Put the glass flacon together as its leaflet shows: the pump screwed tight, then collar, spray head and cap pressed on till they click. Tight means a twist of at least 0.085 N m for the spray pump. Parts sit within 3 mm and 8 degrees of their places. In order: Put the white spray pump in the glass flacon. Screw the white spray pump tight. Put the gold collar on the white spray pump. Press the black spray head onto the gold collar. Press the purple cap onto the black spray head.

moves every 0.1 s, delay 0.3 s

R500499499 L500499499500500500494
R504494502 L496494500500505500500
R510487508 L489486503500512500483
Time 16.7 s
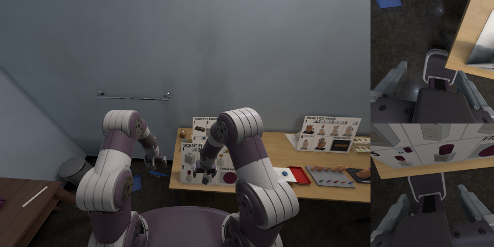C544 R527678328500600500600500501094e534556305 L456685345500600500600500501094e455564315

R517479513 L481478504500519500500
R522471519 L474471506500525500472
R525467521 L470468506500529500500
R527465523 L469468506500530501489
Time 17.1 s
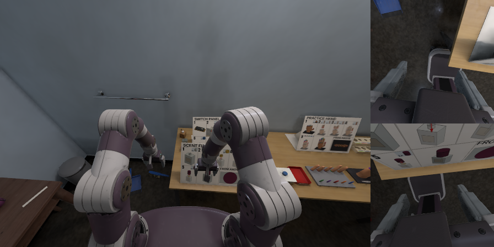C544 R530675330500600500600500501094e536554303 L453681346500600500599500488094e454563313

R526467521500501499500 L469468507500531501500
R524470520 L470467508500531501491
R519475516 L471467508500529501500
R513482511 L473470506500527501496
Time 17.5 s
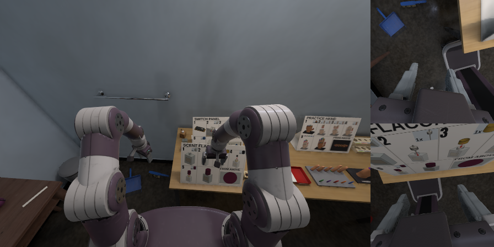C544 R542659341499600500600501501094e545547297 L438665350500600500582500442055e445554306

R507490506 L479476504500522500500
R503496501 L485483503499516500500
L491490501499509501500
L497496500500503501500
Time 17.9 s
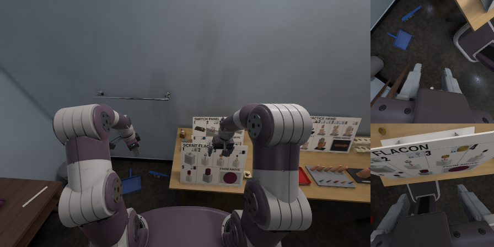C544 R547651346500600500600500500094e548546296 L428654352500600501555500417042e442551302

hold
hold
hold
hold
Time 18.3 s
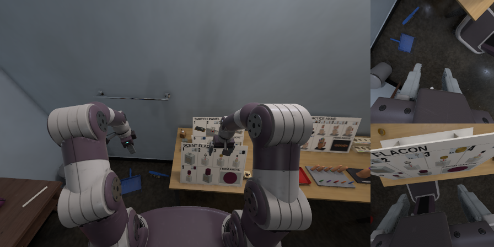C544 R548651346500600500600500500094e548545296 L424650353500600500545500411042e441550301

hold
L501498498
hold
L500499498
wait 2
B500499500
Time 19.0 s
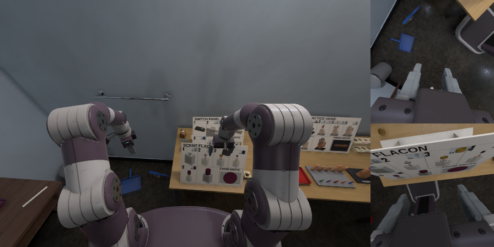C544 R548651346500600500600500500094e548545296 L424650353500600500545500411042e441550300

B502492497
R501499498 B505481493
B508469489
B510457486
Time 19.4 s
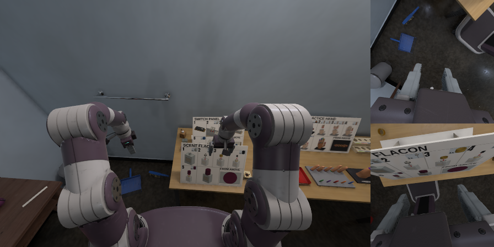C544 R548651346500600500600500500094e548545296 L425650353500600500545500411042e441550300

B512449483
B513443480
B513440479
B513441480
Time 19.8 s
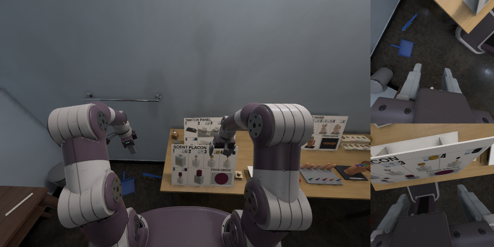C544 R549651346500600500600500500094e546545296 L426650353500600500545500411042e439550299

B513445481
B512451483
B510459486
B507470490
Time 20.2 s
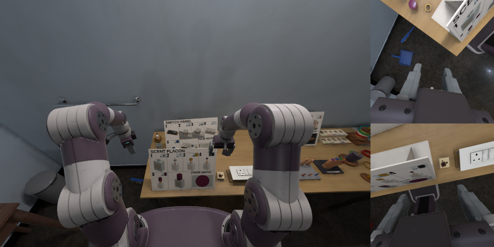C544 R548651346500600500600500500094e544545295 L424650353500600500545500411042e436550299

B504483494
B503495497
B510502496
B522506491
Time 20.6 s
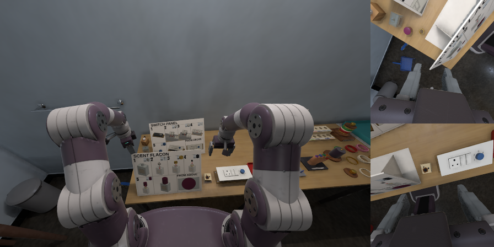C544 R547651346500600500600500500094e545545295 L423650352499600500545500411042e437550299

L501501504 B534508486
B544510482
B552511480
B556512478
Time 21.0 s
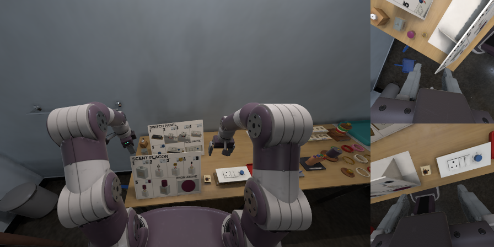C544 R548650347500600500600500500094e548545298 L425650354500600500545500411042e441550303

B555512478
B552511479
B545510482
B535508485
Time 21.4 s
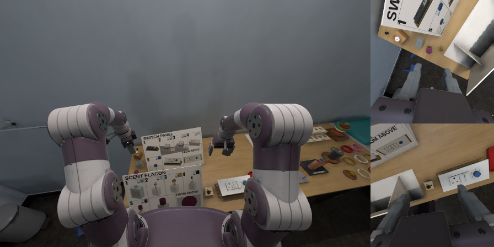C544 R548651346500600500600500500094e548545295 L425651353500600500545500411042e441550300

B524505490
B511503496
hold
hold
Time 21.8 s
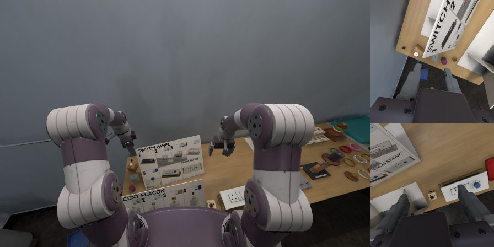C544 R548651345500600500600500500094e549545292 L425651352500600499545499411042e441550297

hold
hold
hold
hold
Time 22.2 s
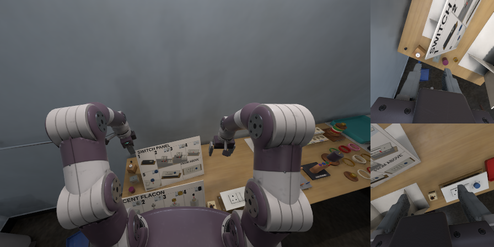C544 R548650346500600500600500500094e548545296 L424650353500600500545500411042e441550301

hold
hold
hold
L494508495500492500500
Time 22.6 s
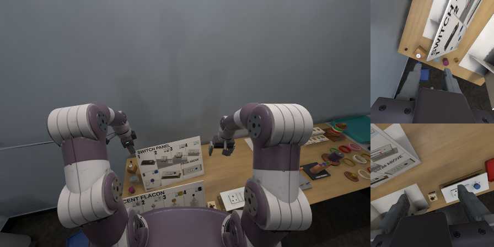C544 R548651346500600500600500500094e548545295 L424650353500600500545500411042e441550300

L487517491500482500500
L482526487500472500500
L479533485500465500500
L478536486500462500500
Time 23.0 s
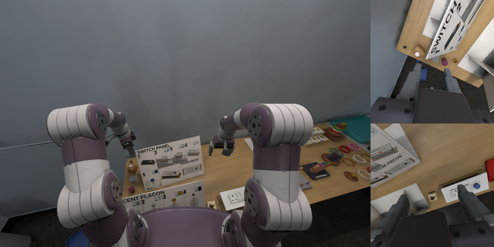C544 R548651346500600500600500500094e548545296 L422653351500600500553500415042e440551301

L479536490500462501500
L480537498500464501500
L481538506500467501500
L484538514501467501500
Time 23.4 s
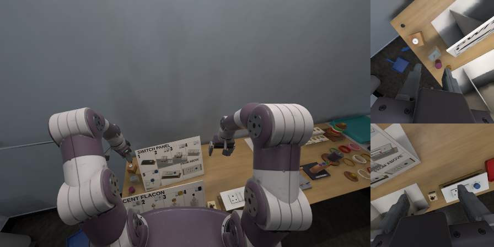C544 R548650346500600500600500500094e548545296 L412670346501600499592499460042e431559306

L486537521501466501500
L489535522501471500500
L492533518501479500500
L495527511501489501500
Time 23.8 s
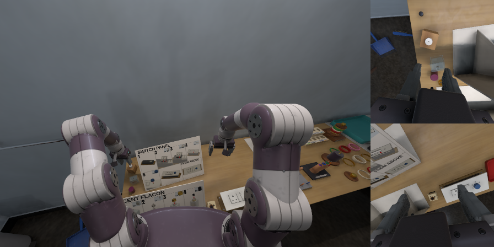C544 R548650346500600500600500500094e548545296 L406685350500600499600500504042e425569313

L499520505
L501510502
hold
hold
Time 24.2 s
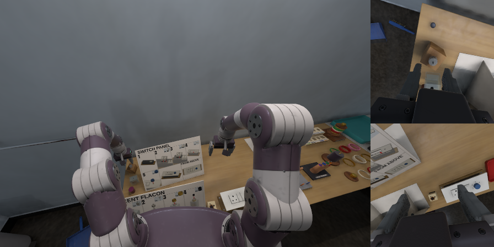C544 R548650346500600500600500500094e548545295 L402699357500600499595500530042e421585321

L500499499
L500500499
L501506499
L502512499
L501515499
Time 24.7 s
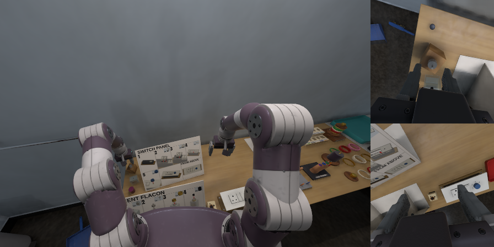C544 R548650346500600500600500500094e548545296 L402700357500600500596500530042e421586322

L500515499
L500513499
L501510499
hold
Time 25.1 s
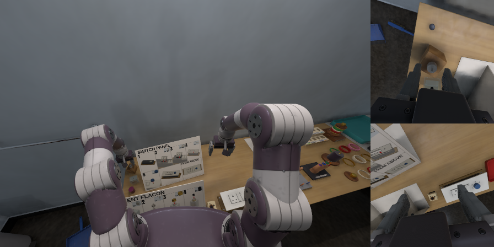C544 R548650346500600500600500500094e548545296 L403706357500600500596500530042e420591323

L501500499
hold
L500499499500500500460
L500499499500500500460
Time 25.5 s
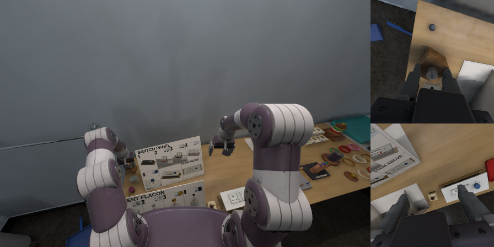C544 R548650346500600500600500500094e548545295 L403710357500600500596500530042e420594324

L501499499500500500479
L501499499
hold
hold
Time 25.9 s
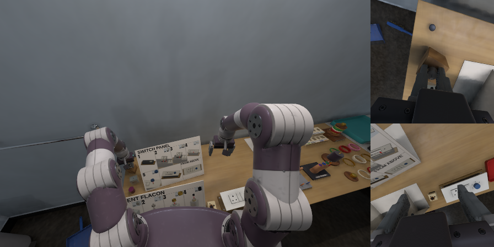C544 R548650346500600500600500500094e548545296 L403710357500600500596500530019e420594324

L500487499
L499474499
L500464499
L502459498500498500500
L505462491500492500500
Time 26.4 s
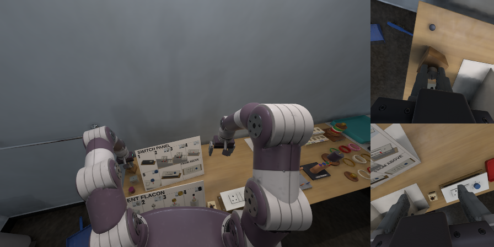C544 R548651346500600500600500500094e548545295 L402706357500600500596500530019e420592323

L509470483499483499500
L511480478499471499500
L513487475499461500500
L514492473499457500500
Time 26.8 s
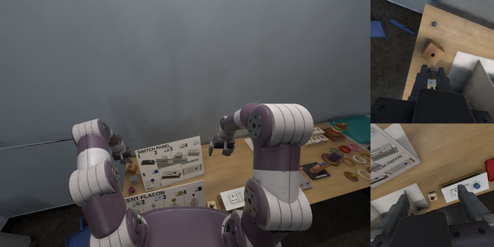C544 R548651346500600500600500500094e548545296 L404690355500600501593500538019e422578318

L514495473500457499500
L513499475500462499500
L511504478499469500500
L508511485499482500500
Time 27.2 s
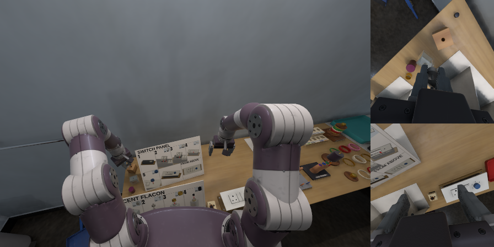C544 R548651346500600500600500500094e548545296 L409685344500600500556500583019e426569312

L504514493
L502509497
L501502499
hold
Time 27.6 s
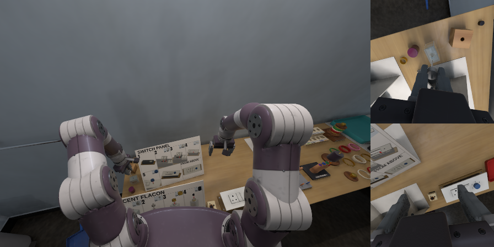C544 R548650346500600500600500500094e548545296 L413689337500600499521500598019e427568310

hold
L499505500
L498511500
L499515500
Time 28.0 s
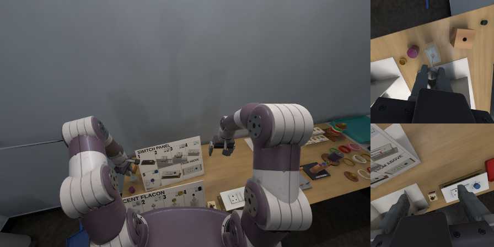C544 R548650346500600500600500500094e548545296 L413690336500600500522500598019e426569311

L500517500
L500519498
L500519498
L501516499
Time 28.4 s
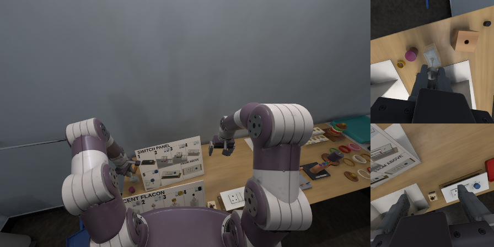C544 R548651346500600500600500500094e548545296 L413696337500600499522501598019e425573313

L501511499
L501506498
hold
hold
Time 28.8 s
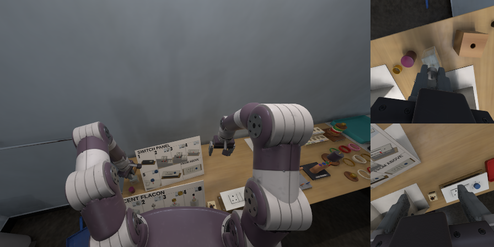C544 R548650346500600500600500500094e548545296 L413705336500600499522501598019e423581317

hold
L500500500494500497500
L499501501488500494500
L499502501491500495500
L500502500
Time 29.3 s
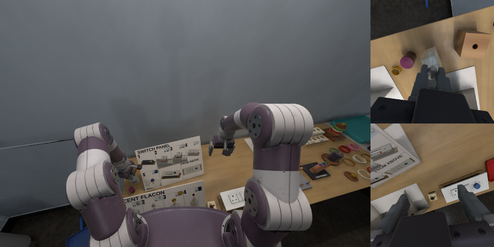C544 R548650346500600500600500500094e548545296 L413705336500600500522500598019e423581317

L501502497
L502501495
L501501496
L501502498501500501500
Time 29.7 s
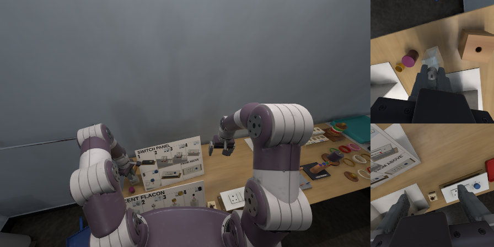C544 R548651346500600500600500500094e548545295 L413706337507599488522510597019e421585319

L501502499506500504500
L500500500512500506500
L500499500509500504500
L500498499503500502500
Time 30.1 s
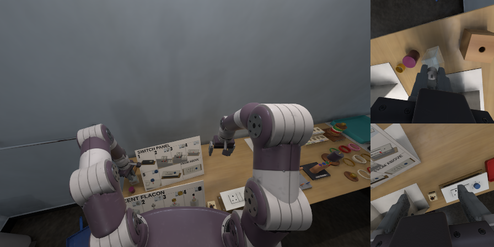C544 R548650346500600500600500500094e548545296 L413707336506599489522510597019e421586319

hold
hold
hold
hold
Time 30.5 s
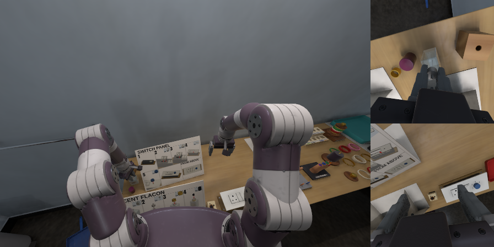C544 R548650346500600500600500500094e548545296 L413708336500600500522500598019e422583318

L501498499
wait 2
L500501500
L500504500500503500500
L501503499500523500500
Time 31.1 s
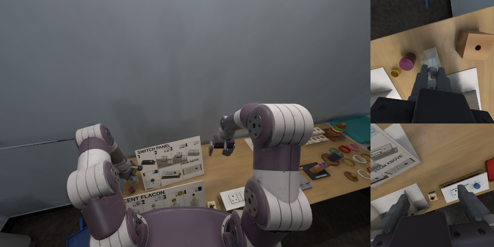C544 R548650346500600500600500500094e548545296 L413707336500600500522500598019e423583318

L501503499500544500500
L501503499500553500500
L502503499500555500500
L502503499500554500500
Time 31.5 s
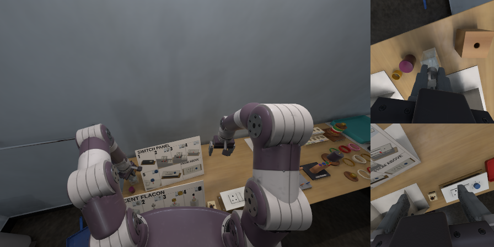C544 R548651346500600500600500500094e548545296 L413708337500600500544500590019e422584318

L502503499500555500500
L502503499500555500500
L503502499500555500500
L503502498500555500500
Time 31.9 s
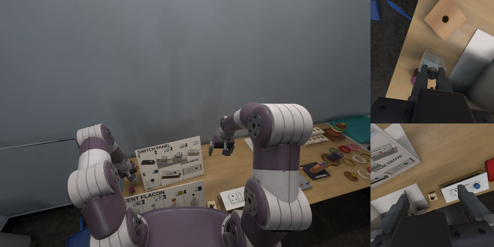C544 R548651346500600500600500500094e548545296 L413708337500600500592500538019e422584318

L502503498500555500500
L502502497499555500500
L502502497499555500500
L502503497500555499500
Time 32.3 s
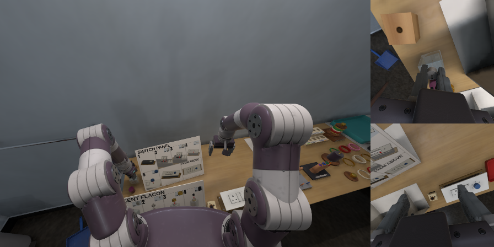C544 R548651346500600500600500500094e548545296 L413708337499600500590501457019e423584318

L502503497500555499500
L502503497500555500500
L502503497499554500500
L502503496499555500500
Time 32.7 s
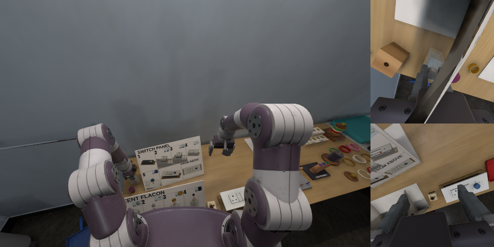C544 R548650346500600500600500500094e548545296 L413708337500600500529500404019e423584318

L502503496500552500500
L502503496500532499500
L502503496499511499500
hold
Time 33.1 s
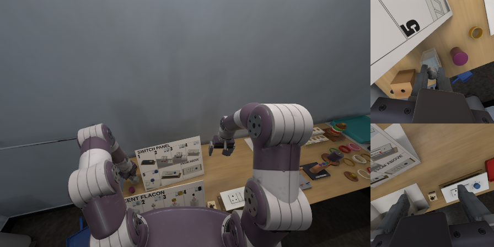C544 R548651346500600500600500500094e548545296 L413708337499600501440500420019e423584318

hold
L502501496499500500514
L502499496499496500512
L500497499500477500500
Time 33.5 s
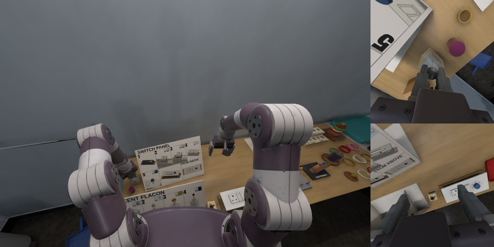C544 R548651346500600500600500500094e548545296 L413708337500600501426500432019e423584318

L499497501500456500500
L499498500500447500500
L500499499500446500500
L500499499500446500500
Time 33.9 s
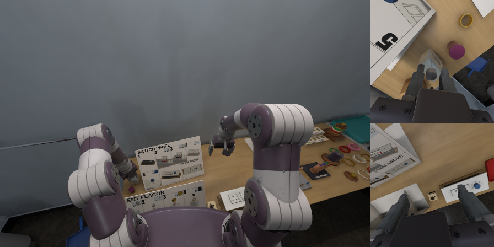C544 R548650346500600500600500500094e548545296 L414708336499600500438500422031e423583318

L500499500500445500500
L501499500500445500500
L501499499500446500500
L500499498500445500500
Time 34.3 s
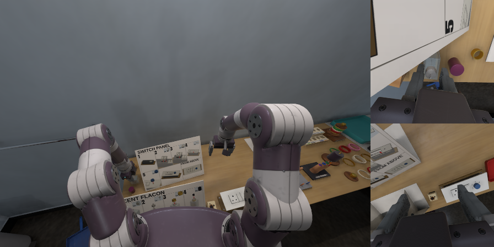C544 R548650346500600500600500500094e548545296 L413708336500600500515500401031e423584318

L500499499500445500500
L501499499500445500500
L501498499500446500500
L501499499500446500500
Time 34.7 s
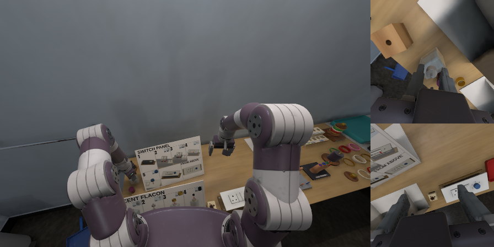C544 R548650346500600500600500500094e548545296 L413708336500600500589500455031e423584318

L501499499500445500500
L501499499500445500500
L500499499500445500500
L500500499500445500500
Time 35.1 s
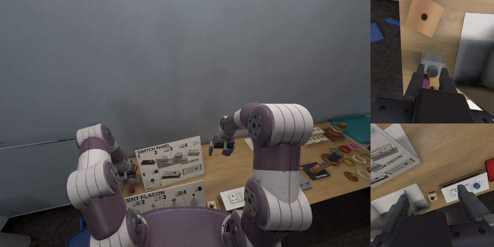C544 R548650346500600500600500500094e548545296 L413707336500600500597500526031e423583318

L500500499501450500469
L500499500501469500500
L500499500500489500500
hold
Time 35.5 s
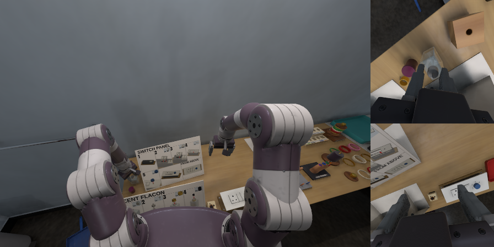C544 R548650346500600500600500500094e548545296 L413708336500600500536500593031e423584317

L501499499500505500500
L501500499500524500500
L501502499500544500500
L501502499500553500500
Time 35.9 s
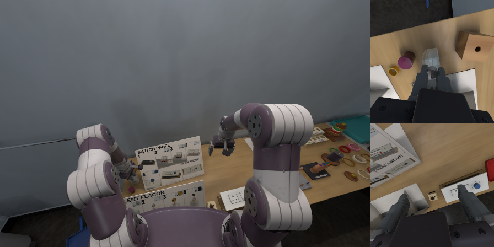C544 R548650346500600500600500500094e548545296 L413708337500600500519500598019e423584318

L501502499501555500500
Re500501500 L501502499500555500500e498501504
L501502499500555500500
L501502499500555499500
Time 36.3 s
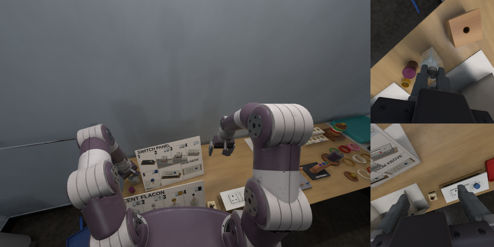C544 R548651346500600500600500500094e548545296 L413708337500600499567500574019e423584318

L501502499500555499500
L501501498500555500500
L501501498500556500500
L501501499500555499500
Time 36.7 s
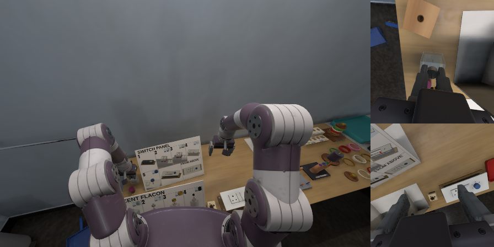C544 R548651346500600500600500500094e548545296 L413708337500600500599500489019e423584319

L500501499500555499500
L500501499500555500500
L501501499500555500500
L501501499500555500500
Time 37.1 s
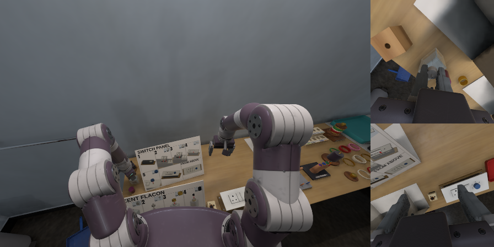C544 R548650346500600500600500500094e548545296 L413708337500600500557500418019e422584319

L501501499500556500500
L501501499500555500500
L501501499500551500500
L501501499500532500500
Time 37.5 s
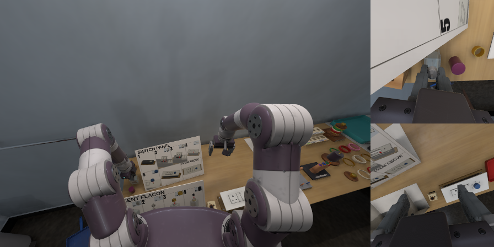C544 R548650346500600500600500500094e548545296 L413708337500600500477500403019e423584319

hold
L500501499500502500500
hold
L501501499500500500514
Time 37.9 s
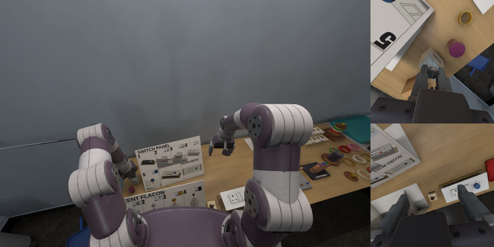C544 R548650346500600500600500500094e548545296 L413708337500600500427500431019e423584319

L500500499500500500512
L500498499500496500500
L499497499500476500500
L500498498500456500500
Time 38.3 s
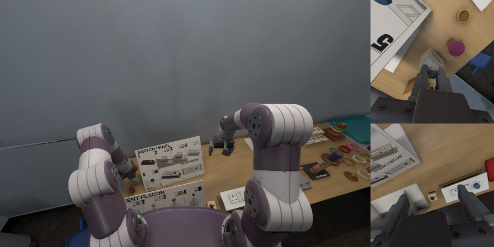C544 R548650346500600500600500500094e548545296 L413708337500600500426500433031e423584319

L500499499500447500500
L500499499500446500500
L500499499500445500500
L501499499500446500500
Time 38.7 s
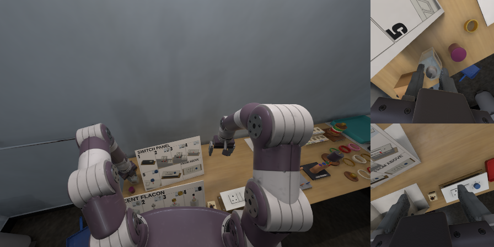C544 R548650346500600500600500500094e548545296 L413708336500600500463500407031e422584318

L501499499500445500500
L501499499500446500500
L501499499499446500500
L501500499499445500500
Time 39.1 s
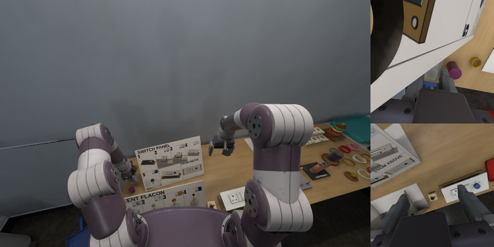C544 R548650346500600500600500500094e548545296 L413708336500600500545500410031e422583318

L501500499500445500500
L500499499500445500500
L500499499500445500500
L501499499500446500500
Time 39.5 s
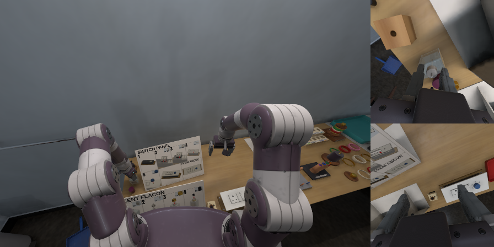C544 R548650346500600500600500500094e548545296 L413708336500600499593500463031e422584318

L501499499500446500500
L500499500500445500500
L500499499500445500500
L500499499500449500469
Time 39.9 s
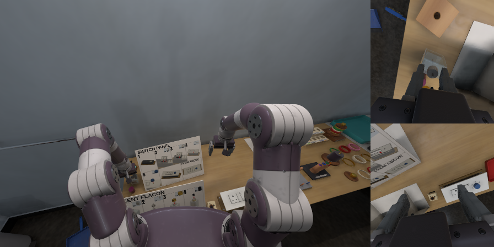C544 R548650346500600500600500500094e548545296 L413708336500600500585500553031e422584318

L500499499500469500500
L501499499500490500500
hold
L501499499501504501500
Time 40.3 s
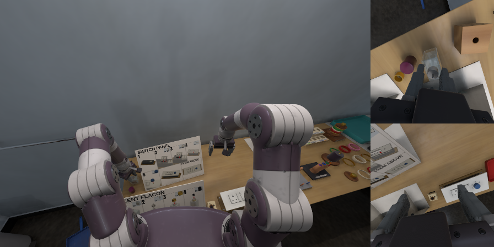C544 R548650346500600500600500500094e548545296 L413708336501600500523500597019e422584318

L500501499501524501500
L500503499500545500500
L500503499500553500500
L500503499500555500500
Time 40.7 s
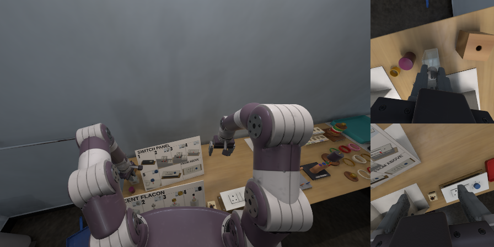C544 R548650346500600500600500500094e548545296 L413708336500600500527500596019e422584318

L500503498499555500500
L500503498499555500500
L500503498500555500500
L500502498500555499500
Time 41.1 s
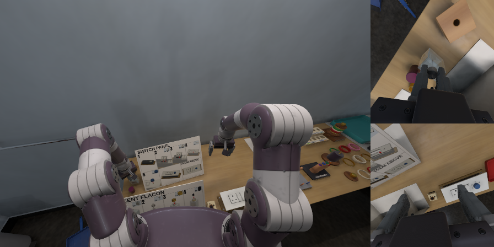C544 R548651346500600500600500500094e548546296 L413708337500600500588500548019e422584319

L500502498500555499500
L500502498500556500500
L500502498500555500500
L500502499500555500500
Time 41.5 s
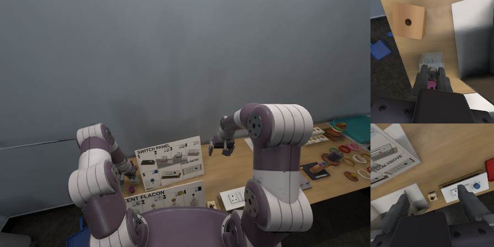C544 R548651346500600500600500500094e548545296 L413708336500600500597500477019e422584319

L500502499500555500500
L500503499500556500500
L499502499500555500500
L499502499500556500500
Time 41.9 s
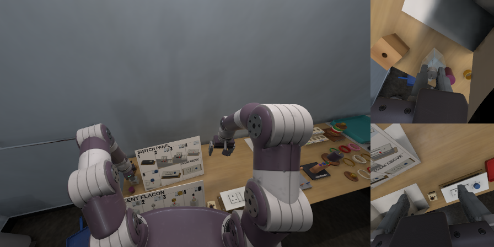C544 R548651346500600500600500500094e548545296 L413708336500600500548500412019e422584318

L500502499500555500500
L500502499500551500500
L500502499501532500500
L500502499501512500500
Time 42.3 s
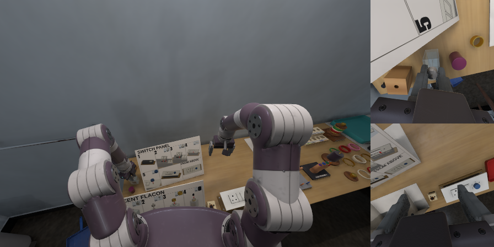C544 R548651346500600500600500500094e548546296 L413708336500600500465500406019e422584318

hold
hold
L500501500500500500515
L500499500500496500512
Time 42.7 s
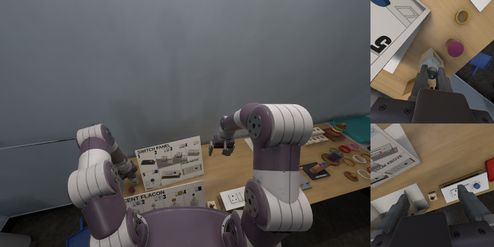C544 R548651346500600500600500500094e548546296 L413708336500600500425500434019e422584318

L500499499500479501500
L499498497500460501500
L500498497500452500500
L500499499500450500500
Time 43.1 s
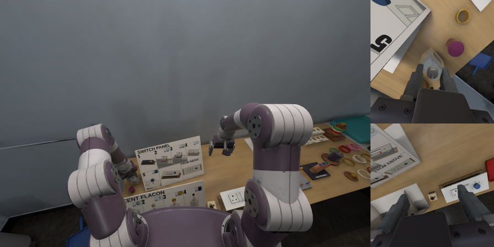C544 R548651346500600500600500500094e548545296 L413708336500600500430500429031e423584318

L500499500500450500500
L501499500500450500500
L501499500500450500500
L500499499500450500500
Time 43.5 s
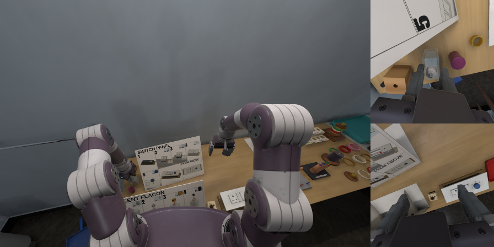C544 R548650346500600500600500500094e548545296 L413708336500600500486500401031e422584318

L500499499500451500500
L501499499500451500500
L501500499500450500500
L501499499500453500469
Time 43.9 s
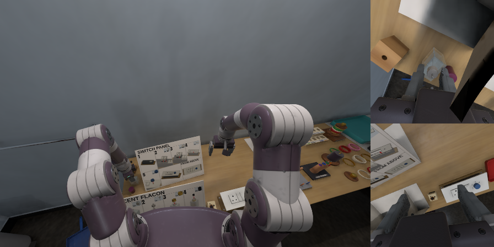C544 R548650346500600500600500500094e548545296 L413708336500600500566500425031e422584318

L500499499500471500500
hold
L501499499500499500500
L501500499
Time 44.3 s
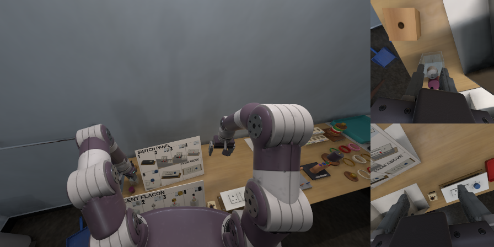C544 R548650346500600500600500500094e548545296 L413708336500600500598500480026e422584318

L501503499
L500506499500504500500
L500506499500520500500
L500506499500536500500
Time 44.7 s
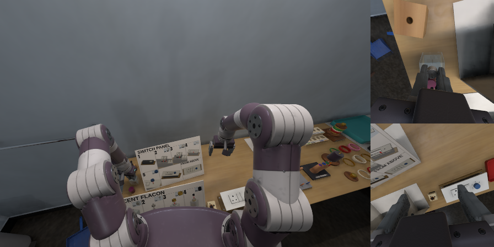C544 R548650346500600500600500500094e548545296 L413708336500600500599500489019e422584318

L500506499500544500500
L500506499500545500500
L500506499500535500500
L500506499500526500500
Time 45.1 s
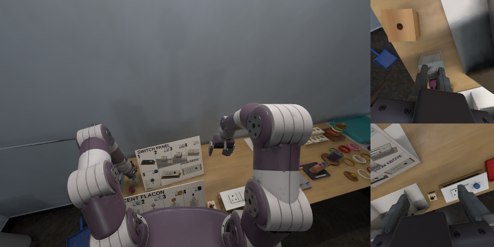C544 R548651347500600500600500500094e548546297 L412708337500600500592500461019e422584319

L500506499500522500500
L500506499500521500500
L500506499500521500500
L500506499500521500500
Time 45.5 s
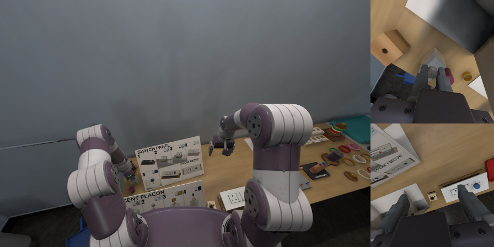C544 R548651347500600500600500500094e548546296 L412708337500600500559500419019e422584319

L500506499500521500500
L500506498500521500500
L500506498500521500500
L500506499500521500500
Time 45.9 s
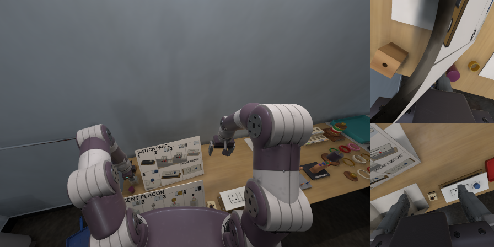C544 R548651347500600500600500500094e548546296 L412708337500600500528500404019e422584319

L500506499500522500500
L500507499500521500500
L500507499500515500500
L500507499500510500500
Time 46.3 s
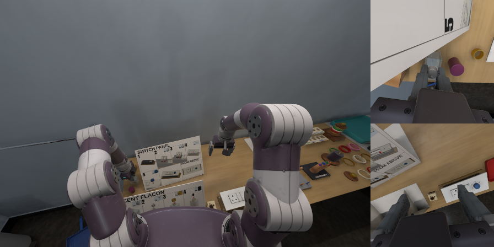C544 R548651347500600500600500500094e548546296 L412708337500600500497500400019e422584318

L500507499500509500500
L500507499500508500500
L499500500500499500500
hold
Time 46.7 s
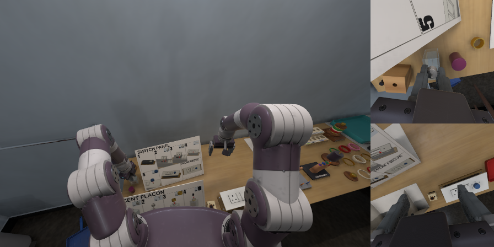C544 R548651347500600500600500500094e548546296 L412708337500600500477500403019e422584319

hold
hold
hold
L500500499500500500523
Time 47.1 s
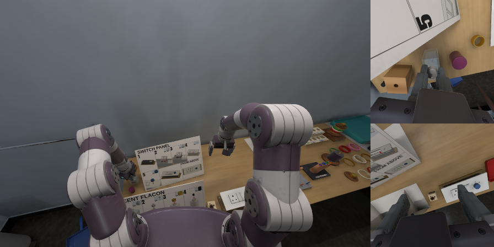C544 R548650346500600500600500500094e548545296 L413708336500600500477500403019e422584318

hold
hold
L501499499
L501498499
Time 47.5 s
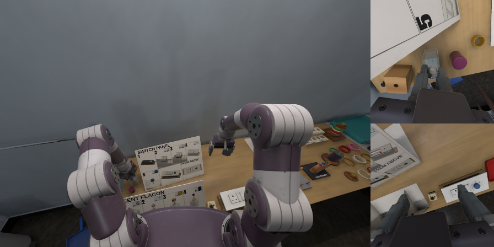C544 R548650346500600500600500500094e548545296 L413708336500600500477500403042e422584318

L500489499
L500479498
L504475489500499500504
L509478477500498500503
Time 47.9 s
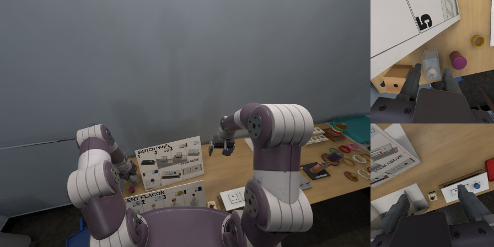C544 R548650346500600500600500500094e548545295 L413708336500600500477500403042e422584318

L513489467500496500500
L515501460500494500500
L515512459499493499500
L515520461499493499500
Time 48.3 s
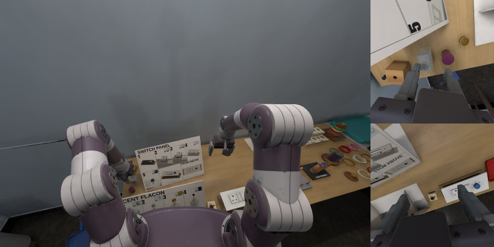C544 R548650346500600500600500500094e548545296 L416698328499600501480501402045e425574311

L512527470500495500500
L509531480500498500505
L505527489
L501520496
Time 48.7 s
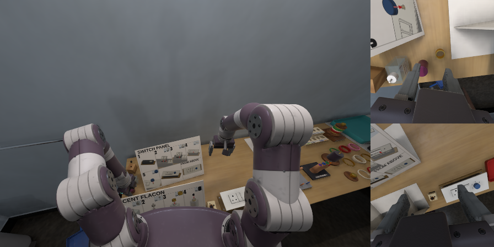C544 R548650346500600500600500500094e548546296 L422707312500600500489500401045e422580311

L500511499500500500497
hold
hold
hold
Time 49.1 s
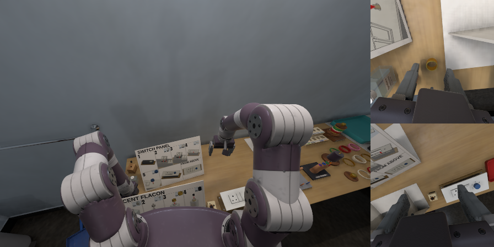C544 R548650346500600500600500500094e548545296 L423717309500600500490500401047e420590314

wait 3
L500500499
hold
hold
L500508500
L500517501
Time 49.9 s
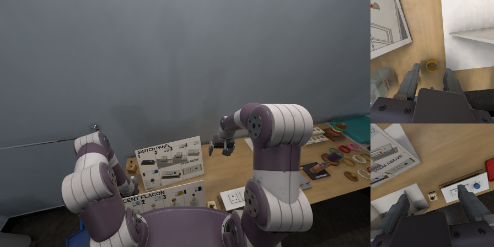C544 R548650346500600500600500500094e548545296 L423717310500600500490500401047e420590314

L500517500
L500513499
L500507499
hold
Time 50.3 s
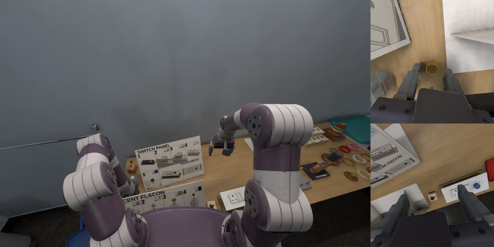C544 R548650346500600500600500500094e548545296 L423721310500600500490500401047e419594315

hold
L500499499500500500460
L500499499500500500460
L501500499500500500460
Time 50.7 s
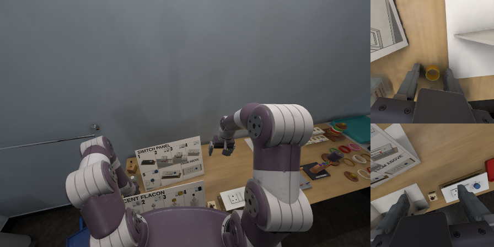C544 R548650346500600500600500500094e548545296 L422724310500600500490500401047e419598316

hold
hold
L500499500501500500475
hold
hold
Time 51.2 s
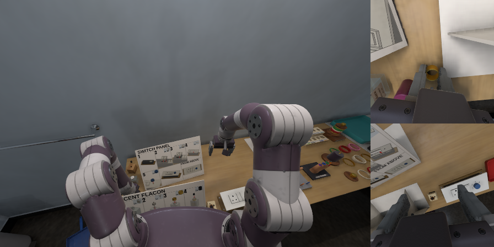C544 R548650346500600500600500500094e548545296 L423725310500600500490500401024e419598316

hold
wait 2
L500487499
L500473501
L499463504
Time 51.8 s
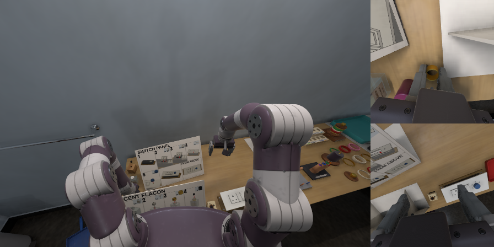C544 R548650346500600500600500500094e548545296 L423724310500600500490500401024e419598316

L498458509499498500500
L495459517499487500500
L492464526500475500500
L488473534500466500500
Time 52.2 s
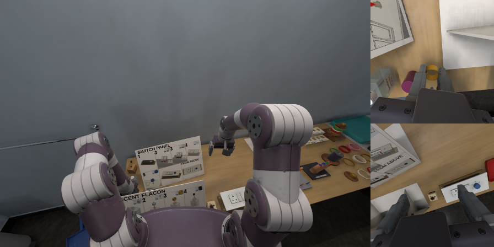C544 R548651346500600500600500500094e548545296 L422712311500600501490501400024e422582312

Re500499500 L485482538500463499500e504491502
L485491538500464500500
L488499533500470500500
L492508521500482500500
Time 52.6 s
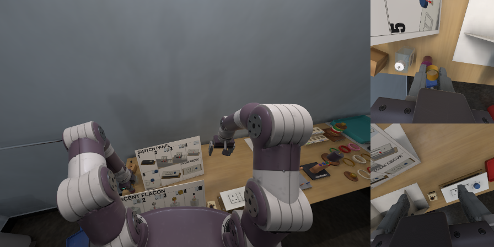C544 R548651346500600500600500500094e548546296 L418699322500600501523501403024e424573311

L496513509
L499509502
hold
L501499499
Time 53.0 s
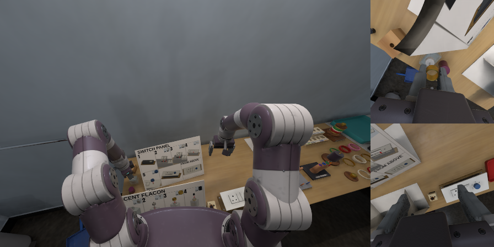C544 R548650346500600500600500500094e548545296 L413700336500600499563499422024e424578315

hold
hold
L500504499
L500508498
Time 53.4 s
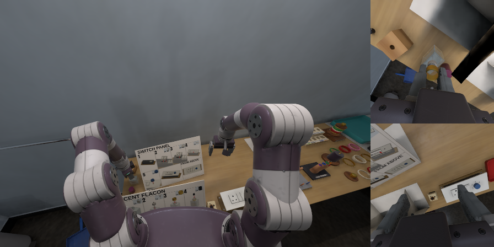C544 R548650346500600500600500500094e548545296 L413701336500600500562500422024e424578315

L500508498
L500505499
L501505499
L501505499
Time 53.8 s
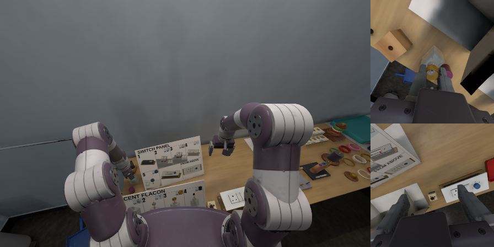C544 R548650346500600500600500500094e548545296 L413704336500600500562500422024e423581316

hold
hold
hold
L501504499
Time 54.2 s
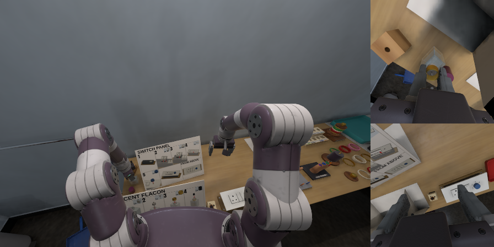C544 R548650346500600500600500500094e548545296 L413706336500600500562500422024e423583317

L501508499
L501507499
L501504499
L501503499
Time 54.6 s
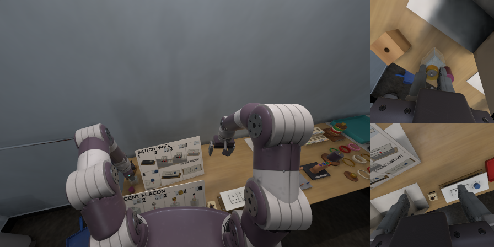C544 R548650346500600500600500500094e548545296 L413707336500600500562500422024e423583317

hold
L501502499
L501500499
hold
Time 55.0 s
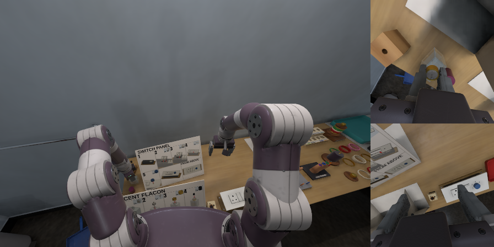C544 R548650346500600500600500500094e548545296 L412709337500600500562500422024e422585318

hold
hold
L501499499
hold
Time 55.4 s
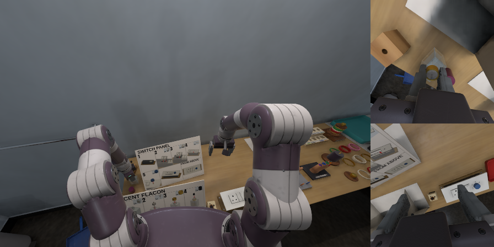C544 R548650346500600500600500500094e548545296 L413709336500600500562500422024e422585318

hold
L500499499
L500499499500500500523
hold
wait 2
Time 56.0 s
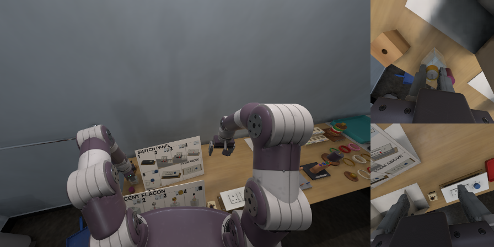C544 R548650346500600500600500500094e548545296 L413709336500600500562500422024e422585318

L501494500
L500480501
L497473506500496500500
L491480520500487500503
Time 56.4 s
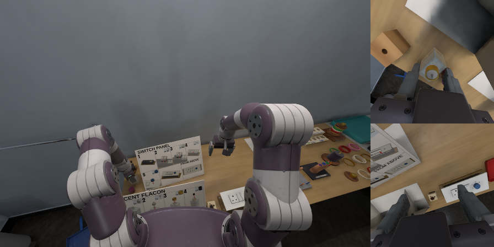C544 R548650346500600500600500500094e548545296 L413709336500600500562500422047e422585318

L484492532500476500495
L479504541500465500500
L478513545500458500500
L479517546501455500500
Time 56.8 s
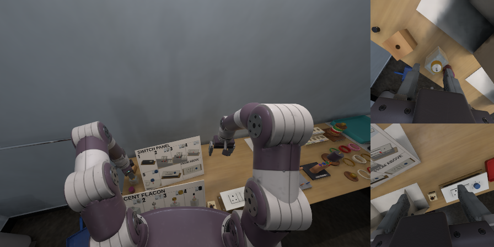C544 R548650346500600500600500500094e548545296 L411700341500600500569500428049e423579316

L480518544501458501496
L482520538501464501500
L486521530501474501500
L491522518501487501500
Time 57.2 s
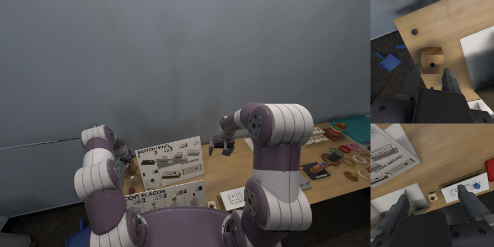C544 R548650346500600500600500500094e548545295 L401705359500600499598499479042e420592323

L496519508
L499509503
hold
L501499499
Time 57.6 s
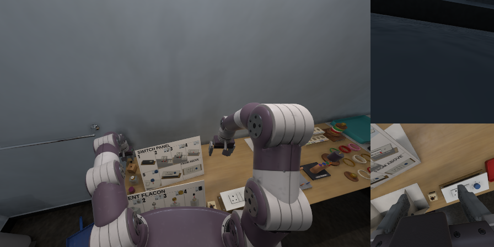C544 R548650346500600500600500500094e548545295 L395714373500600498598500519038e418610328

L501500499501500500500
L500499499
hold
L500502499
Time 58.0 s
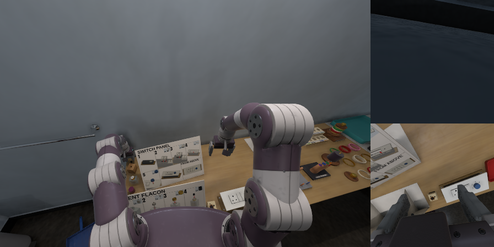C544 R548650346500600500600500500094e548545295 L395717374500600499598500519038e418613328

L499510499
L499515499
L500513499
L500509499
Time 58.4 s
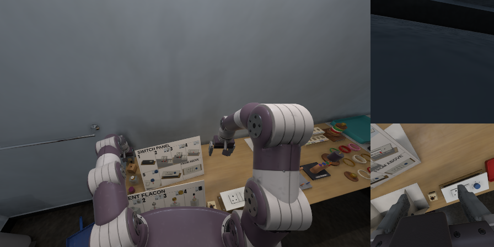C544 R548650346500600500600500500094e548545295 L394718374500600500598500519038e418614328

L500505499
L501502500
hold
hold
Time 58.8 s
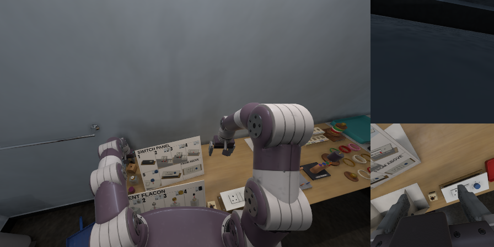C544 R548650346500600500600500500094e548545295 L394724374500600500598500519038e418620328

L500499499500500500462
hold
hold
hold
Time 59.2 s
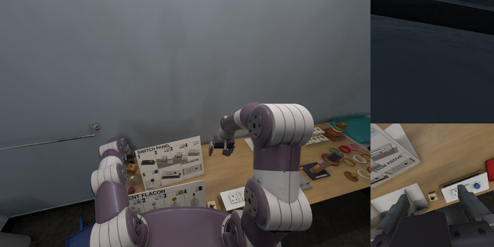C544 R548650346500600500600500500094e548545295 L394724374500600500598500519038e418621328

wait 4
L501498498
hold
hold
hold
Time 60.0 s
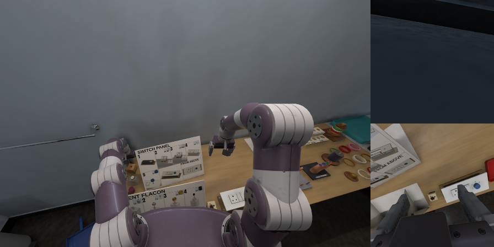C544 R548650346500600500600500500094e548545295 L394725374500600500598500519012e418621328

L501487499
L502474497
L505464493
L508459487
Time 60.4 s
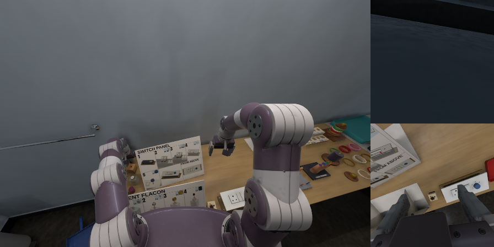C544 R548650346500600500600500500094e548545295 L394724374500600500598500519012e418620328

L512459478499501500500
L515464470499502500500
L518473464499502499500
L520481461499502499500
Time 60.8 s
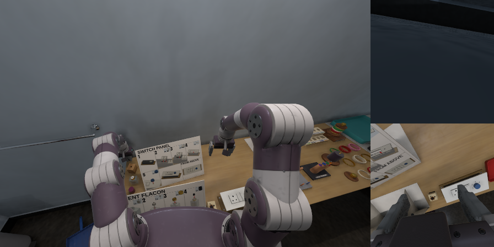C544 R548650346500600500600500500094e548545295 L396708370499600501598501519012e419598325

L520487459499502499500
L521491458499502499500
L522496458499502500500
L521502461499502500500
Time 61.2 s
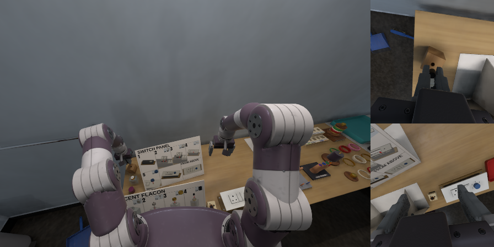C544 R548650346500600500600500500094e548545296 L404698355499600501599500516012e423581318

L514509474
L506513487
L502509495
hold
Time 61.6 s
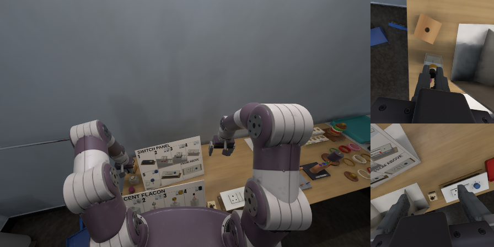C544 R548650346500600500600500500094e548545296 L412697339499600500599500513012e425576314

hold
hold
L500500499
L498502499
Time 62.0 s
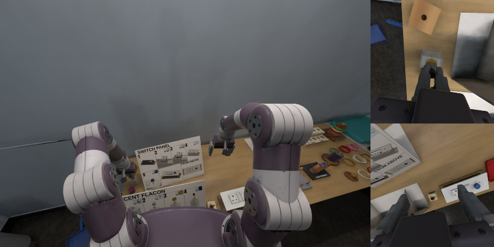C544 R548651346500600500600500500094e548545296 L414701336500600500599500513012e425578315

L498503499
L499502500
L500502500
L500503499
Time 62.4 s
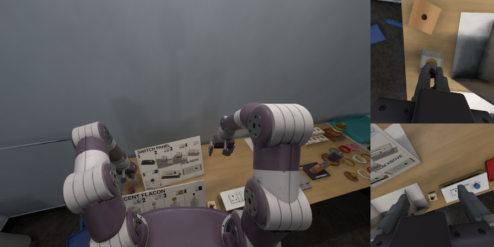C544 R548650346500600500600500500094e548545296 L413702336500600500599500513012e424579315

L501503499
L501503499
L501504499
L501505499
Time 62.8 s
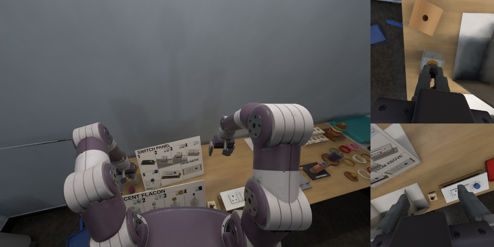C544 R548650346500600500600500500094e548545296 L413703336500600500599500513012e424580315

hold
L501503499
hold
hold
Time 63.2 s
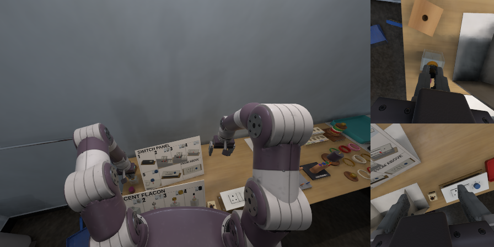C544 R548651346500600500600500500094e548545296 L413704337500600500599500513012e423581316

L500499499
hold
hold
hold
L501499499500500500525
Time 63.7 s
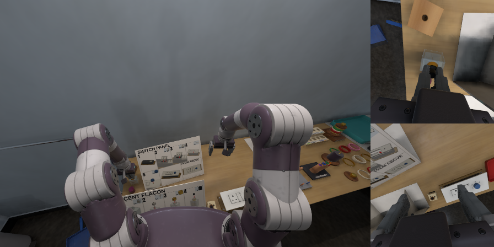C544 R548651346500600500600500500094e548545296 L413705336500600500599500513012e423581316

hold
hold
hold
L500495499
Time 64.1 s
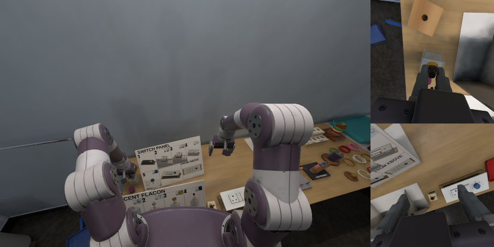C544 R548650346500600500600500500094e548545296 L413705336500600500599500513037e424581316

L500483499
L501478493500500500510
L501486478500501500500
L501501468500502500510
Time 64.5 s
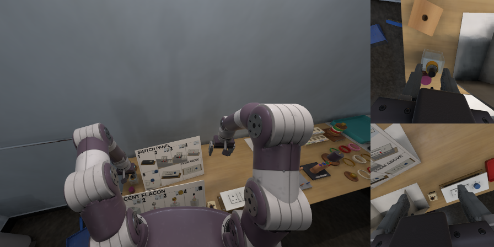C544 R548650346500600500600500500094e548545296 L413702336500600500599500513037e424579315

L501518466
L501528473500501500500
L500526485
L499517494
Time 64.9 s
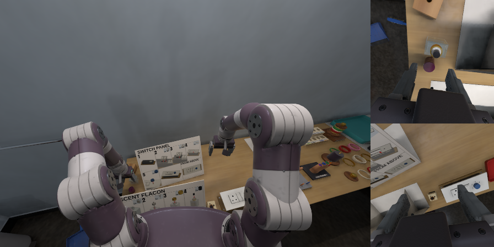C544 R548650346500600500600500500094e548545296 L413700327500600500599500511056e423575311

L500507497
hold
hold
hold
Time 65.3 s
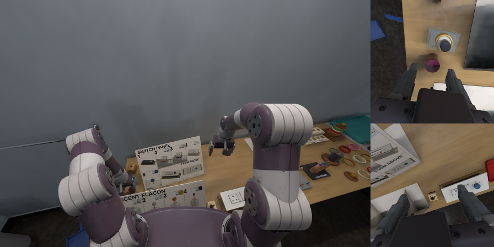C544 R548650346500600500600500500094e548545296 L413710321500600500599500511056e419584312

L500508501
Re500501501 L500517501e494516510
L500519500e493518511
L500517499
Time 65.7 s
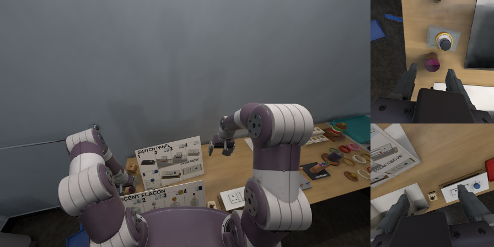C544 R548650346500600500600500500094e548545296 L413712321500600500599500510056e418585313

L500514499
L501511499
L501506499
hold
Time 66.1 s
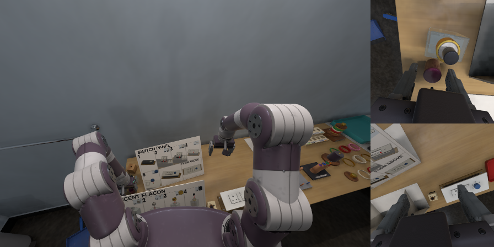C544 R548650346500600500600500500094e548545296 L413720321500600500599500510056e416593316

hold
L501499499500500500460
L501500499500500500460
L500500499500500500460
L500499499500500500490
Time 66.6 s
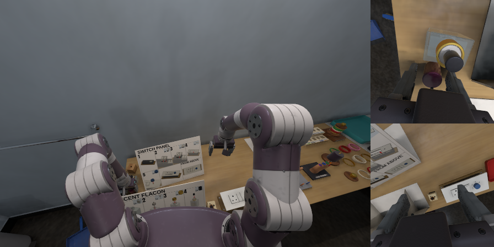C544 R548651346500600500600500500094e548545296 L413722321500600500599500510056e416595316

L501499500500500500490
L501499500500500500490
hold
hold
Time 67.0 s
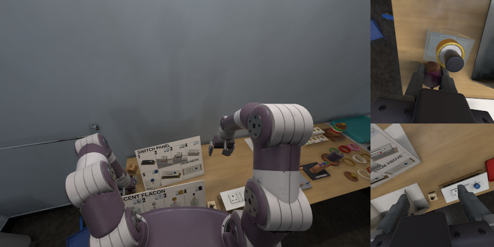C544 R548651346500600500600500500094e548545296 L413722321500600500599500510032e416595317

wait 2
L500485499
L500470500
Re499500501 L501458501e512463484
L502451503
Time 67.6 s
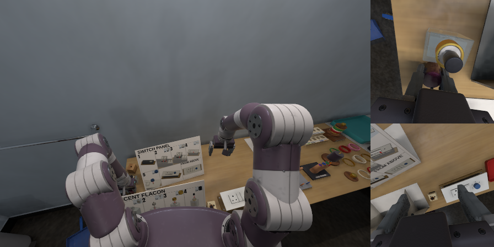C544 R548651346500600500600500500094e548545296 L413719321500600500599500510032e416592316

L501449507
L500452514499501500500
L500468526499502500500
L500488535500503500500
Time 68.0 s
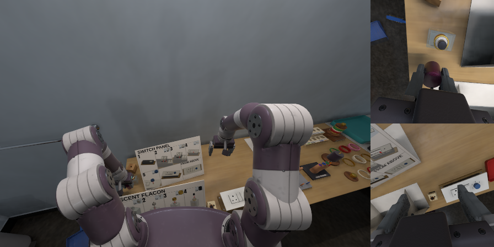C544 R548651346500600500600500500094e548545296 L413699323500600500599500510032e422574309

L500506526
L501514512
L501510503
hold
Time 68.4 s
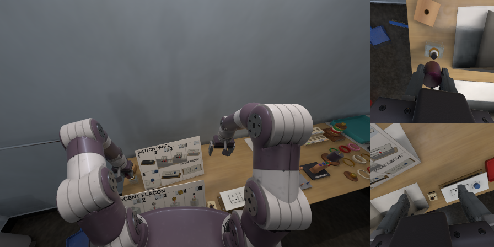C544 R548651346500600500600500500094e548545296 L412692335499600499600501507032e426570309

hold
hold
L500505501496500498500
L499511502493500496500
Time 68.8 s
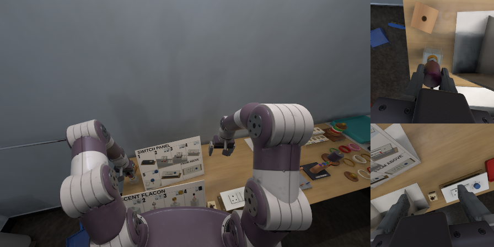C544 R548650346500600500600500500094e548545296 L413696336499600500600501507032e426574312

L499513502492500496500
L499512501493500496500
L500508499
L501504498
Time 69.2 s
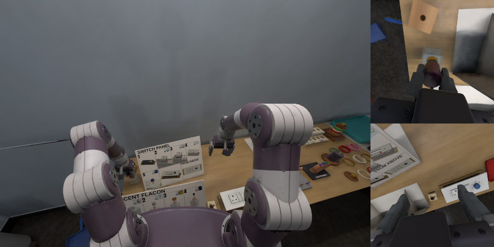C544 R548651346500600500600500500094e548545296 L412699337503600493600497508032e424577315

L502502497500500500500
L502501496
hold
L501500499501500501500
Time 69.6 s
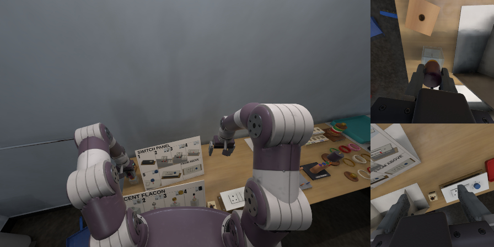C544 R548650346500600500600500500094e548545296 L412703337506599488600495508032e423582317

L502501498507500504500
L502501497512500506500
L502499497509500504500
hold
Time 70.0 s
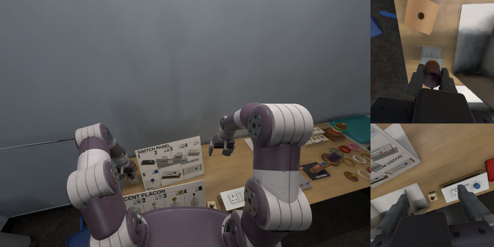C544 R548651346500600500600500500094e548545295 L413704336504600492600497508032e423582316

hold
L500500500
hold
L501502499
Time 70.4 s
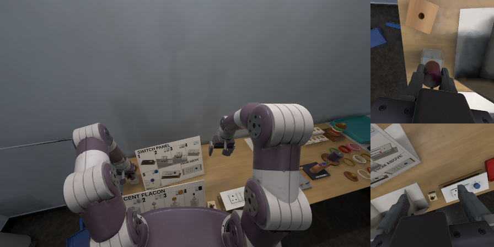C544 R548650346500600500600500500094e548545296 L413703336500600500600500507032e424580315

L501507499
L500508499
L500507500
L500505499
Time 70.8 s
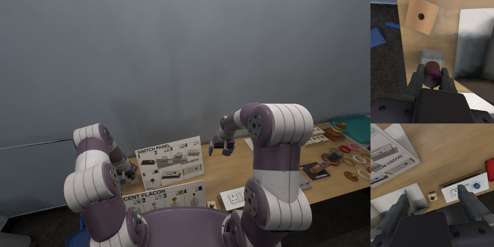C544 R548650346500600500600500500094e548545296 L413705336500600500600500507032e423582316

L500505499
L500503499
L500501500
L500500500
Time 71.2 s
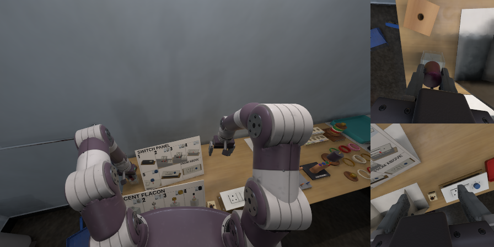C544 R548651347500600500600500500094e548545296 L413706336500600500600500507032e423583317

hold
hold
L500499499
hold
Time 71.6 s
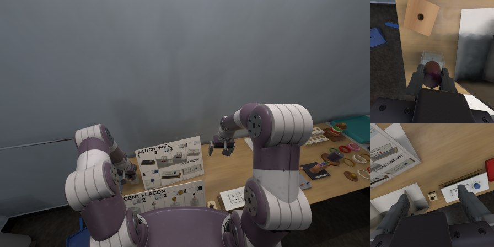C544 R548650346500600500600500500094e548545296 L413706336500600500600500507032e423583316

hold
hold
L500499499500500500525
hold
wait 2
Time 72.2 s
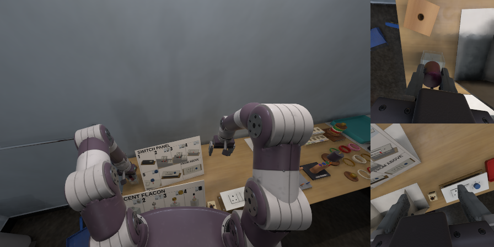C544 R548650346500600500600500500094e548545296 L413706336500600500600500507032e423583316

L501497499
L501486499
L500474499
L497464496
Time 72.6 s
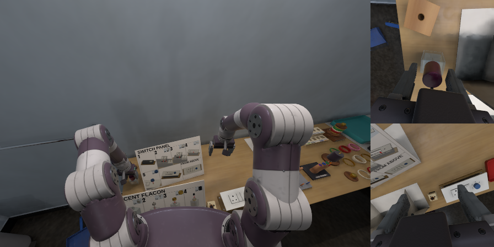C544 R548650346500600500600500500094e548545296 L413706336500600500600500507057e423583316

L493458493
L490456491500499500500
L487459490
L489469490499499500500
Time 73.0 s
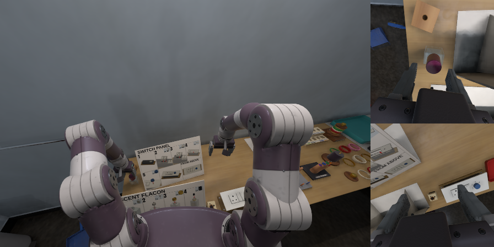C544 R548651346500600500600500500094e548545296 L411691335500600500600500507057e425570309

L492479493
L496489496
L499496498
hold
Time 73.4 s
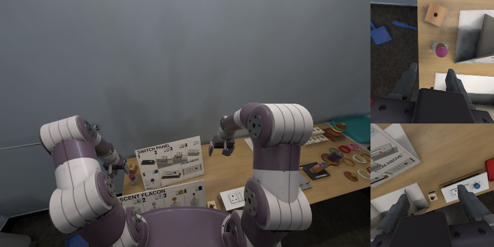C544 R548650346500600500600500500094e548545296 L407678332500600500600500509057e426561302

hold
hold
hold
hold
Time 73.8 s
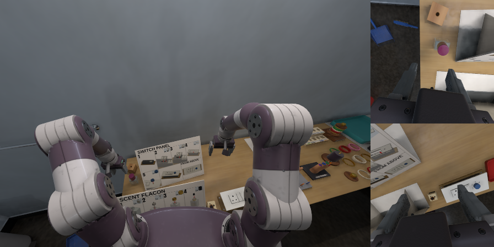C544 R548651346500600500600500500094e548545296 L406677331500600500600500509057e426560300

hold
hold
hold
hold
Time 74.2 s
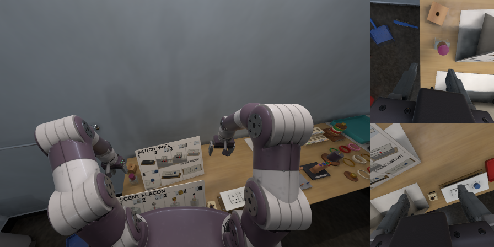C544 R548650346500600500600500500094e548545296 L406677331500600500600500509057e426560301

hold
hold
hold
hold
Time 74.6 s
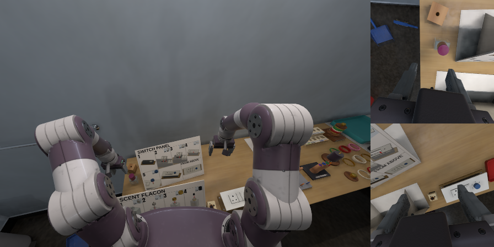C544 R548651346500600500600500500094e548545296 L406677331500600500600500509057e426560301

done
